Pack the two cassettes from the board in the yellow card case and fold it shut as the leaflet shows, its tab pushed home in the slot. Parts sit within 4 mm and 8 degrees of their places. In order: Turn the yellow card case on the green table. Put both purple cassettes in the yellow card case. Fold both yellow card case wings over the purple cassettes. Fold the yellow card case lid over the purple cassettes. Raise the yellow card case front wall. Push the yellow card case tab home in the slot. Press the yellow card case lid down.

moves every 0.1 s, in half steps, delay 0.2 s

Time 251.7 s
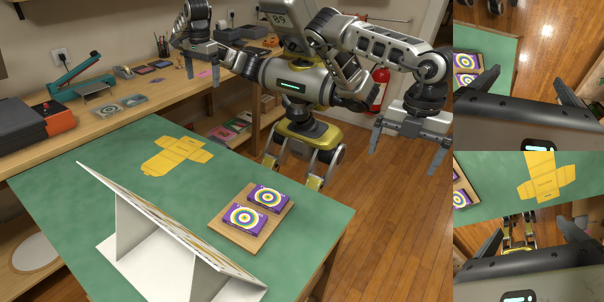C536 R478590472500600500425500566110e456568533 L595602375500600500575500434110e562545440

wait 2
L503500499
L505498498500498500500
L510496498
L513496497499496497500e495508493
L515494496497494496500e489512490
L518492495497494496500e492512489
L521490497500494496500e495510487
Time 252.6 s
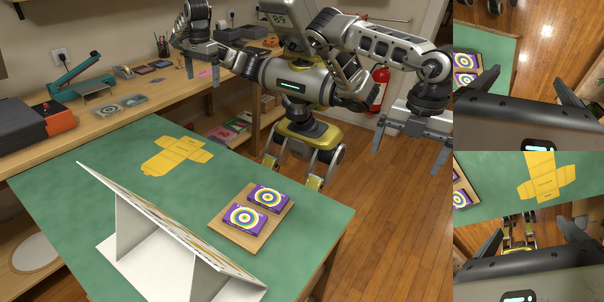C536 R478590472500600500425500566110e456568533 L597602375501600499576499435110e562546438

L526490497498494495500e495512484
L527488495498492495500e493514483
L529484496496490494500e492516480
L531482495497490492500e490518479
L533478496495492491500e490520479
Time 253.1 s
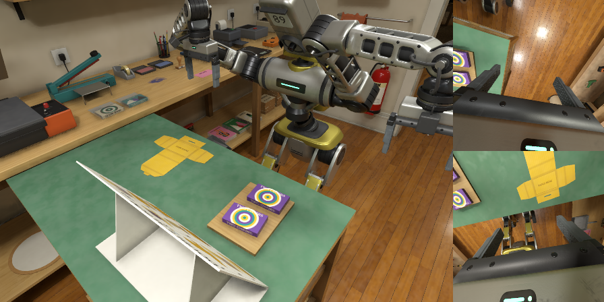C536 R478590472500600500425500566110e456568533 L604599374505600498580494441110e560549434

L535476497496490489500e491524478
L534472499495490488500e489526477
L531470500495490487500e489528477
L530466502494490486500e489530477
L528462503493492483500e488534474
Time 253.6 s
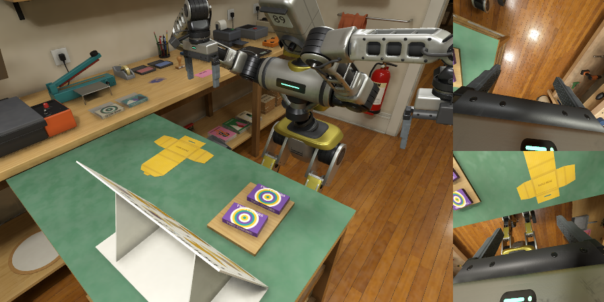C536 R478590472500600500425500566110e456568533 L612592373515599494584484448110e558555428

L523458503494492481500e488536474
L518456504495492479500e490538475
L513454504493494479500e490540475
L508450506492496476500e490544475
L499448506493496474500e490546475
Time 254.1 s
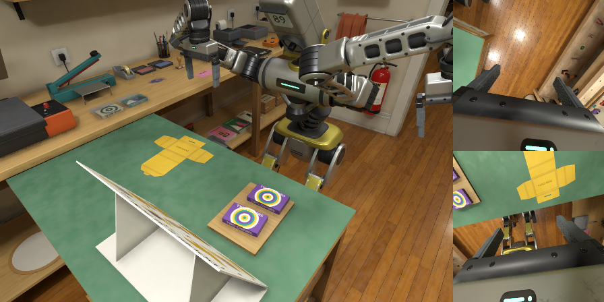C536 R478590472500600500425500566110e456568533 L619581374531594490584468456110e555565422

L489448508494496472500e490548475
L479448507494498471500e491550478
L470450507495500469500e493554479
L462454506497502465500e495558478
L464460505499502462500e502564474
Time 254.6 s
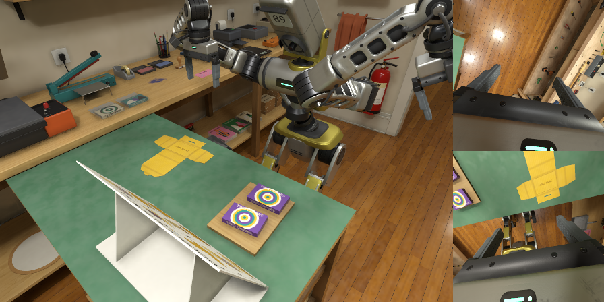C536 R478590472500600500425500566110e456568533 L616567376554583485574445461110e552578416

L482468505503498457500e514570462
L513472502510492449500e538578445
L538472503515488443500e561586434
L544470506521484439500e582588433
L534464508525482436500e591584442
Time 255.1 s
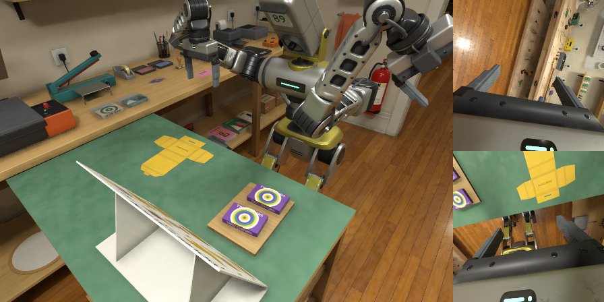C536 R478590473500600500425500566110e456568533 L612558377583555489547421460110e559598404

L516462508528482434500e597580452
L495464506532482431500e605576463
L475468501535478428500e612570472
L455474496539474426500e617562484
L428482500532468418500e621554495
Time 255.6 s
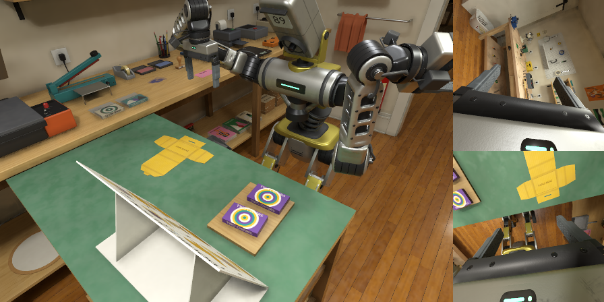C536 R478590472500600500425500566110e456568533 L616548379599496511503418443110e586618392

L387488527507460405500e613540502
L355498558473464402500e580524506
L341512578451476409500e540512504
L338530585446488415500e511504501
L332550587446496420500e494502499
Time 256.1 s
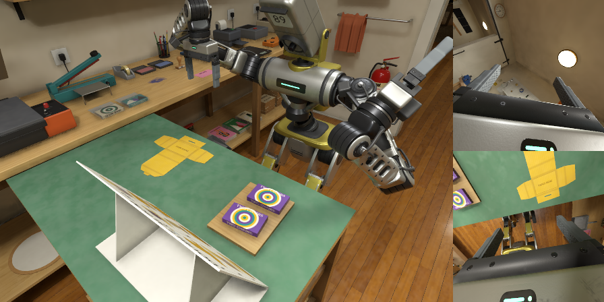C536 R478590472500600500425500566110e456568533 L589545386558429539465434433110e609627392

L330572588449498423500e482498500
L337590591449496428500e477494497
L357602592445492440500e478488496
L386610591439484461500e478482494
L418610585429476490500e484472492
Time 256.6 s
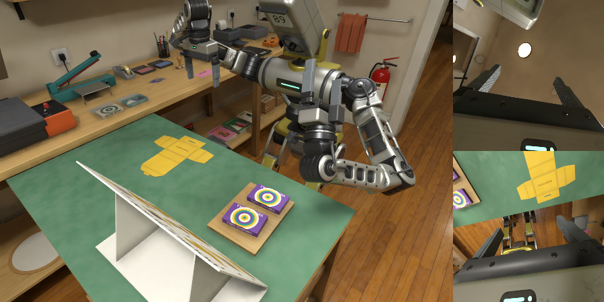C536 R478590472500600500425500566110e456568533 L546564409505434575425448459110e605627392

L447606572422476517500e490464488
L469600554419480538500e495458487
L484594532418488549500e499458488
L494586513421496552500e503458490
L499580497426506551500e504460493
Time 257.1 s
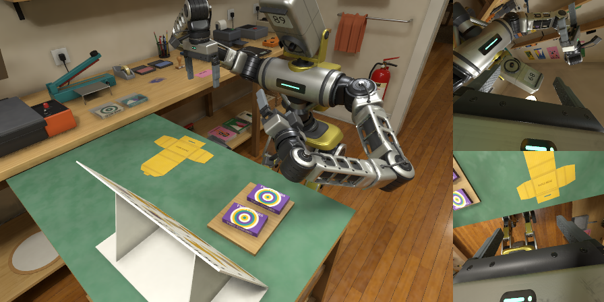C536 R478590472500600500425500566110e456568533 L530592427488491599436424485110e603619389

L502576483428512547500e504462493
L503570470431516544500e505462494
L506564461434522539500e506466496
L509554455438526532500e504466497
L510548449442526527500e508470497
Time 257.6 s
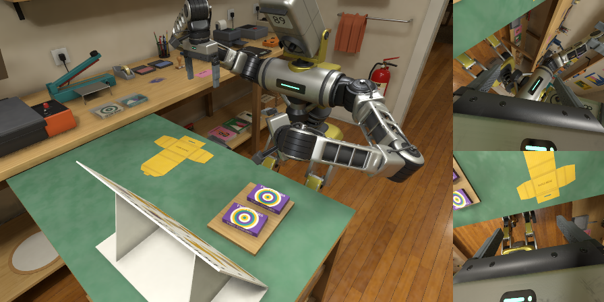C536 R478590472500600500425500566110e456568533 L530613423487549586476414545110e604609388

L512540444446528524500e510472498
L514532440448530519500e507472499
L516524441451530514500e507474499
L513518442454528511500e504478500
L515512443458528508500e504478500
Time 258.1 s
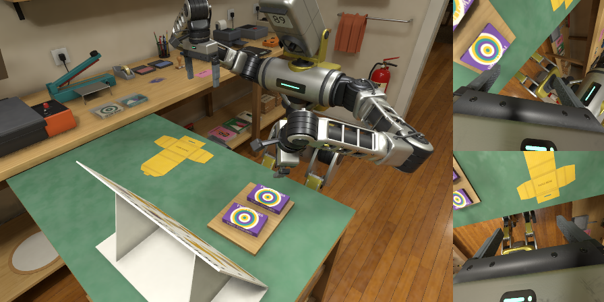C536 R478590472500600500425500566110e456568533 L533624409490583555510446584110e606602387

L516508445462526506500e506478501
L517504448465524503500
L515500452470522501500
L512496457474520498500
L512496461477518497500
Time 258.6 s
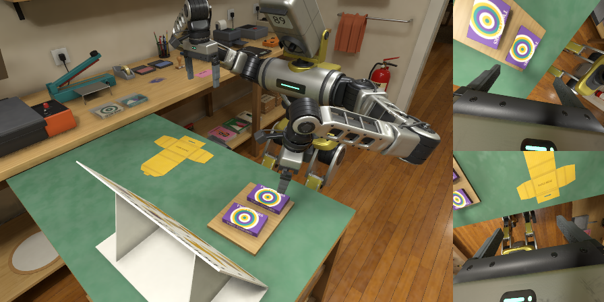C536 R478590472500600500425500566110e456568532 L537626394495597524534479592110e608597388

L511496468479516498500
L511496472481514497500
L510494476486510497500
L507496481488508496500e506486501
L504496487492506498500e506488501
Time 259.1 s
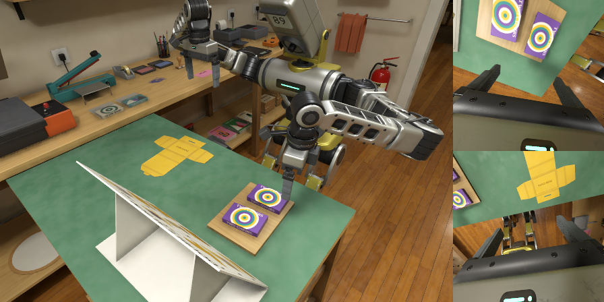C536 R478590472500600500425500566110e456568532 L540625385499600505548496588110e609595388

L502498492496504500500
L502500496
L501500498498500499500
hold
hold
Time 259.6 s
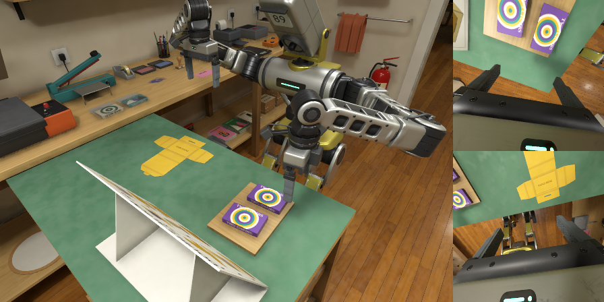C536 R478590472500600500425500566110e456568533 L541624382500600500551500586110e609593388

R500500500500502500480 L500500500500500500480
R495506502500510500500e502496510 L497500501
R489514504500518500500e505490521 L496502500e499492502
R480528508500528500500e506490534 L491504500e497488501
R472540511500536500500e505494540 L487506498e493490501
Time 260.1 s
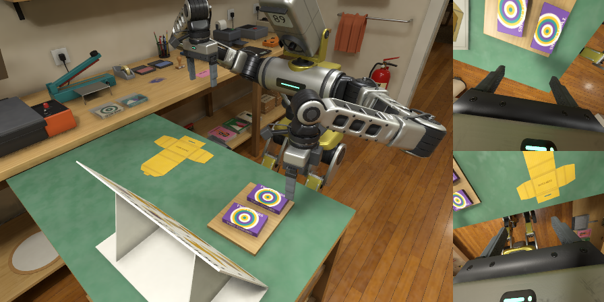C536 R478591473500600500428500570090e457567535 L541625382500600500551500586090e609592388

R464552514500538500500e501504543 L480510499
R459560515500538500500e495518538 L477514497
R456564516500540500500e489528535 L474516498
R456566516500540500500 L470518497
R456566516500538500500 L466520497
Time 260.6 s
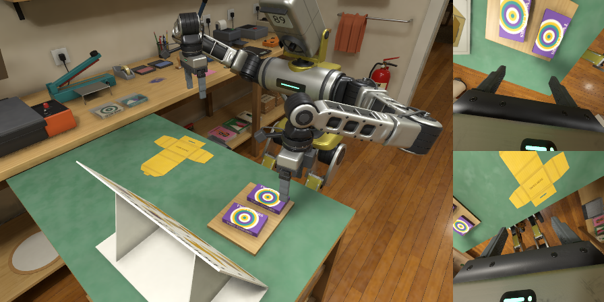C536 R468605476500600500458500591090e456569545 L536627382500600500551500586090e605592388

R458564517500538500500 L462522495
R458562517500538500500 L462520497
R456562516500538500500 L462520497
R456564516500538500500 L462520497
R456564516500538500500 L462522495
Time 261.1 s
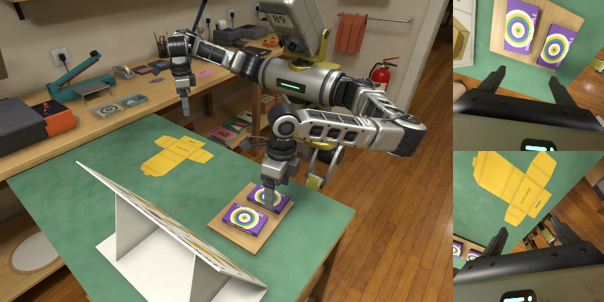C536 R458620480500600500489500599090e454578552 L527632381500600500551500586090e596593388

R457564519500538500500 L464522496
R458564517499538502500 L468520498
R456564516499538502500 L471516499
R457562515500538500500 L476514499
R462558515500538500500 L481510497
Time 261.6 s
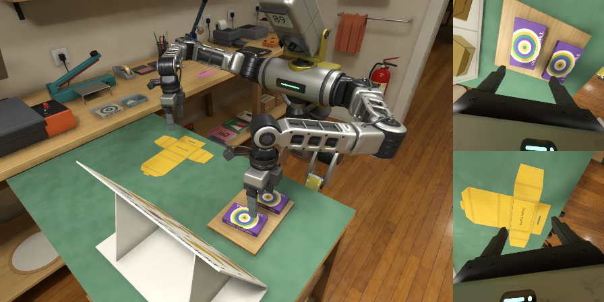C536 R446638485500600500524500597090e453587557 L518638380500600500551500586090e587595390

R467548513500538500500 L486508497
R478534509499532502500 L489506499
R487520505499524502500 L494504499
R495508502500514500500
hold
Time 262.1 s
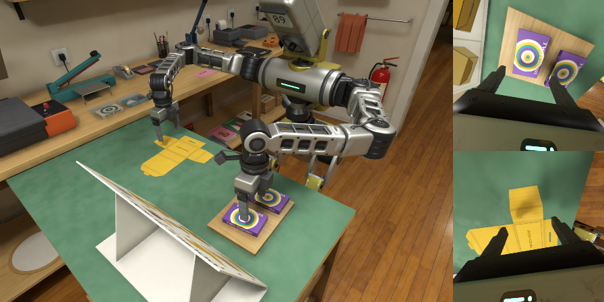C536 R438650488500600500554500584090e453591559 L513640380500600500551500586090e584596391

hold
R497520501 L489508504
R495540502 L479516507
R496544503e499504497 L474522512
R500532500 L477524511
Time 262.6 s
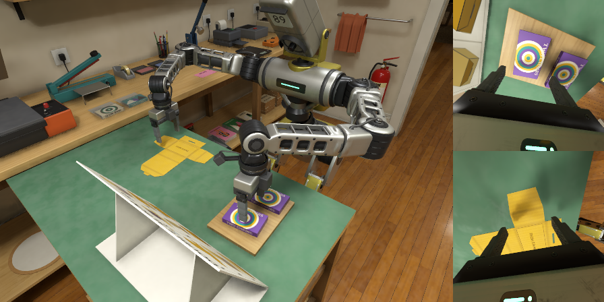C536 R437654488500600500558500582090e452592558 L512641380500600500551500586090e582596392

R501518498499500502500 L486540506
R500512500 L495556502
R500508500 L500554500
L500538500
L500520500
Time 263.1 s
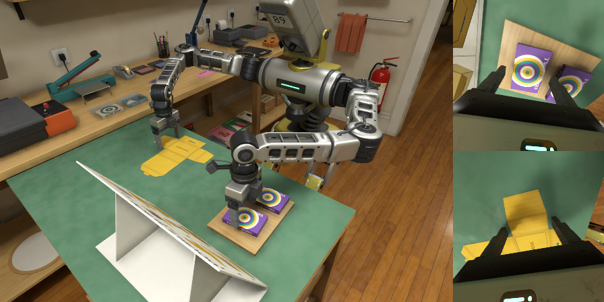C536 R437659488500600500558500582090e452592558 L508652382500600500551500586090e579602392

hold
hold
R500508500500500500481
hold
hold
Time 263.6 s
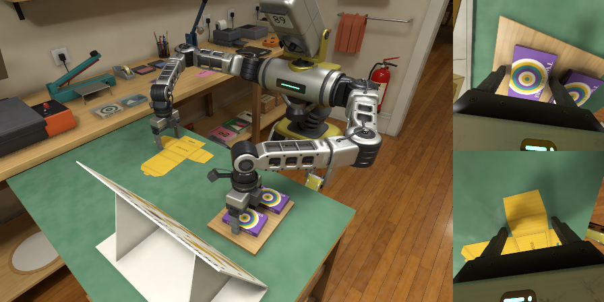C536 R437659488500600500558500582090e452592557 L508655382500600500551500586090e579603392

hold
R500506500 L498500499500500500474
R504502488500492500500
R507498477500484500500 L498498499
R512496461500474500500 L500486500
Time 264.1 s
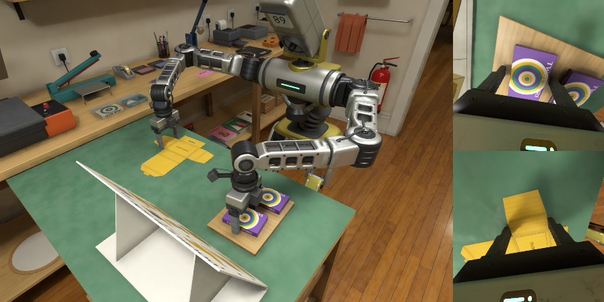C536 R437659488500600500557500582076e452592557 L508655382500600500551500586070e579603392

R516496454500468500500 L501474503
R518498451500466500500 L513466515500502500500
R518500451500466500500 L528466529500504500500
R520500450500464500500 L545476544502506501500
R521500448498464499500 L557490557502506501500
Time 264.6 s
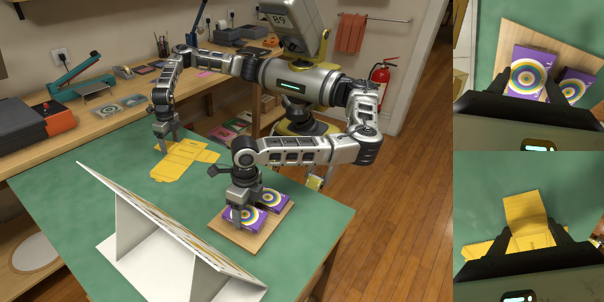C536 R440659477500600501534499594076e450590546 L510650384500600499552500585069e582600391

R524500447498466499500 L560500563501506498500
R526500448500466500500 L557502561501504498500
R526500448499466502500e501490447 L541500547501504498500
R527500449499466502500 L528500529
R527500449500466500500 L513502515
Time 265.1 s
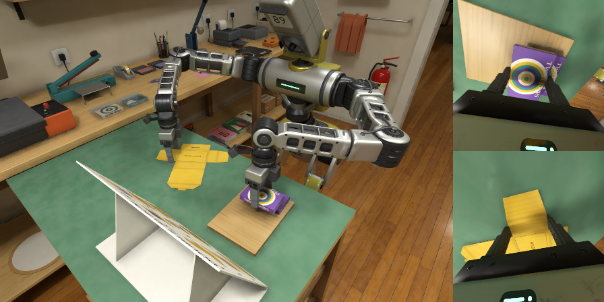C536 R446659463500600500502500600076e449589532 L524648398499600499556501583069e596600388

R530502448500466500500 L504502504
R530500448498466499500
R531500451498466499500
R528502460500470500500
R524504469500478500515
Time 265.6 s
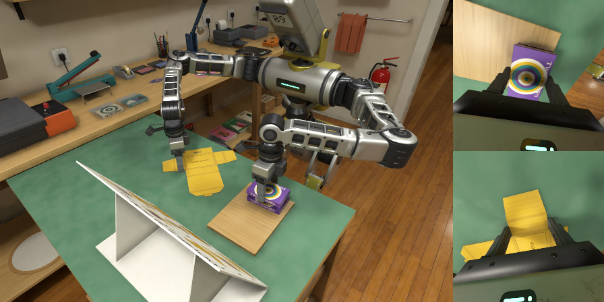C536 R454659450500600500471500596076e451589519 L526648401500600500557500582069e597600388

R513502482500488500500
hold
hold
hold
hold
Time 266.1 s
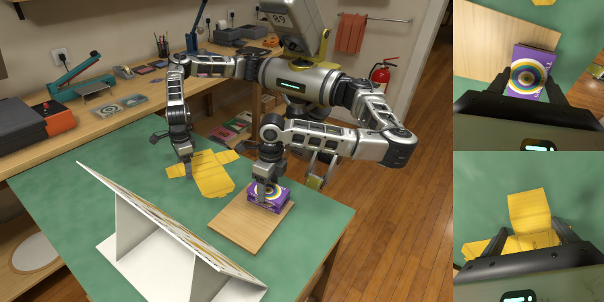C536 R458659444500600500458500591090e452589514 L526648401500600500557500582069e597600388

R496482498 L499510502
R488462496500502500500 L498518504500502500500
R461452485 L499516502
R430456474500502500500 L500508500
R412460466500502500500
R410466465500502500500 L500502500502500501517
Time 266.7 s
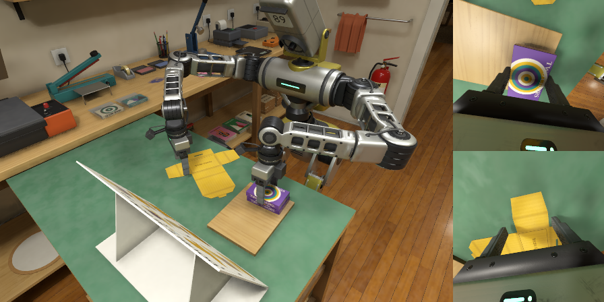C536 R452652442500600500459500591091e453587513 L526651401500600500558500582069e597602388

R426474470500502500500
R445482480 L500502500
R470490489 L500512500
L500522500
L500520500
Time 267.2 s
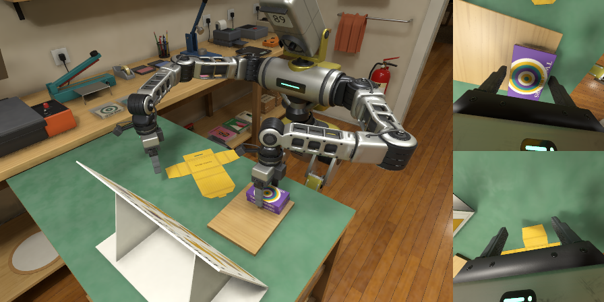C536 R434645435501600500460500592091e457588503 L526651401500600500558500582086e597602388

L500512500
R498500499 L500506500
hold
hold
hold
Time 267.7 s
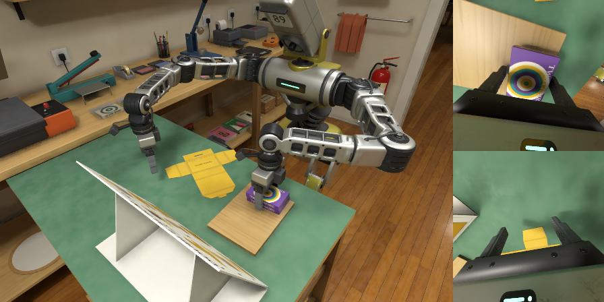C536 R433644435500600500460500592091e457588502 L526655401500600500558500582086e597604388

L500500500500500500477
hold
hold
hold
L500492500
L500480500500498500493
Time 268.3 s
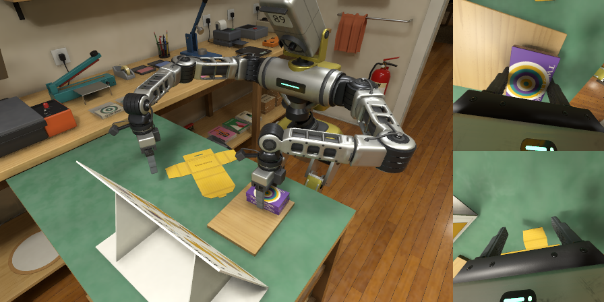C536 R433644435500600500460500592091e457588502 L526655401500600500558500582070e597604388

L495462506500490500504
L483450516500476500500
L463454535500468500500e456472507
L444474555498464499500e430478515
L431492568498464499500e418488522
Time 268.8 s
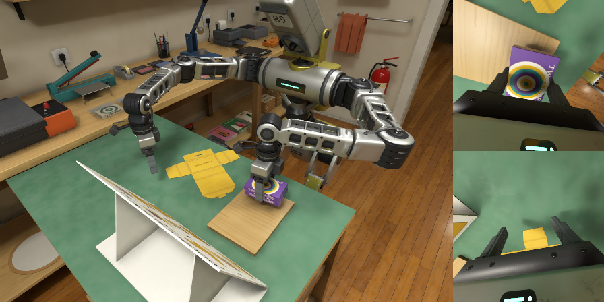C536 R433644435500600500460500592091e457588502 L522646405499600501545500589070e592599389

L425500575500464500500e412494530
Re502494501 L424502574502464501500
L423500576500466500500
L423500576499466502500
L423502576499464502500
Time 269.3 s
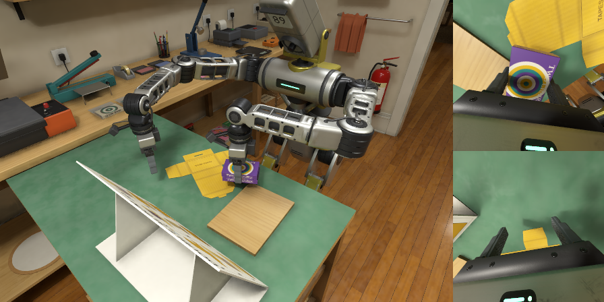C536 R433644435500600500460500592091e457587502 L501645426501600500510500599070e569597397

L422502573499464502500
L424504574500464500500
L429512572502464501500
L434522566501464503500
L446528551499468502500
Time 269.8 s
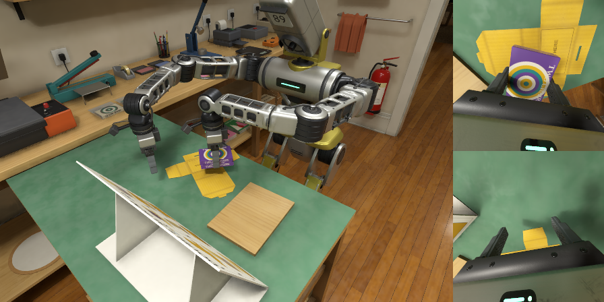C536 R433644435500600500460500592091e457587502 L483647444501600500480500598070e548597415

L463524535499474502500
L480516517500482500500
L493506505500492500500
hold
hold
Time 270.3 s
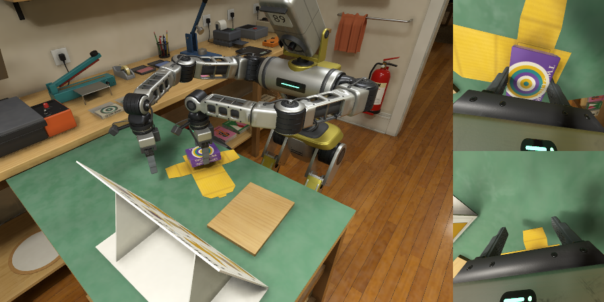C536 R433644435500600500460500592091e457587502 L474652452500600500461500592070e541599426

hold
hold
L499514497
L498526495
L500528496
L501520498
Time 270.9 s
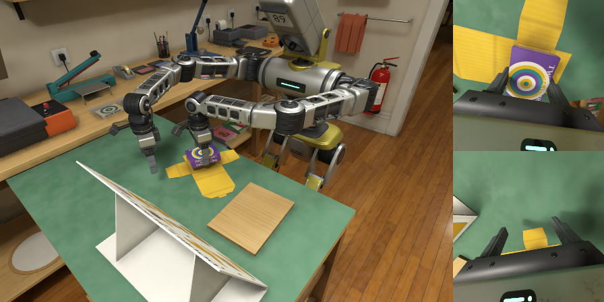C536 R433644435500600500460500592091e457587502 L474655452500600500461500592070e541600425

L500512500
L498506499
hold
L500502500500500500520
hold
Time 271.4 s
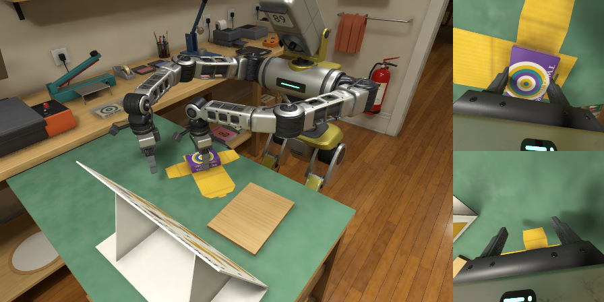C536 R433644435500600500460500592091e457587502 L474658451500600500461500592070e541602425

hold
hold
R502502501 L504500502
R509506504 L514500507
R518512509 L528498511
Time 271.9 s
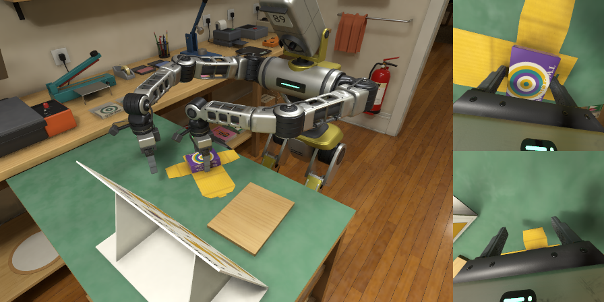C536 R433645435500600500460500592091e457587503 L474658451500600500461500592090e541602425

R535522515 L553494524
R549534522500502500500 L574492534
R557540524 L585494540
R554540522 L583496539
R542530519 L564496529
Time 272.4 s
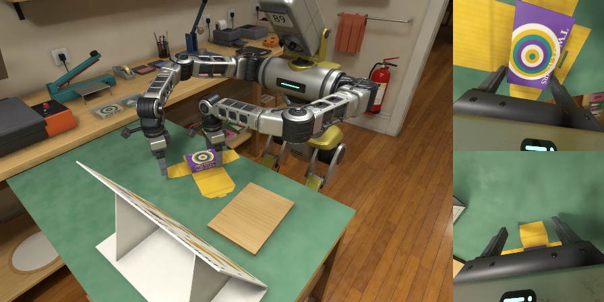C536 R443651439500600500461500592091e454588510 L489657458499600500461500592090e547601416

R526518511 L542496519
R512508504 L521498508
R504502502
hold
hold
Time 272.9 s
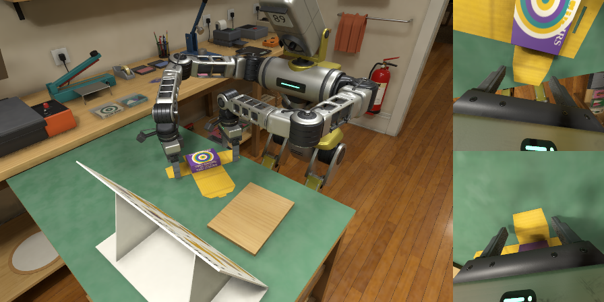C536 R449656442500600500461500592091e453589513 L499656463500600500461500592090e550601412

R498510499 L501510503
R498520499 L501520503
R498522499 L501522503
R498516499 L500514500
L500508500
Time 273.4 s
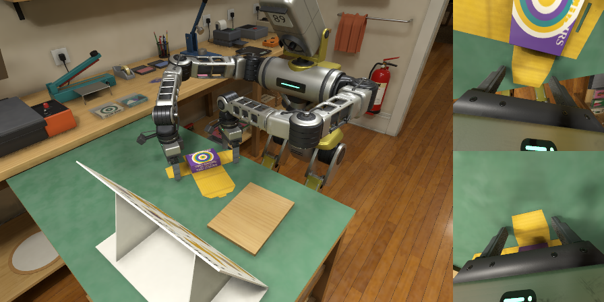C536 R449659442500600500461500592091e453590512 L499659463500600500461500592090e550602412

hold
hold
R500506500500500500479 L500508500501498498479
hold
R499506502
L500508500500500500500
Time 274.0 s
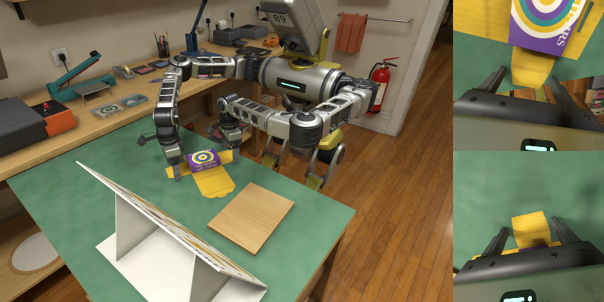C536 R449659441500600500461500592071e453591512 L499659463500600500460500592075e550603412

R500500500503500495500 L500502500498500504500
R502490501506500487500 L498492499496500513500
R505478503508498479500 L496480498492500521500
R510472503510498476500 L491472496489500526504
R512474504511500474500 L487472494489500526500
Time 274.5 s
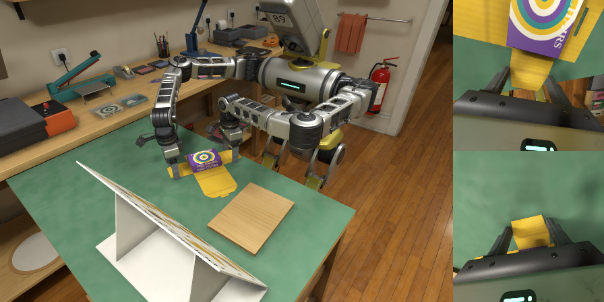C536 R449658442506600503461500592071e453591511 L499659463494600498461500592076e551601411

R513480504510500476500 L486478493490500524500
R513484506510500480500 L487482494493500519500
R496504498497500505500 L504504502503500495500
R489510495
hold
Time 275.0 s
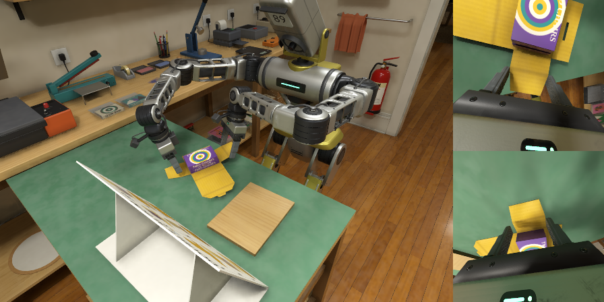C536 R452653443525596511461500592070e454592507 L496653462475596490461499592076e553597410

L502500501
hold
R502498501501500498500 L498498499499500502500
R505492503504500493500 L495492497496500507500
R510488503506500487500 L491486496495500511500
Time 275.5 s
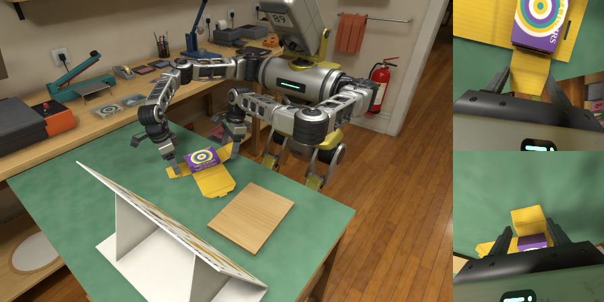C536 R451654442520598508460500592070e454592508 L497654462480598492460500592076e553598410

R512490504506500487500 L491488496494500513500
R508494502504500491517 L493492496496500509514
L496496498497500505511
hold
hold
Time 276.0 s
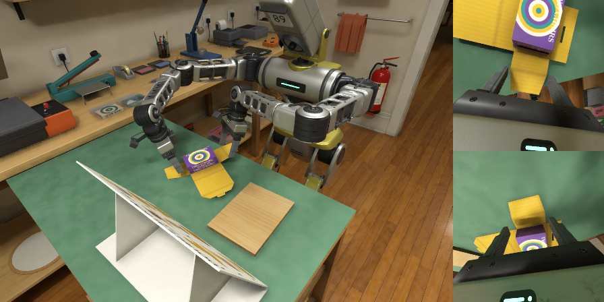C536 R453652443528595512461500592087e455593506 L495652461472595488460500592088e553596410

R494496499 L505498503
R474484494 L524486510
R453474497502500501494 L542476514500500500460
R431482517505500503500 L556484509500500500460
R422498540507500504500 L556502503500500500460
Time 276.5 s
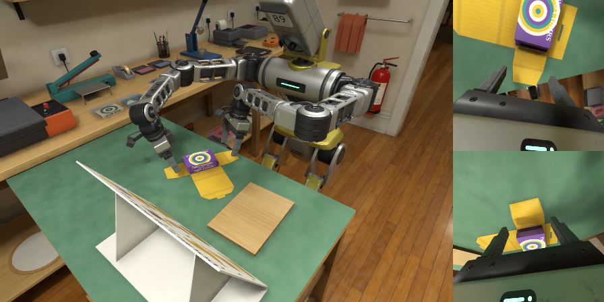C536 R448649442528595512461500592080e456592503 L500649463472595488461500592057e554594409

R432518551508500502500 L546520498501500498460
R454530549507500504500 L529532494501500498460
R478536531505500503500 L510536494501500498484
R501530516 L495530493499500502500
R517514511503500495500 L482514491496500507500
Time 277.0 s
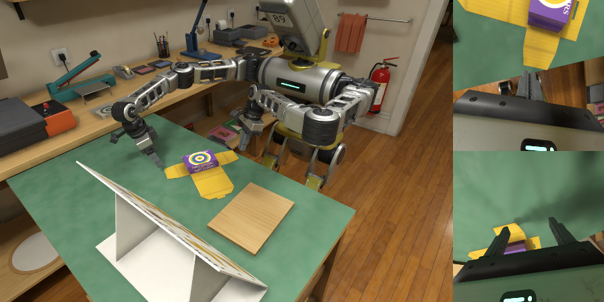C536 R433653453526595518461493592081e455595505 L509654463472595488461500592000e558597405

R527496513505502489500 L474496489495500511500
R528480511507502486500 L472478489493500514500
R526470511506502483500 L472468489492500516500
R528466511507502481500 L472464489493500519500
R533468514508500484500 L469468487494500517500
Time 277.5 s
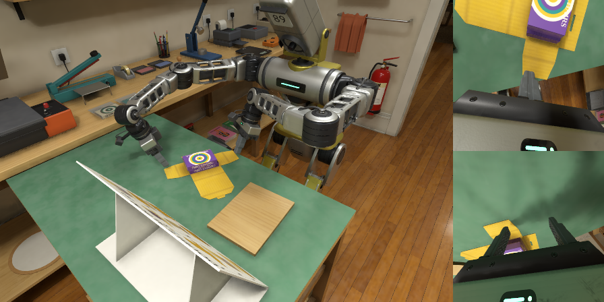C536 R439651456535591522461493592081e454595507 L503652460462591484461500592000e558595405

R537472516505500489500 L465474485495500511500
R540478518504500493500 L461480483497500505500
R540484518e489484535 L460486482
R540492518e490484533 L458492481
R539502517 L460502482
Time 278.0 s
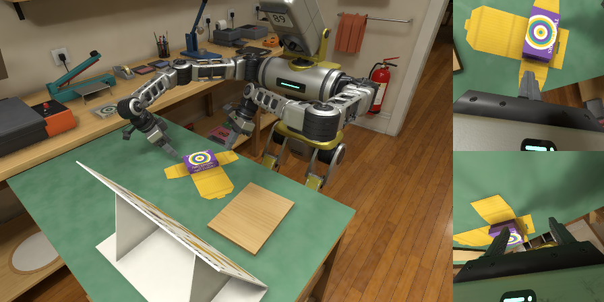C536 R449645460543587526460493592081e452593512 L494645456455587480461500592000e558593406

R537508516 L463508484
R531512513 L469512485
R524514510 L477514489
R514514507 L486514493
R509512504 L492512498
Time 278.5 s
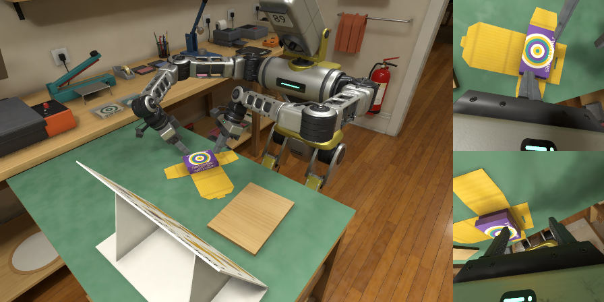C536 R458647464543587526461493592081e450592519 L485647452455587481460500592000e556595407

R504510502 L496508498
L498506499
hold
R500502500
hold
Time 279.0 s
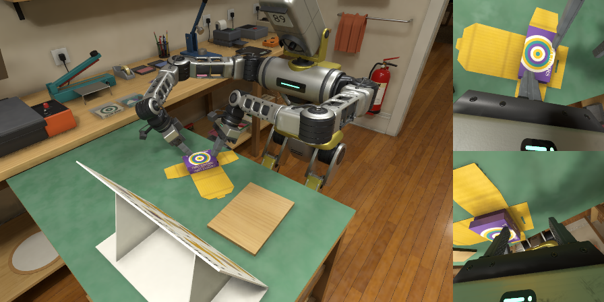C536 R459649464543586525461493592080e450593520 L484650451455587481461500592000e555596407

hold
R488490492496500504500 L504490500
R476480481490500511480 L513482502500500500540
R467482459484500519500 L534486517502500496540
R466498438478500527460 L556498536504500493540e502488501
R473512424478500531500 L563514549502500492540
R487524422481500533500e512490461 L557528552503500490540
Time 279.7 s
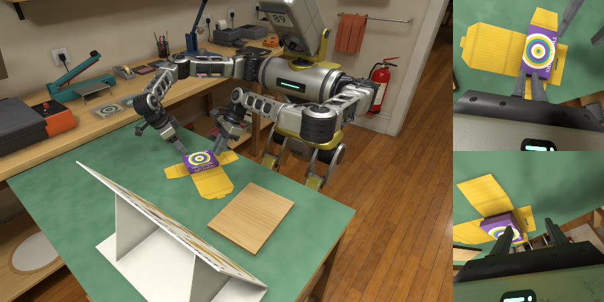C536 R454646458535592518461497592046e451591518 L489647454456588482461500592040e557594407

R501538434485500535500 L539532535504500491522
R511546454486500533500 L522528515504500491500
R517542479487500527500 L509520504
R519532498491500518500 L501514503
R521518508496500509500
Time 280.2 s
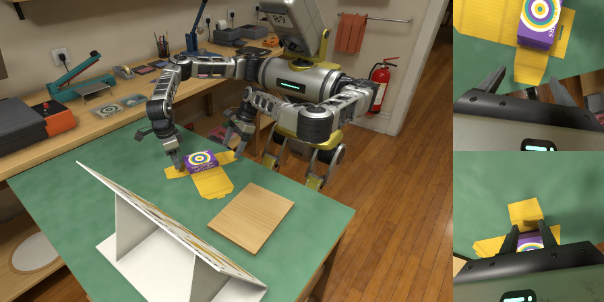C536 R453654442506600503461500592041e453590512 L500654462463591484461500592090e554596408

R520508510
R518502509
R513500506 L500500500501500498500
R508500502 L500502500504500493500
L500502500507500486500
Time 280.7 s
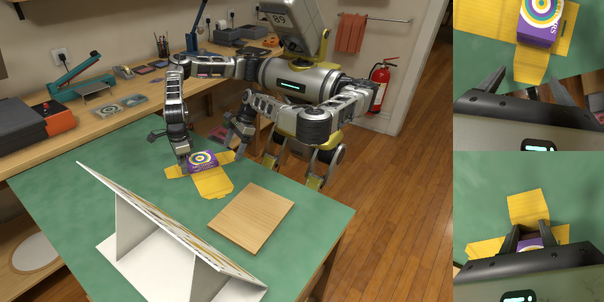C536 R458658444500600500461500592041e452590515 L500655463463591484461500592090e554597408

R495498497 L498504499508500479500
R483496494500500500540 L496504498510500476500
R465492489500500500540 L495506497511500472500
R452492485500500500538 L493504496513500469500
R458494486 L492502498513500469500
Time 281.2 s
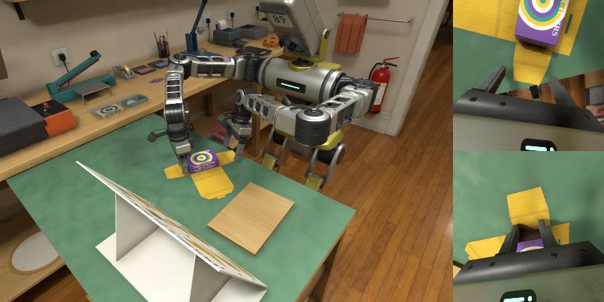C536 R456657443500600500461500592067e452590514 L499656462479597491461500592090e553599409

R474498489 L495500497513500473500
L498500499508500484500
hold
hold
hold
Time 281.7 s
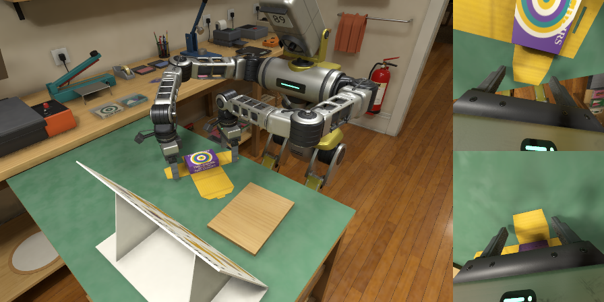C536 R448656440500600500461500592090e453591512 L498656462501600500461500592090e550601412

hold
hold
R497510501 L498510499
R497520501 L498520499
R499524502 L498522499
R500518500 L498516499
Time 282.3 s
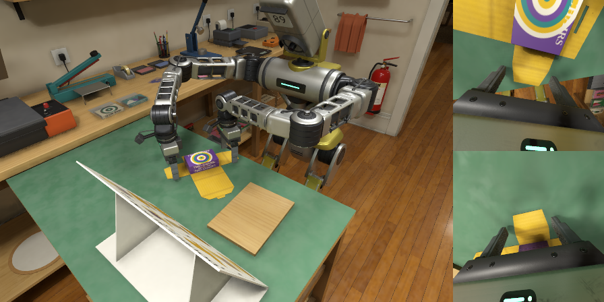C536 R448658441500600500461500592090e453592512 L498658462500600500461500592090e550602412

L500508500
L500508500
R499510502500498500480 L500508500500500500480
hold
hold
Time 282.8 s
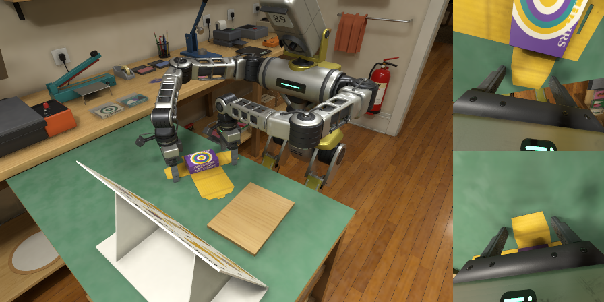C536 R448659441499600500461500592077e453592511 L498659462500600500461500592072e550602412

R502510501501500498500
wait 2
R502508501501500498507 L498506499500500500497
R501506498
L499504497
R501504498
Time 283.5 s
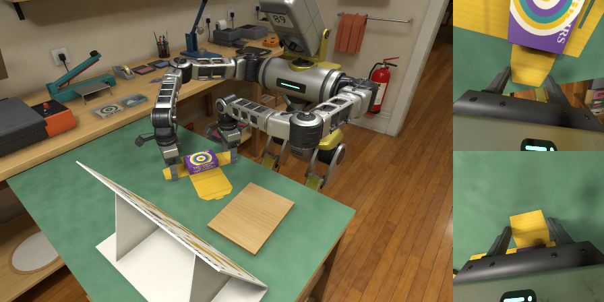C536 R447659440499600500461500592074e453592511 L498659462500600500461500592071e550602412

R502500501502500496500 L499498497498502504500
R503494499504500491500 L498492499496502507500
R504488500507500486500 L496484498494500513500
R506484501506500483500 L495480497493500519500
R508482502507500481500 L491478496492500521500
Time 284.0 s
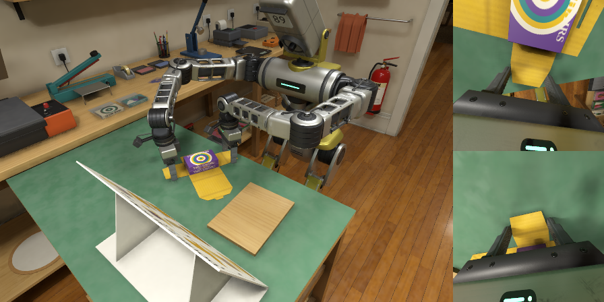C536 R447658440505600503461500592074e453593510 L498658462496600498461500592071e551601412

R510482503508500479500 L489476495492500521500
L491484496
R504498500503500495500
hold
L498500499499500502500
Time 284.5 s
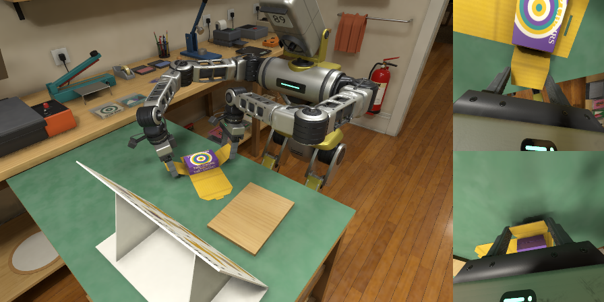C536 R448655441517598507461500592073e454594507 L496654461483598493461500592071e552598410

R502500501
hold
R504500502 L496498498
R507494504504500493500 L492492498496500507500
R511488505508500484500 L485484495493500514500
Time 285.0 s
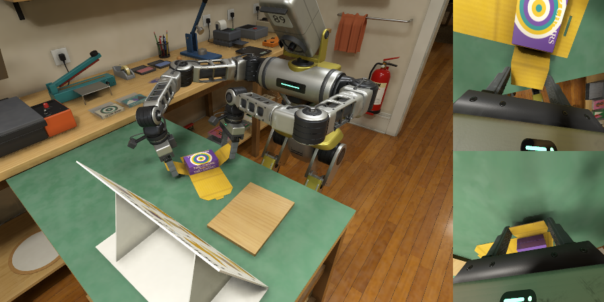C536 R449655441518598507461500592073e454594507 L496653461482598492461500592071e552597410

R515488505508500484500 L483484494494500517500
R513490504506500487514 L484486492496500513515
R509494504504500493513 L491492496496500507500
hold
hold
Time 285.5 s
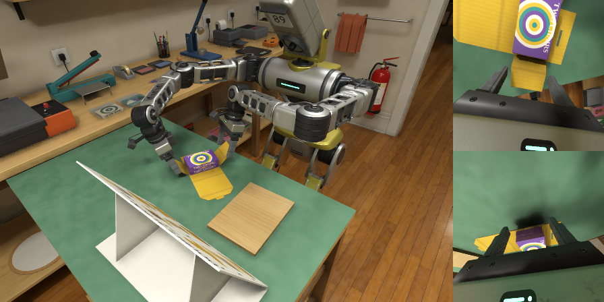C536 R451652442528595512461500592087e455594504 L493650459472595488461500592086e553595410

R495496497 L504500502
R476484490 L519490507
R452472490500500500497 L539482512500500500497
R430478510504500502500 L556490509
R420498536507500504497 L560506505500500500497
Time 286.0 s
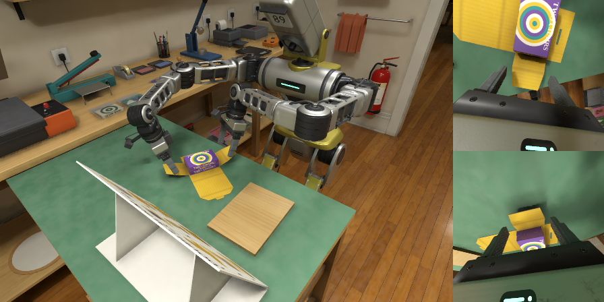C536 R446649441529595512461500592083e457594501 L497648461472595488461500592083e554594409

R430520552509500504500 L550522498
R448530550507500504500 L532532494501500498497
R474536534505500503500 L512536493
R496534518 L500534496500500500497
R503520508 L497522496
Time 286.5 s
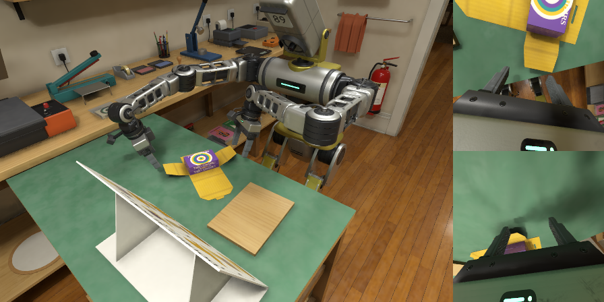C536 R431653451526595518461494592080e457597501 L507654460472595488461500592077e559596404

R501506503 L498508499500500500497
hold
L500500500500500500497
hold
L500500500500500500497
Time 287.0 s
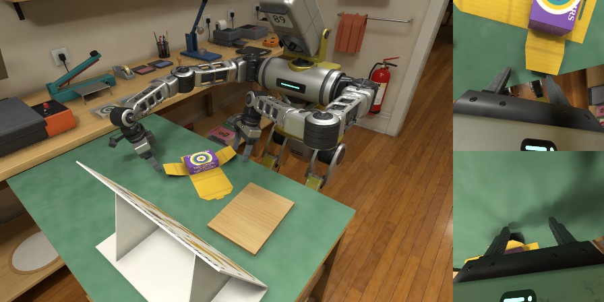C536 R431656452526595518461493592080e456598502 L507656460471595488461500592068e559598404

hold
L500500500500500500497
hold
L500500500500500500497
hold
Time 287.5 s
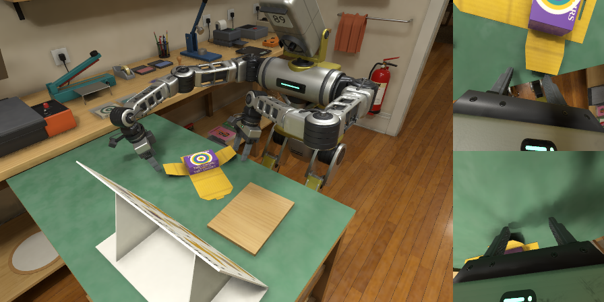C536 R431656452526595518461493592080e456598502 L507656460471595488461500592062e559598404

L500500500500500500497
hold
L500500500500500500497
hold
L500500500500500500497
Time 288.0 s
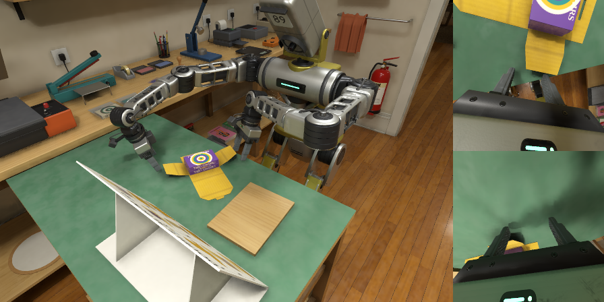C536 R431656452526595518461493592080e456598502 L507656460471595488461500592053e559598404

hold
L500500500500500500497
hold
L500500500500500500497
hold
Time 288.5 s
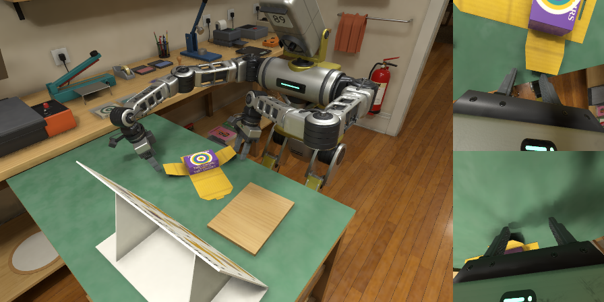C536 R431656452526595518461493592080e456598502 L507656460471595488461500592047e559598404

L500500500500500500497
hold
L500500500500500500497
hold
L500500500500500500497
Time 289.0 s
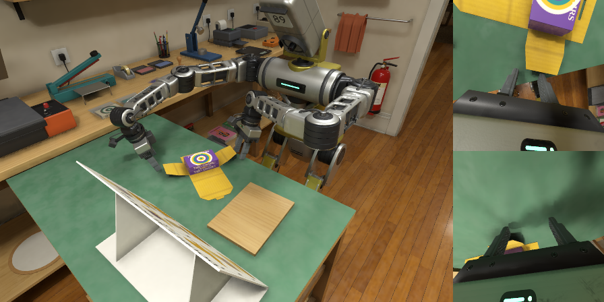C536 R431656452526595518461493592080e456598502 L507656460471595488461500592038e559598404

hold
L500500500500500500497
hold
L500500500500500500497
hold
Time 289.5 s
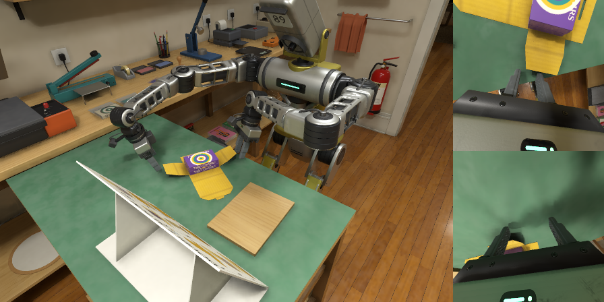C536 R431656452526595518461493592080e456598502 L507656460471595488461500592032e559598404

L500500500500500500497
hold
L500500500500500500497
hold
L500500500500500500497
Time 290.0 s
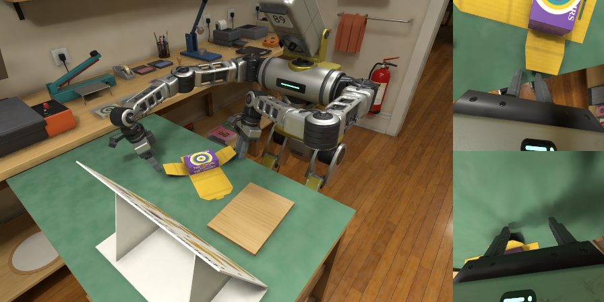C536 R431656452526595518461493592080e456598502 L507656460471595488461500592023e559598404

hold
L500500500500500500497
hold
R504500502 L496498498499500502483
R515496505503500495500 L485494495497500505500
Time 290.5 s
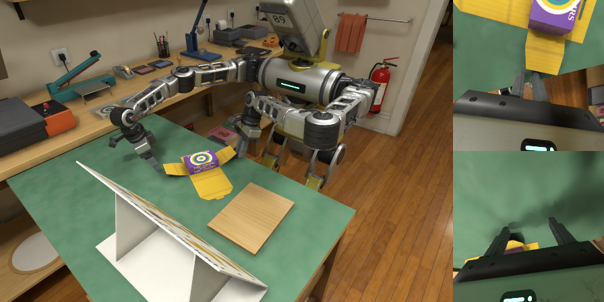C536 R431656452526595518461493592080e456598502 L507656460471595488461500592017e559598404

R525490508505500489500 L476488490495500511500
R529478510505500485500 L474478489493500514500
R529470510507500481500e504488496 L472470489494498517500
R528466511509500482500 L470468488493500519500
R531470513508500484500 L469470485492500516500
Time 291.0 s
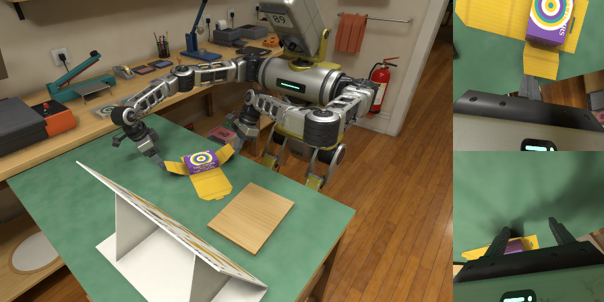C536 R437651454535591522461493592080e456597503 L501652458462591484461500592000e558595405

R537474516505502489500 L465474485495500511500
R539476519503502495500 L461478485
R542484519 L459486484498500504500
R540494518 L460494482499500502500
R540500518 L461502483
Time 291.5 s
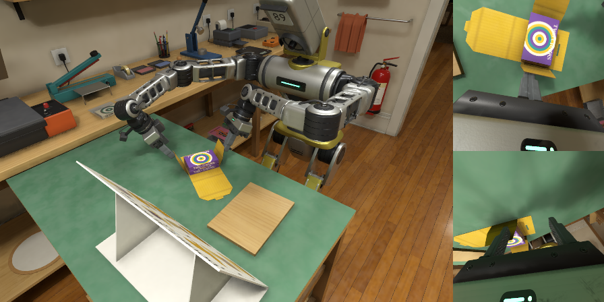C536 R447645458543587525461493592080e453593510 L492646454455587480461500592000e558592406

R537506516 L463508484
R531510513 L469512487
R524514510 L474512489
R516514508 L484514492
R509514504 L491512496
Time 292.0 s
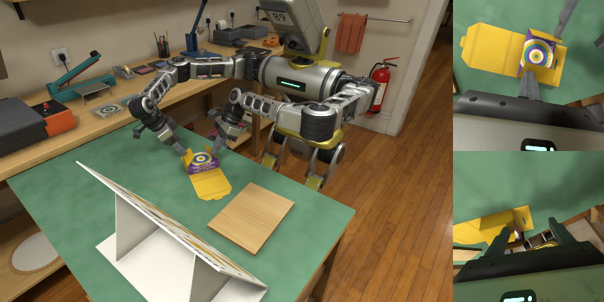C536 R456647462543587525461493592080e451594518 L483648450455587480461500592000e556594407

R504512502501498498500 L495512497
R500510500 L498510499
hold
hold
R505508503503510499500 L500508500506502501500
R510508503503522499500 L501508498512502504500
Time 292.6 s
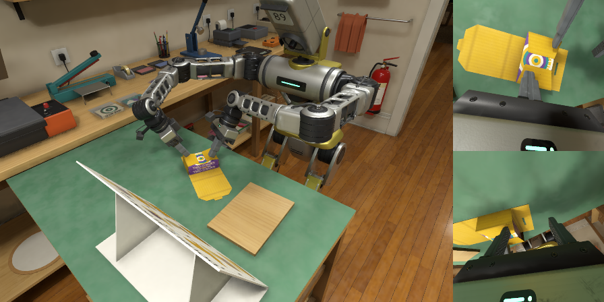C536 R457648462543587525461494592080e450595518 L482649449454586480461500592000e555595407

R514508503503530499500 L501508498516504503500
R515508501502534501500 L499508497517504502500
R515508501502536501500 L499506497519504503500
R516508499503538499500 L499506497519506503500
R516508499503538499500 L499506497518506500500
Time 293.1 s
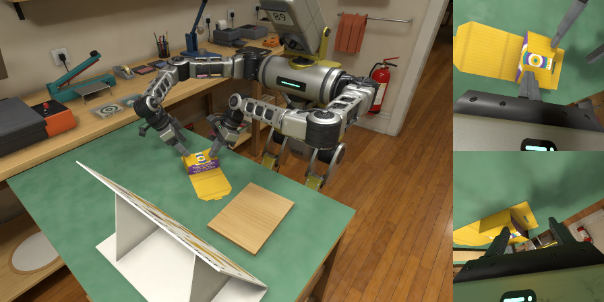C536 R459648463548587513483494598080e449595526 L482649449451587491463488592000e561598403

R516508499503538499500 L499504497519504498500
R514508498503538499500 L499504497519504498500
R515508496503538499500 L499504497520504496500
R513508495503538499500 L499504497518504495500
R513508495504536497500e501494525 L499506497516506495500
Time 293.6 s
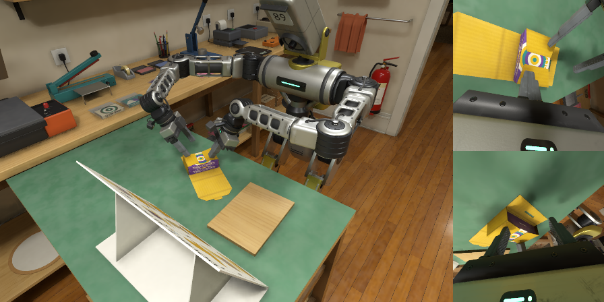C536 R464648462550587496518495598080e448596536 L482649449451586509468472591000e566603399

R512506495504536497500 L499506497517506493500
R512506493503538499500 L499506497518504491500
R511508492503538499500 L497506496516504490500
R511508492503538499500 L499506497514504489500
R511508492504538497500 L499506497514506489500
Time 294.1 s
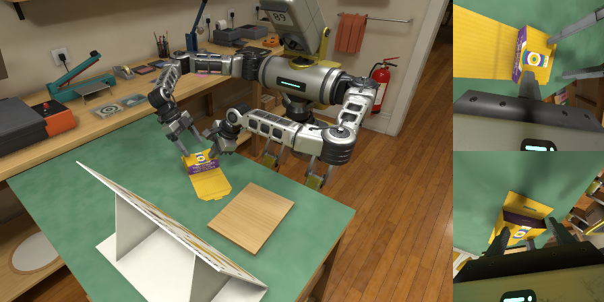C536 R467648460546586479549495587080e449595543 L482649449457586525470460586000e567606398

R509508491504538497500 L499506497513506487500
R508508488504538497500 L499506497512504486500
R508508488503538499500 L499506497512504486500
R508508488503538499500 L499506497510504485500
R505508489504538497500 L498506499510506485500
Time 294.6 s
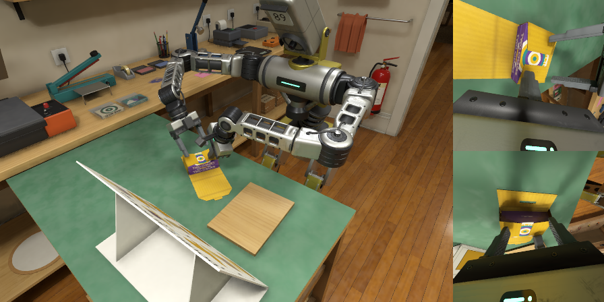C536 R469648457536586465576494565080e449594548 L481649449467587538469452582000e565609400

R504508488504534497500 L499506497508504484500
R502508492504528497500e501490498 L499508497506504487500
R502508496502516496500 L499506497502502492500
hold
hold
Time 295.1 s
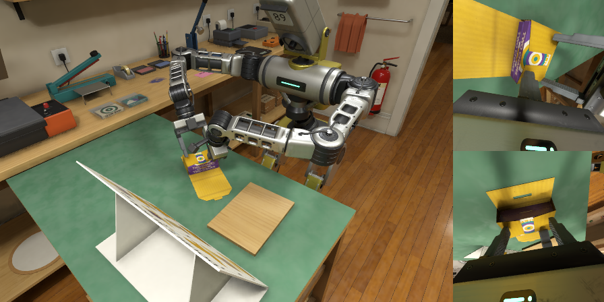C536 R471648454525586456591495541080e450592549 L481649449480586546466449579000e561609403

R500510500499506502500
R501512498496510504500
R500514500492506503500
R499514502490502502500
L499498497
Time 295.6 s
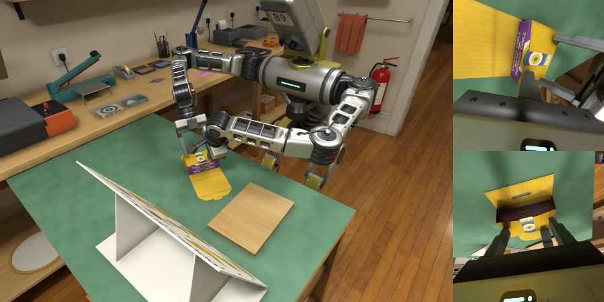C536 R471649453520585451593499536080e450593552 L481649449480586546466450579000e561609403

L501488494498500499500
L505478480493500496500
R499512502502500501500 L513474464485502495500
L524488434476502490500
L533504407470502488500
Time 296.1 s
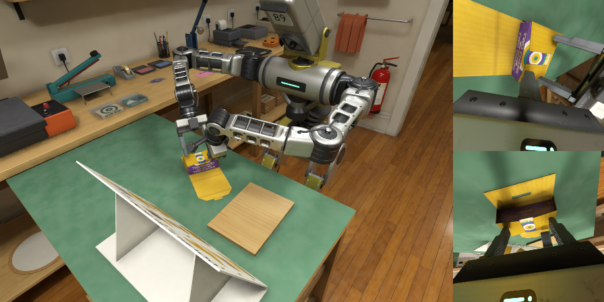C536 R471649453520583447593500536080e451594553 L482646446482588543465453581000e561605403

L538512392469502487500
L539516390469502487500
L538526392469502487500
L535532397469502487500
L528536420475502488500
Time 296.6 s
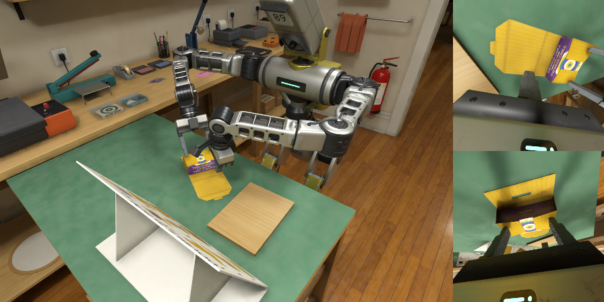C536 R471649453520582447593500536080e451594553 L491648421492598518463481591000e567599398

L518532449480502490500
L508522475487500496500
L503508490
L501502498500500500500
L498500499
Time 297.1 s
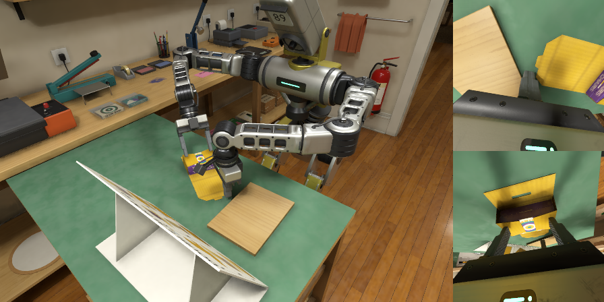C536 R471649453520582447593500536080e451594553 L497655406500600500464500593000e568599398

hold
hold
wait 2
R499512502502500501493 L500514504
L500526509
R499514502 L500528509
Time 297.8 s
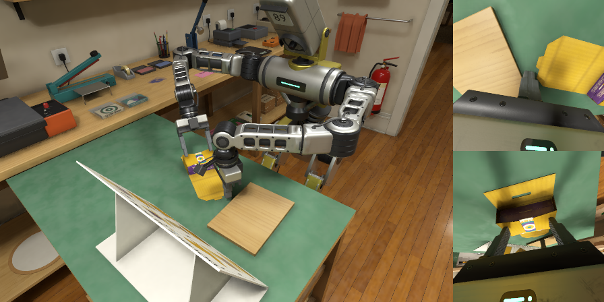C536 R471649453520582447593500536080e451594553 L496655405500600500464500593000e568599398

L498518508
L494508513
L492504516
L493502514
L496500509
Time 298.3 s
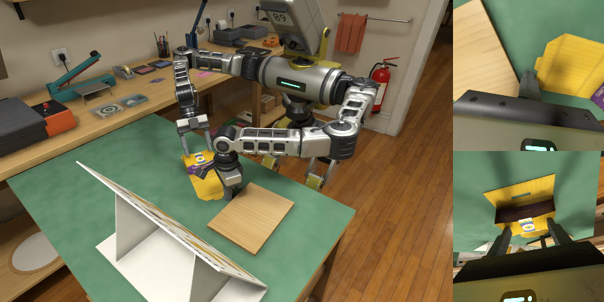C536 R471649453520582447593500536073e451594554 L496659408500600500463500593000e567601398

L496496507
L496490507
L496482507
L497476510
L496470512
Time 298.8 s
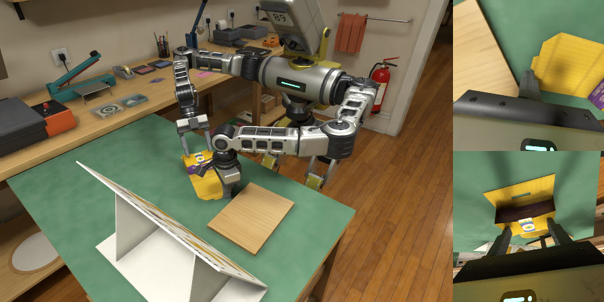C536 R471649453520582447593500536073e451594554 L496658409500600499463501593000e567600398

L496466513
L494460517
L493460519
L498480504
L505504485
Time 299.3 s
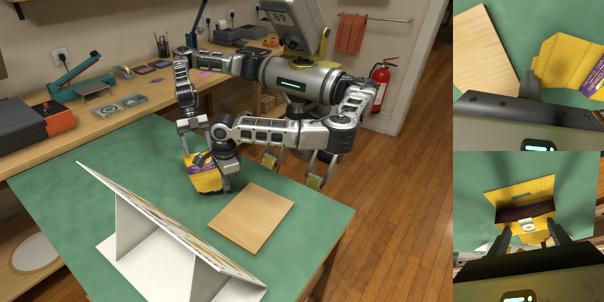C536 R471649453520582447593500536073e451594554 L495649411500600499463501593000e566596399

L509528473
L509544473
L505550485
L498546499
L492528512504500502500
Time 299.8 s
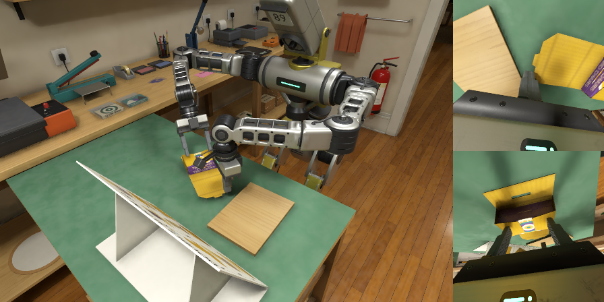C536 R471649454520582447593500536073e451594554 L497654407500600500464500593000e568599398

L493510519507500504500
L495494515514500507500
L496486507522500509500
L496480507532500511500
L496476509536502513500
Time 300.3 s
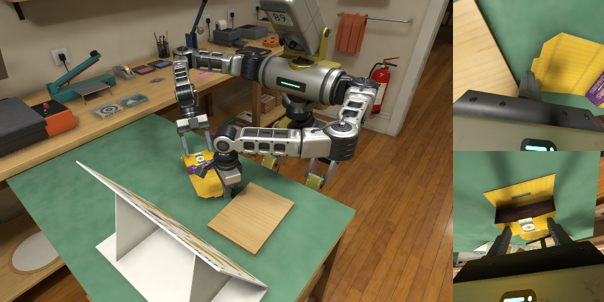C536 R471649454520582447593500536073e451594554 L496658409497600507464492593000e570602397

L496476509536502513500
L495474511536500513500
R498512499498500499500 L495474515536500513500
R497512501495500497500 L493474519535500515500
R497512501493502496500 L489476522536500513500
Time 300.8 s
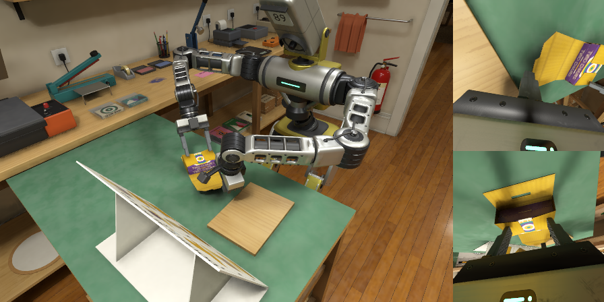C536 R471649454520582447593500536073e451594554 L495651412485591539467459585000e575607394

R497512501492502498500 L489478523534500512525
R497512501492500498500 L489484523530500512500
R497512501493500496500 L492488521522500509540
R497512501493500496500 L492484521513500504535
R497512501493500496500 L489478528506500501535
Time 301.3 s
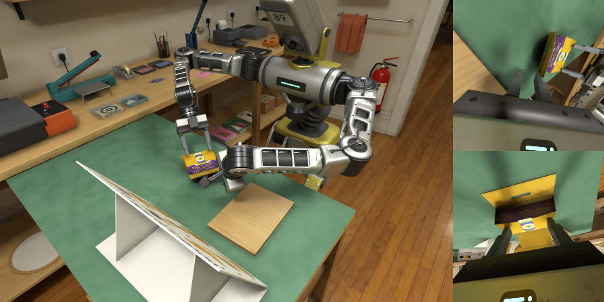C536 R471649454523577440593500536073e452596558 L492646417475574563474432569040e577613395

R499512502492500498500 L485480539
R499512502492500498500 L482486547500500500511
L476492557
L474496567
R497512501 L472504571
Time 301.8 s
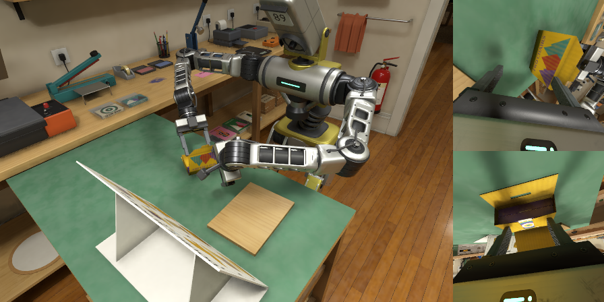C536 R471648454525570433593500536073e453598561 L489641427474571566474429566100e573612396

L474510567
L477518556
L482522547498500499496
L484524537
L487520531500500500485e487502509
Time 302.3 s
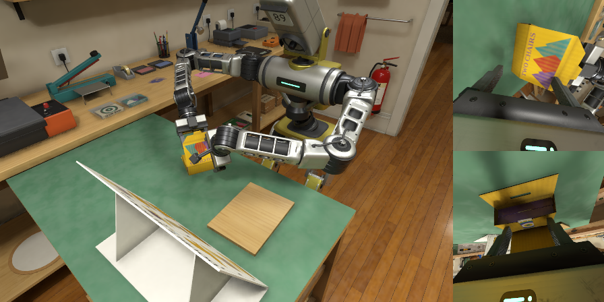C536 R471648454525570433593500536073e453598561 L482643444474571566474429566100e567614400

L491508522
L494498513500500500477
L500502500
L500506496502502501477
L503510490
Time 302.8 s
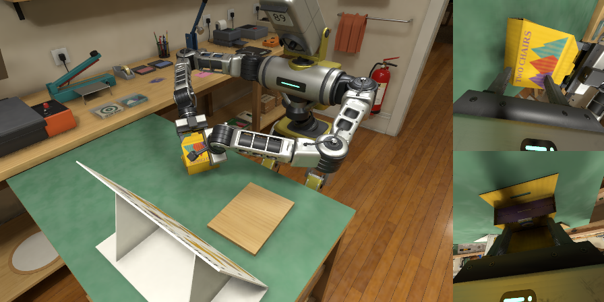C536 R471648454525570433593500536073e453598562 L480646449475572565473430567059e565614401

L500506496
L500506496
hold
L501502498
hold
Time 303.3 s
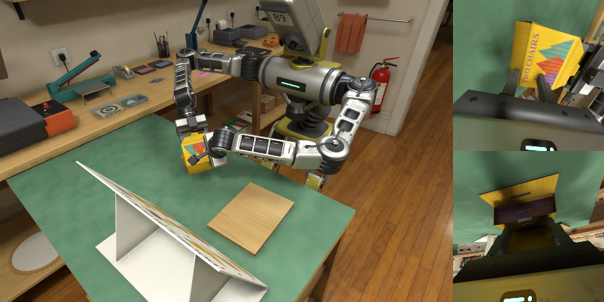C536 R471648454526570433593500536073e453598562 L481648447475571566474430566036e566615401

L500502500500500500508
L500504500498500499500
L499506497496500498500
R499504502 L499506497496500498500
R498494504 L499504497496500498500
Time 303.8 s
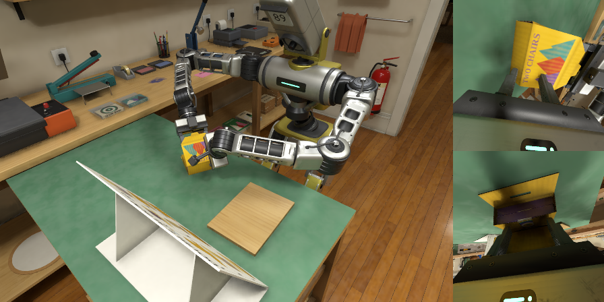C536 R471648454525570433593500536073e453598561 L481648447475571565474430567044e566615401

R496484509502500501500 L500502500
R491478518 L499502502498500499500
R482484536 L498506504495500497500
R477492551500500500460 L498508504492500498500
R475502564500500500460 L497510505490500497500
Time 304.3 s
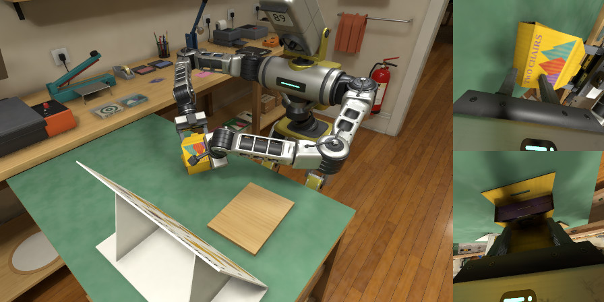C536 R470645457525571434593500536073e455598566 L481649447476573564473432568044e565614401

R477510565502498501460 L497512505489500495500
R490520553512498504463 L498514504489500495500
R505526536521500508500 L499516502490500497500
R514530520530500512500 L499518502
R517530515534500512500 L500520500498500499500
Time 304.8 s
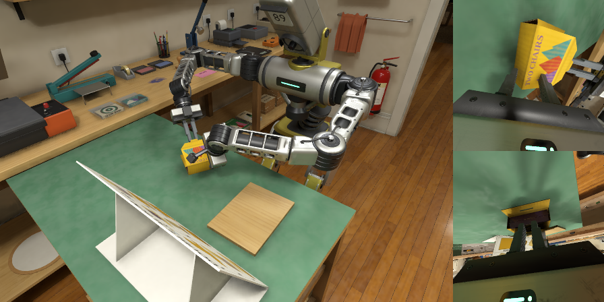C536 R465647472524574438593500537000e461600577 L481652448478579557471439574044e563612402

R519526512534500512500 L500520500
R518524509534500512500e475482452 L500524500
R513520504534500512500e472478444 L500526500
R508518502536500513500
R504516502536500513500
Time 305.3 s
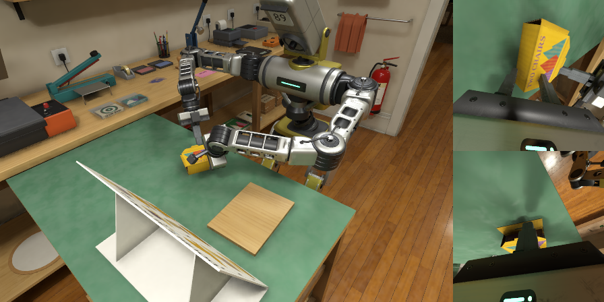C536 R470654475515592463593500537000e455596565 L480653448477579557472439574046e563613402

R501510498535500515500
R497506496535500515500
R497506496533494514500
R499504497520458510500
R500502500507416504500
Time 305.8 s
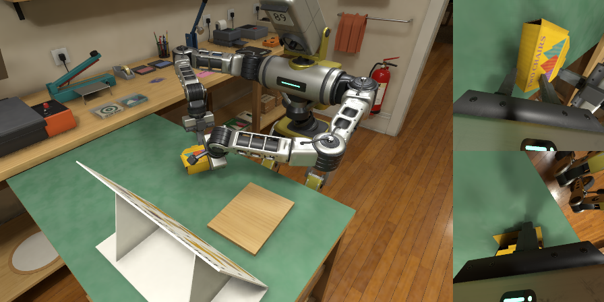C536 R471657475502600494593501537000e449591545 L480653448477579558472438573046e563614402

R499502502501396498500e501496498
R498502499500394500500
R498500499500394500500
R498500499500392500500
R498500499501392498500
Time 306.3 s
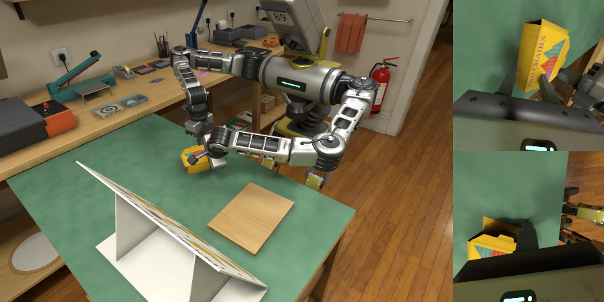C536 R471657475499600500540500592000e449591543 L480653448477579558472438573046e563613402

R498502499500400500500e501498498
R498502499500436500500
hold
hold
hold
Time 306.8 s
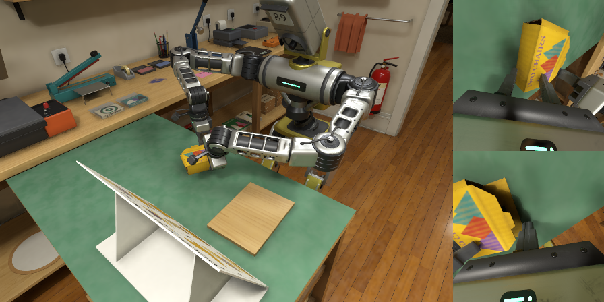C536 R471657475499600500464500593000e449591543 L480653448477578558472438573046e563614402

R498502499
hold
R496504498
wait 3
R496512500501498498500
R496520498501496498500
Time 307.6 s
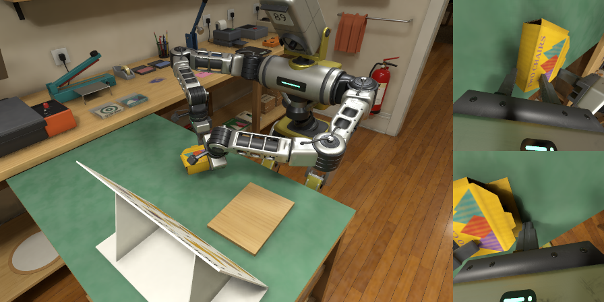C536 R471658475500600500464500593000e449591543 L480653448477578558472438573046e563614402

R500518491500496500500
R503508484
R504506482
R503504486
R504500488
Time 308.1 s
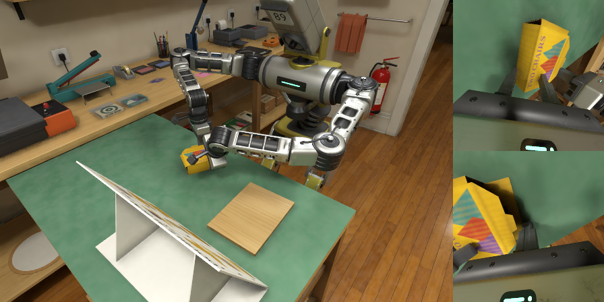C536 R471659474499600501462499593000e449592541 L480653448477579557472438574046e563613402

R504494488
R502488487491500496500
R503484486486500493500
R503484484479500492500
R503484484476500490500
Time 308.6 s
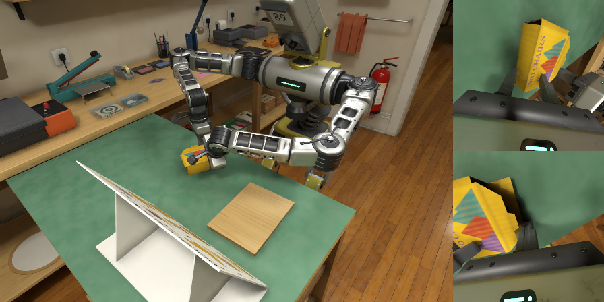C536 R471658474501600498462502593000e449592542 L480653448477579558472438573046e563614402

R503486484474498489500
R503490484476498490500
R503496486479500492500 L502524501
R503500490483500494500
R497502505493498496500
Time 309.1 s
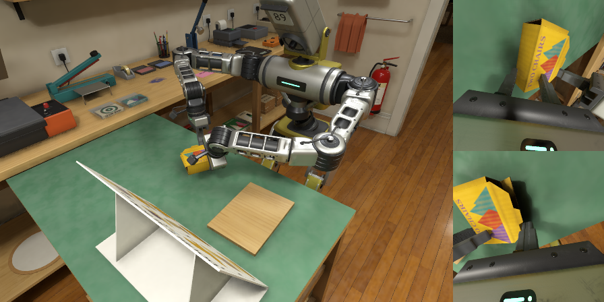C536 R472654471508597479463523590000e450594552 L480653448477579557472438574046e563613402

R490506520502500501500
R489514522507500504500
R491520518510506503500
R496514509511542492500
R496506503508582484500e501494498
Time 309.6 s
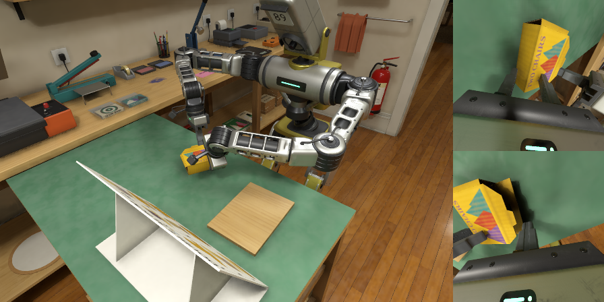C536 R471656475508598480464522591000e451595556 L480653448477579557472438573046e563613402

R498502499508602479500
R498500499508604479500
R498502499508604479500
R500502500508606479500
R500502500509606478500e500496500
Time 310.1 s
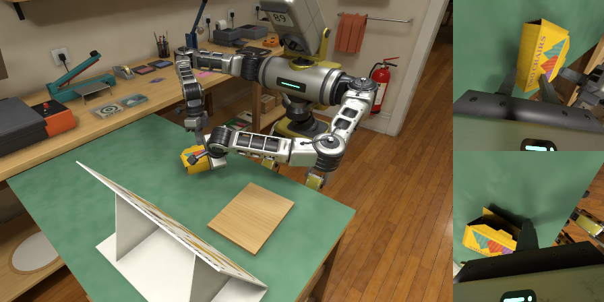C536 R470657475508598481548513586000e451595556 L480653448477579557472438573046e563614402

R498502499508598479500e500494500
R499508497506562487500
R502514496502524496500
R502510492496504498500
R504504488491500496500
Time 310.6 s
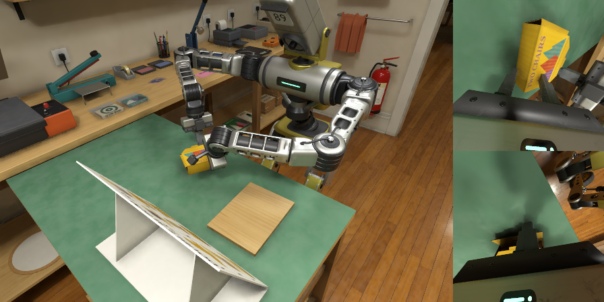C536 R471658475508598481593500538000e451595555 L480653448477579557472438573046e563614402

R502498487479500492500
R504494488470498488500 L502524501494500495506
R504492487465498485500 L502516501494498495500
R504490482463500484500 L499504506493498496496
R505492480462500486500 L498496508481498493500
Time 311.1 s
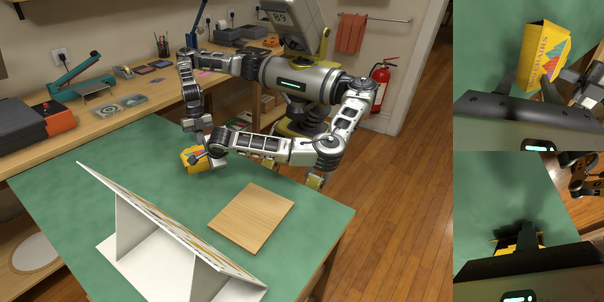C536 R472658472516591462592500538000e454598564 L481654448478579557471439574052e563613402

R508494479462500486500 L496490512469498487500
R510498480463500484500 L496490512463500484500
R511498478463500484500 L496490509465500485500
R511500478463500484500 L497492505478500491500
R508502479467500486500
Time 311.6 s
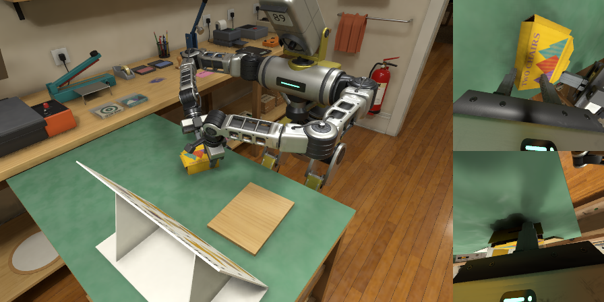C536 R474656467527571435592500538000e458601573 L480651450486592536465462586048e556603407

R506502483479500492500
R504500487 L499500506
R504500491 L498508508
L499516511
L499522511
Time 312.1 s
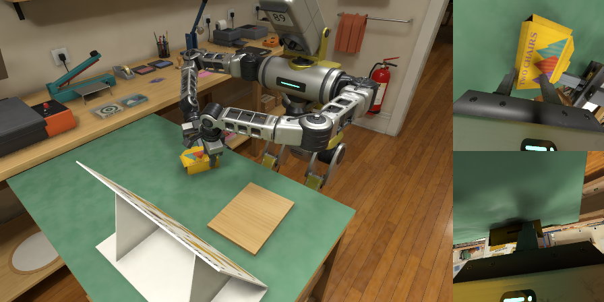C536 R475657464531558424593500538000e459603574 L480651449487594531464467587049e555601408

L499526511
R503500499 L499528511
R499500506
R495502515
R490502524
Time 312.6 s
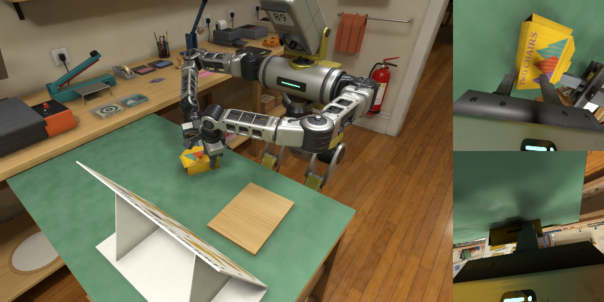C536 R475656464531557424593500538000e459603575 L480652449486594532465465587050e555602407

R486498533505500503500
R483492539512500504500
R479482534512500504500
R473472523509500504500
R462466499
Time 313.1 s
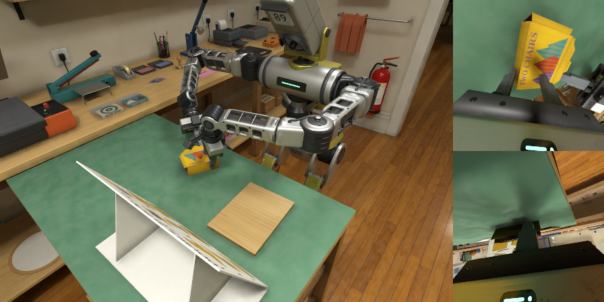C536 R471654473529562428593500538000e464602581 L480652449486594532465465587050e555602407

R454468480
R467480481
hold
hold
R498502499
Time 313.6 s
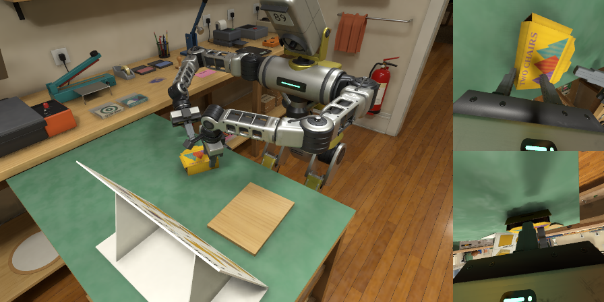C536 R464648471529564429593500538000e463601580 L480652449486594532465465587050e555602407

R498502499501500498500
hold
hold
R523516511 L502516505
R543532521 L500506504499502497507
R537538511496500500500 L500500504
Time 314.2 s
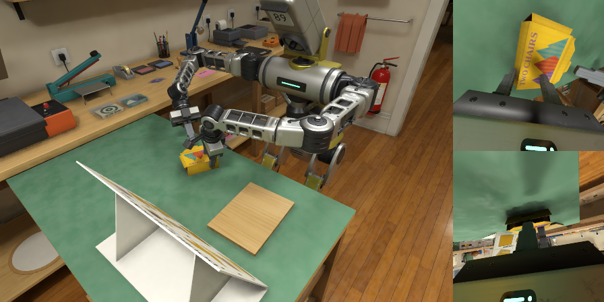C536 R464648471529564429593500538000e463601580 L480652449486594532465465587050e555602407

R520536492492500498500 L499496506498500499515
R511526477495500497500 L496496509496500498500
R511514474 L495500511496500498500
R510504476495500497500 L496502509496500498500
R508500479491500496500
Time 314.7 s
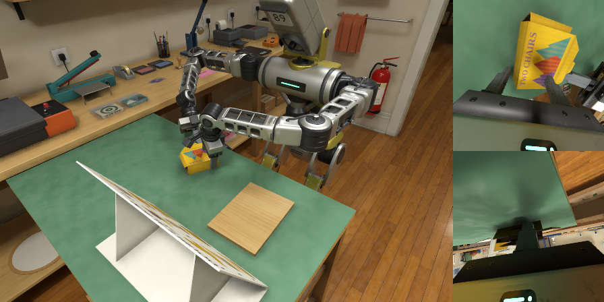C536 R472656470530561427593500538000e462602579 L479651451488594531465467587072e553601409

R507500481493500496500 L499502502
R507500481
R506500483
R506500483e488494483
R506500483
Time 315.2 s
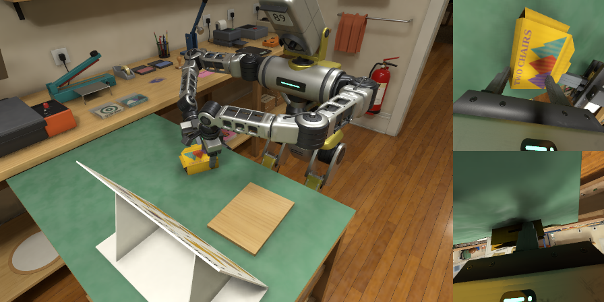C536 R474656465531558424593500538000e459603575 L479652452488595530464468588072e553601409

R505500485
L499510506
R505502494 L498520508
L500530509
L500534509
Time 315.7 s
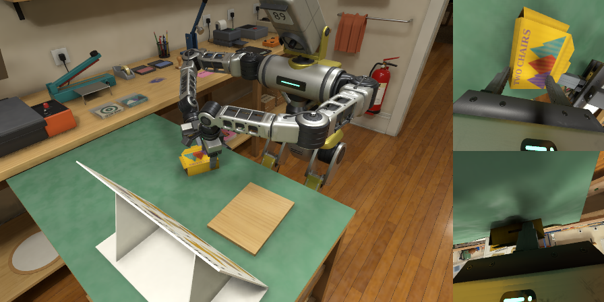C536 R474656463531558425593500538000e458602573 L479652451488595528464469588073e553600409

L500536509
R504500496
R502500501
R497500510
R493502519
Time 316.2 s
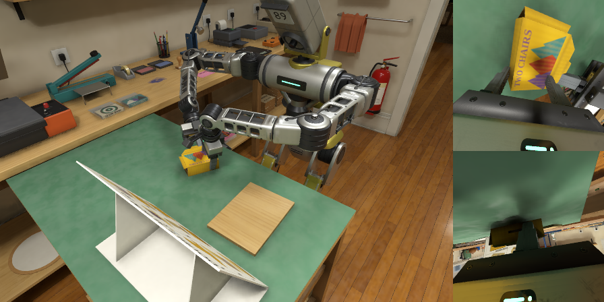C536 R474656463530558424593500537000e458602573 L479653451487594531464466587074e554602409

R487502527500500500500
R483498534505500503500
R481492538510500503500
R480482532512500504500
R474472521510500503500
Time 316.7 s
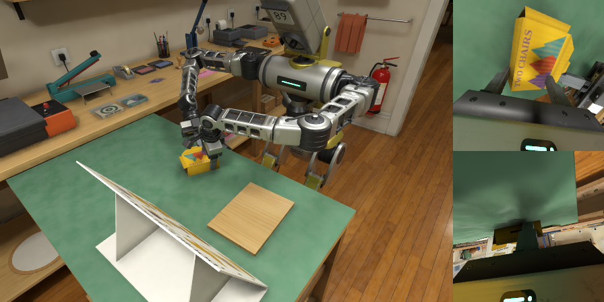C536 R472656469530560426593500538000e462601579 L479653451486594531465466587074e554602409

R461466498
R452468481
R467482481
R487494491
hold
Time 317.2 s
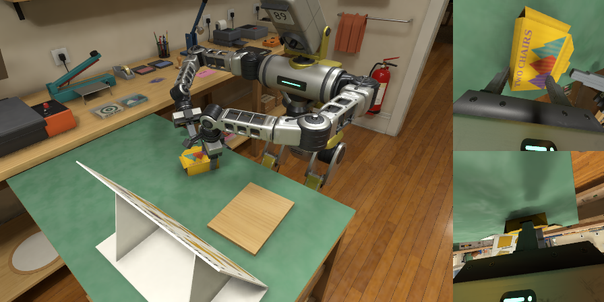C536 R464648470529564429593500538000e462600579 L479653451486594531465466587074e554602409

R496502500
hold
R497504501500500500500
R498504499
R502508492
R504514482
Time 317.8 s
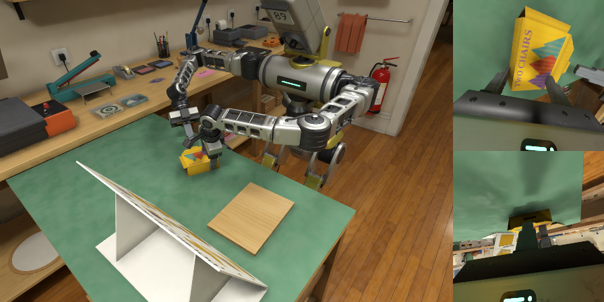C536 R463648470529564429593500538000e462600578 L479653451486594531464466587074e554602409

R503520484
R502520492
R499520497
R499520497
R501520494
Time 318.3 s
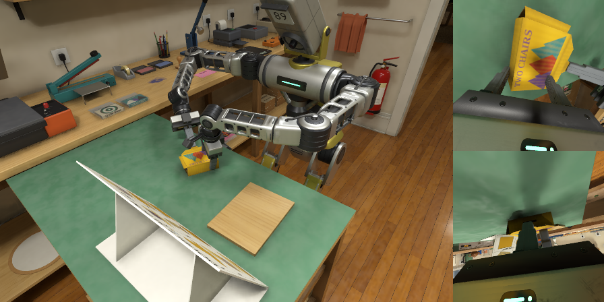C536 R464652467529564429593500538000e460601576 L479653451486594531464466587074e554602409

R502518492
R502512487
R503506486
R503496486496500498500
R503488490493500496500
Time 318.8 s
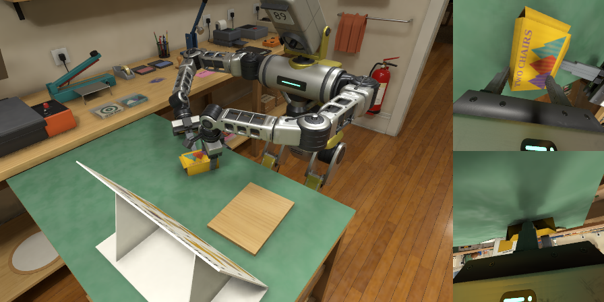C536 R465655465529564429593500538000e458602573 L479653451486594531464466587074e554602409

R502484492490500497500
R502486492490500497500
R499488493493500496500
hold
R496508503506500501500
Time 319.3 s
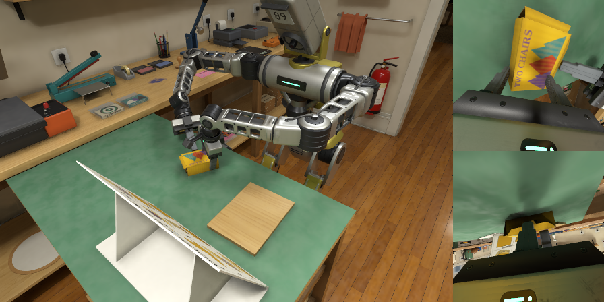C536 R466652464530559425593500538000e459602574 L479653451486594531464466587074e554602409

R495520511513500504500
R490524520512500504500
R486518524505500503500
R488496521505500503500
R492474512507500504500
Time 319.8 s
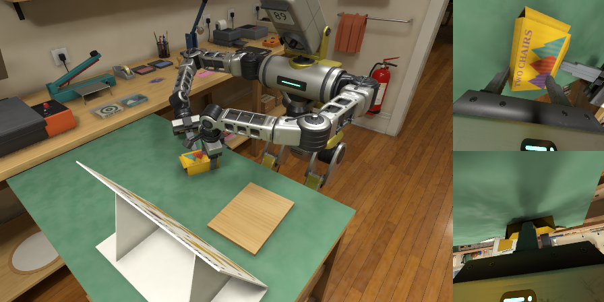C536 R465655467529564429593500538000e459602575 L479653451486594531464466587074e554602409

R496476504
hold
hold
hold
R495504502513500504500
R493506505529500510500
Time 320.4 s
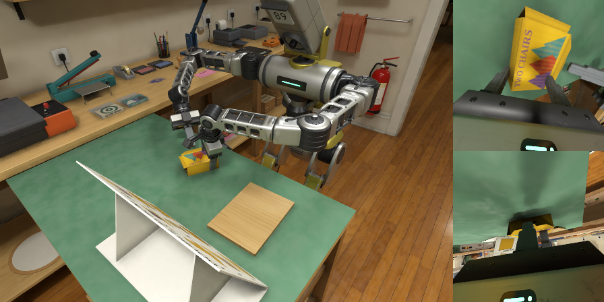C536 R464651469528567431593500538000e460601576 L479653451486594531464466587074e554602409

R494510504538500514500
R494514504538500514500e474486454 Le493510505
R496514500537500516500
R496514498537500516500
R500514496538500514500
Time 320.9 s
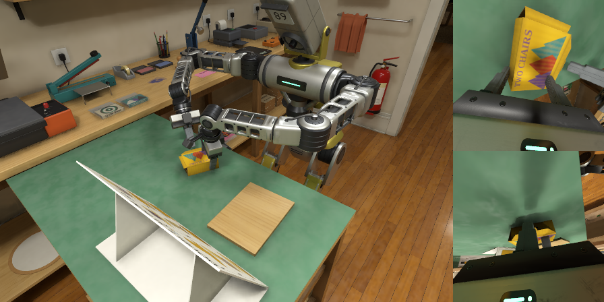C536 R463653470520585452593500538000e455598567 L479653451486594532464466587074e554602409

R500512496534500512500
R502508492521500508500
R502506492505500503500
R501506489488500496500
R504506488476500490500
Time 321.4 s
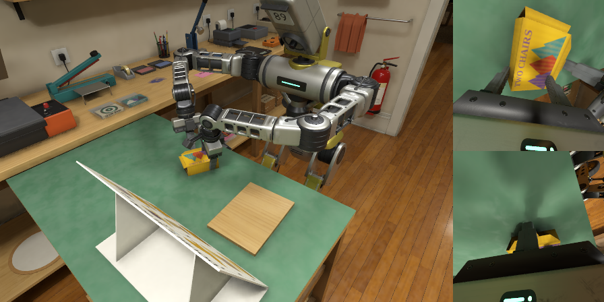C536 R464655469510597476593500538000e450596553 L479653451486594532464465587074e554602409

R504506487467500486500
R505502485465498485500
R504498487463500484500
R504496488463500484500
R503494490463500484500
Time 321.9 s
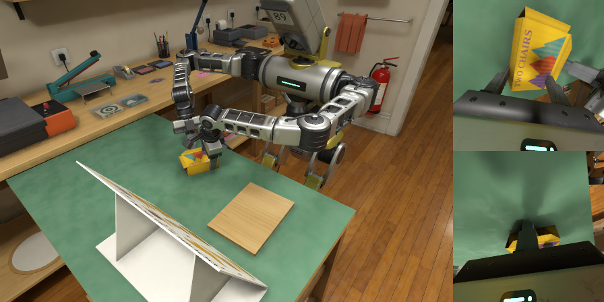C536 R465656466519587454593500538000e454600564 L479653451486594532464465587074e554602409

R501492489463500484500
R500490491465500485500
R500490491469500487500
R499490493478500491500
R498492495487500496500
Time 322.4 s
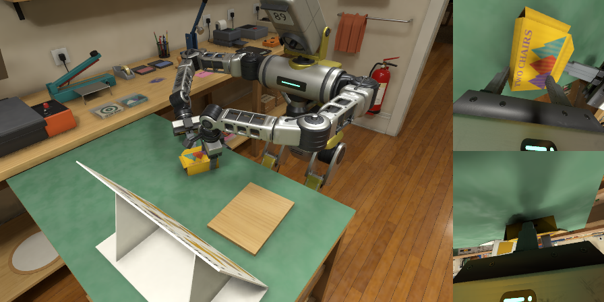C536 R466654463529563429593500538000e458602573 L479653451486594532464465587074e554602409

R498494495
R499498497
R496508507504500500500
R491518518510500503500
R487522527513500504500
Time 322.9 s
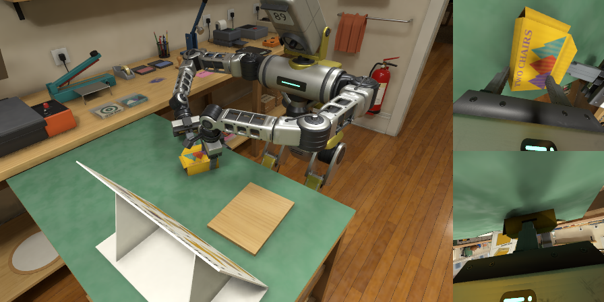C536 R466652462531556423593500538000e459603574 L479653451486594532464465587074e554602409

R486518529515500505500
R489502523513500504500
R490486515509500504500
R495480506507500504500
R497480501
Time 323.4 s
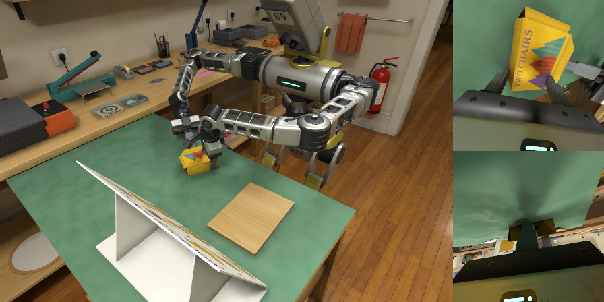C536 R463655469528566430593500538000e460602576 L479653452486594532464465587074e554602409

R498488499
R497498501503500499500
hold
R496502498500500500500
hold
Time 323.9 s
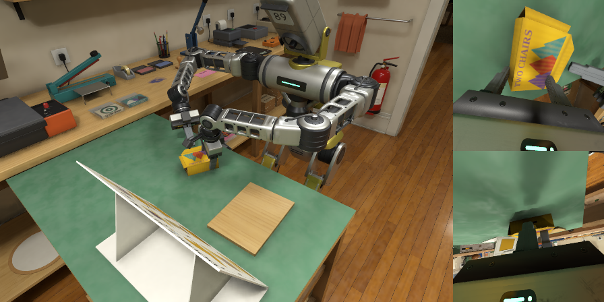C536 R463651469527569433593500538000e460601576 L479653452486594532464465587074e554602409

R499500497
R507488495504500500500
R516478490506500501500
R518480478
R515492469502500501500
R508508475
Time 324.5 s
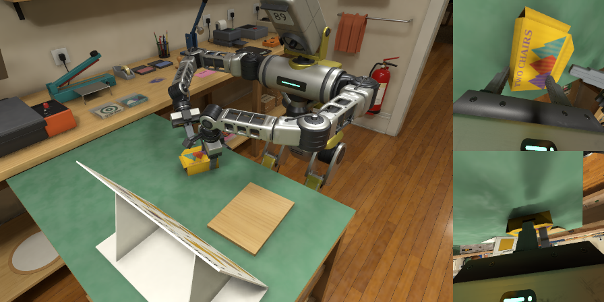C536 R466648468527570434593500537000e459601574 L479653452486594532464465587074e554602409

R502522487
R497534496
R498538499
R496534503
R496526503 L504530502
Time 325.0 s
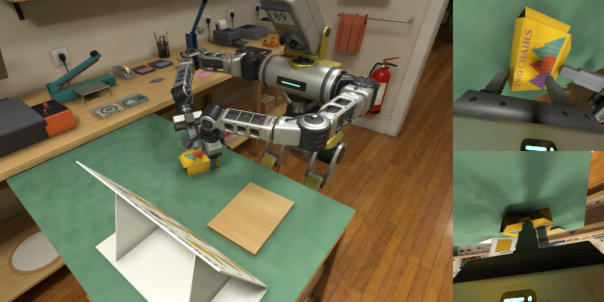C536 R467651463526570434593500537000e457602571 L479653452486594532464465587074e554602409

R496520503 L504524500
L504518500
hold
L503516499
hold
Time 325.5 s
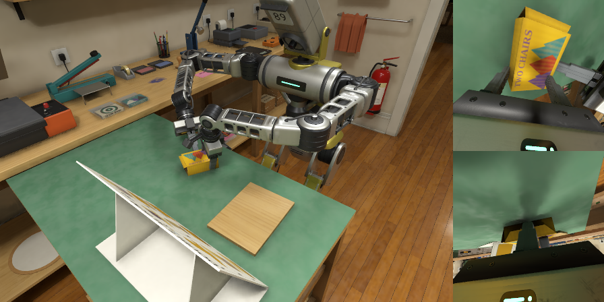C536 R467656464527570434593500537000e457603571 L479653452486594532464465587074e554602409

hold
R502504496e496494496
R504504493
R502504492
R502502492
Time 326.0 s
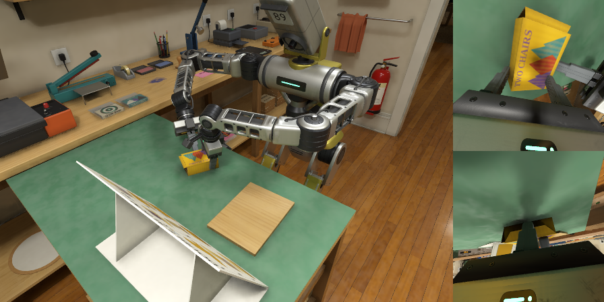C536 R467656464526571434593500537000e457602570 L479653452486594532464465587074e554602409

hold
R503500495
hold
hold
hold
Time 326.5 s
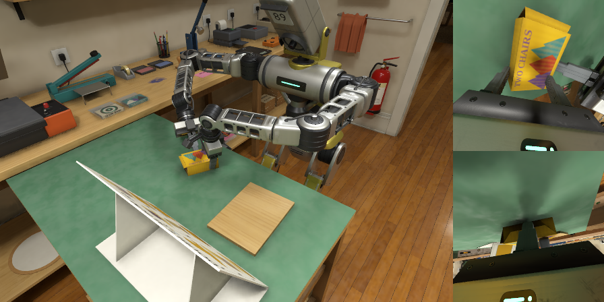C536 R468656463526571435593500537000e456602569 L479653452486594532464465587074e554602409

R501502494 L503520499
R503502490 L503522499
R503502490
R504502488
hold
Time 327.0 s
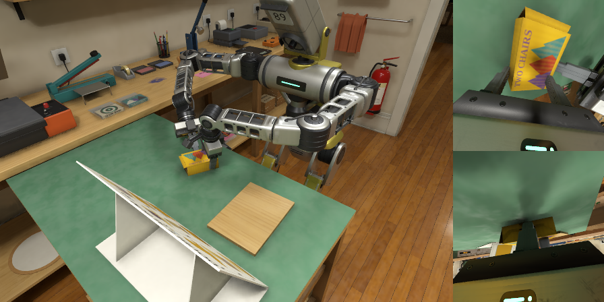C536 R468656462526571435593500537000e456602568 L479653452486594532464465587074e554602409

R504500488
hold
hold
R491496500 L503498499495502497505
R479494510 L505474494496502498471
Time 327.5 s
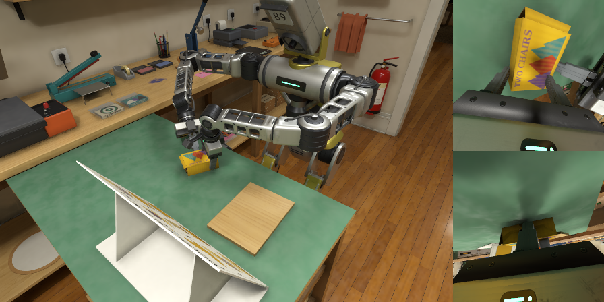C536 R468656462526571435593500537000e455602568 L479653451486594532464465587074e554602408

R467496513 L510462489504502502500
R460492505 L517464484513502504500
R457492497 L518472482517500506500
R453492490 L520474486519500507460
R440494473 L530480506524500510460
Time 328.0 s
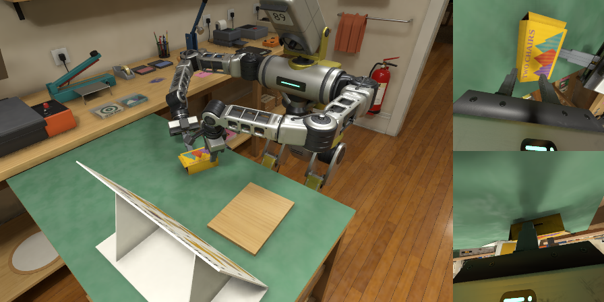C536 R460654463527571434593500537000e456602569 L482646448484591538466459584045e559601404

R431494450 L540492528530500512485
R449498431e472498426 L543510544531500513500
R479500421 L540524551530500511500
R503498421 L524542545525500508500
R521498435 L506550534517500506500
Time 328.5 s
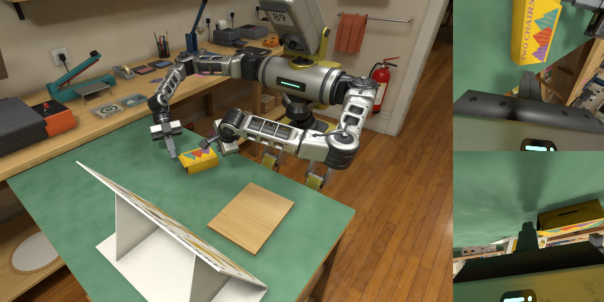C536 R447653449527571435593500538000e450602554 L492645456476577560471436571000e572611397

R529500463 L488538514
R532502489 L477516497504500502500
R530500503 L475502492
R523500507 L478500491
R516500508 L482500491
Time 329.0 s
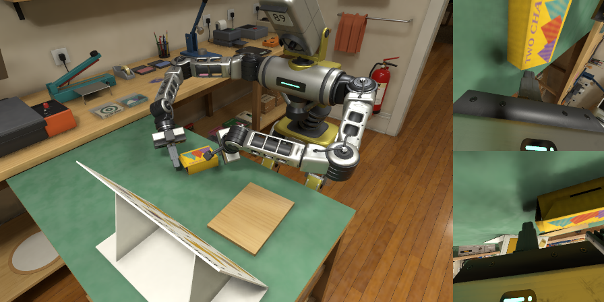C536 R454653440527571434593500537000e449601547 L489653459473570566473429565000e571619398

R513502506 L487500494
R509500504 L493500496
R511502501
hold
hold
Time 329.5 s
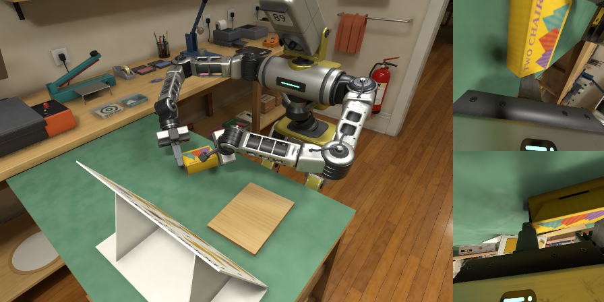C536 R456653442526571434593501537000e449601549 L487653458474571566473429565000e570618399

R513500502 L491498496
R514498503 L489498495
R516498503 L489498495499500502500
hold
hold
R512502499
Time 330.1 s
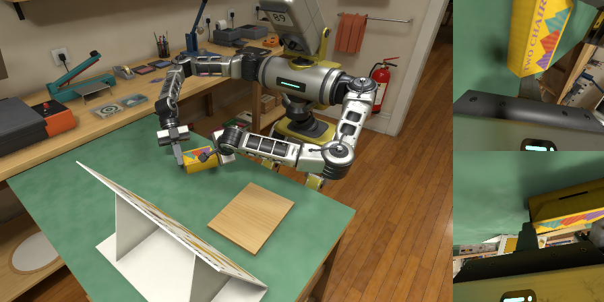C536 R456652442526571434593501537000e449601549 L486652457474571566473429565000e569618400

hold
hold
R498502495 L505498503
R486496493 L517492506
R477474506 L524466492
R477448529500500500540 L522438469500500500540
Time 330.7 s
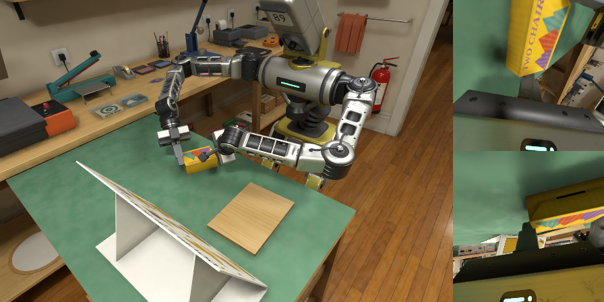C536 R455652441526571434593500537000e449601548 L488652458473571566473429565000e571618399

R492436556500500500540 L509424444500500500540
R509442576500500500540 L495426428500502500540
R524456583500500500540 L482436420500502500540
R531466582500498500540 L476450421500500500540
R532478567501498498529 L475468437500500500540
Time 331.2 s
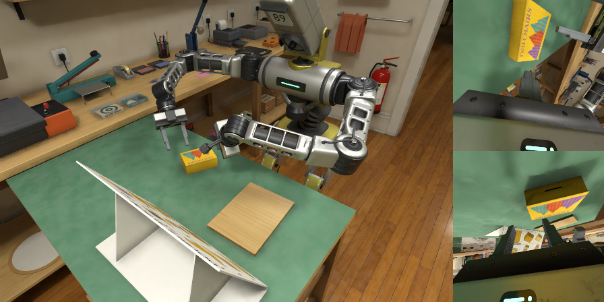C536 R455638456526571434593500537081e454598564 L489634443474571566474429566016e573609396

R526486546 L477482455500500500540
R515494523 L486494478500500500540
L495498493498500499529
hold
hold
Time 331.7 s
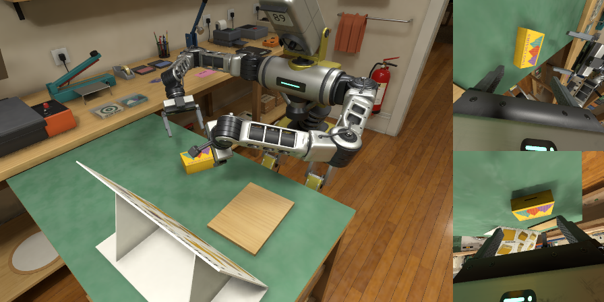C536 R460635467527571434593500538110e459599574 L484629433474571566474429566110e569606397

hold
hold
hold
R502500501
hold
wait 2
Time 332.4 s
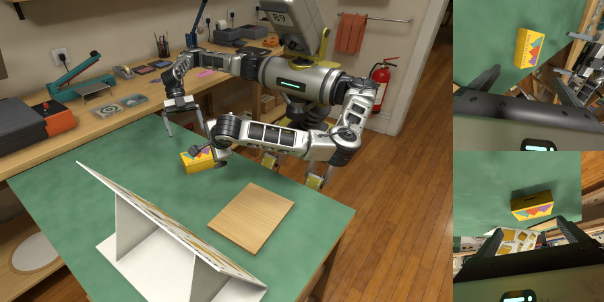C536 R460635467527571435593500538110e459599574 L484629433474571565473430566110e569605397

hold
hold
hold
hold
hold
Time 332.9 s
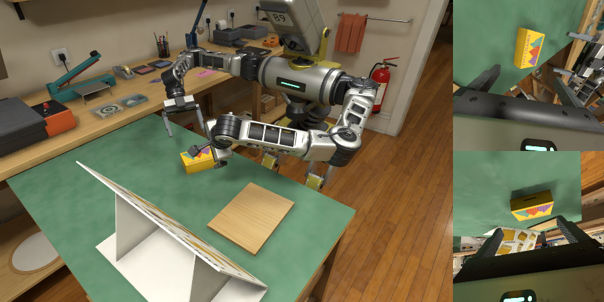C536 R460635467527571435593500538110e459599574 L484629433474571565473430566110e569606397

hold
hold
hold
hold
hold
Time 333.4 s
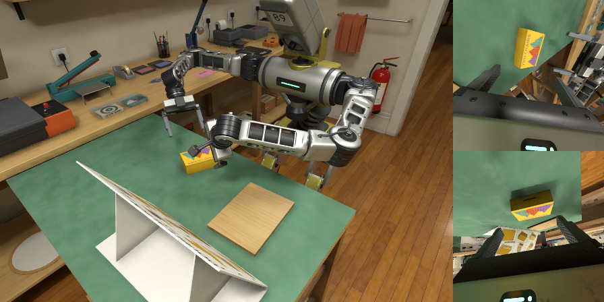C536 R460635467527571435593500538110e459599574 L484629433474571565473430566110e569606397

done
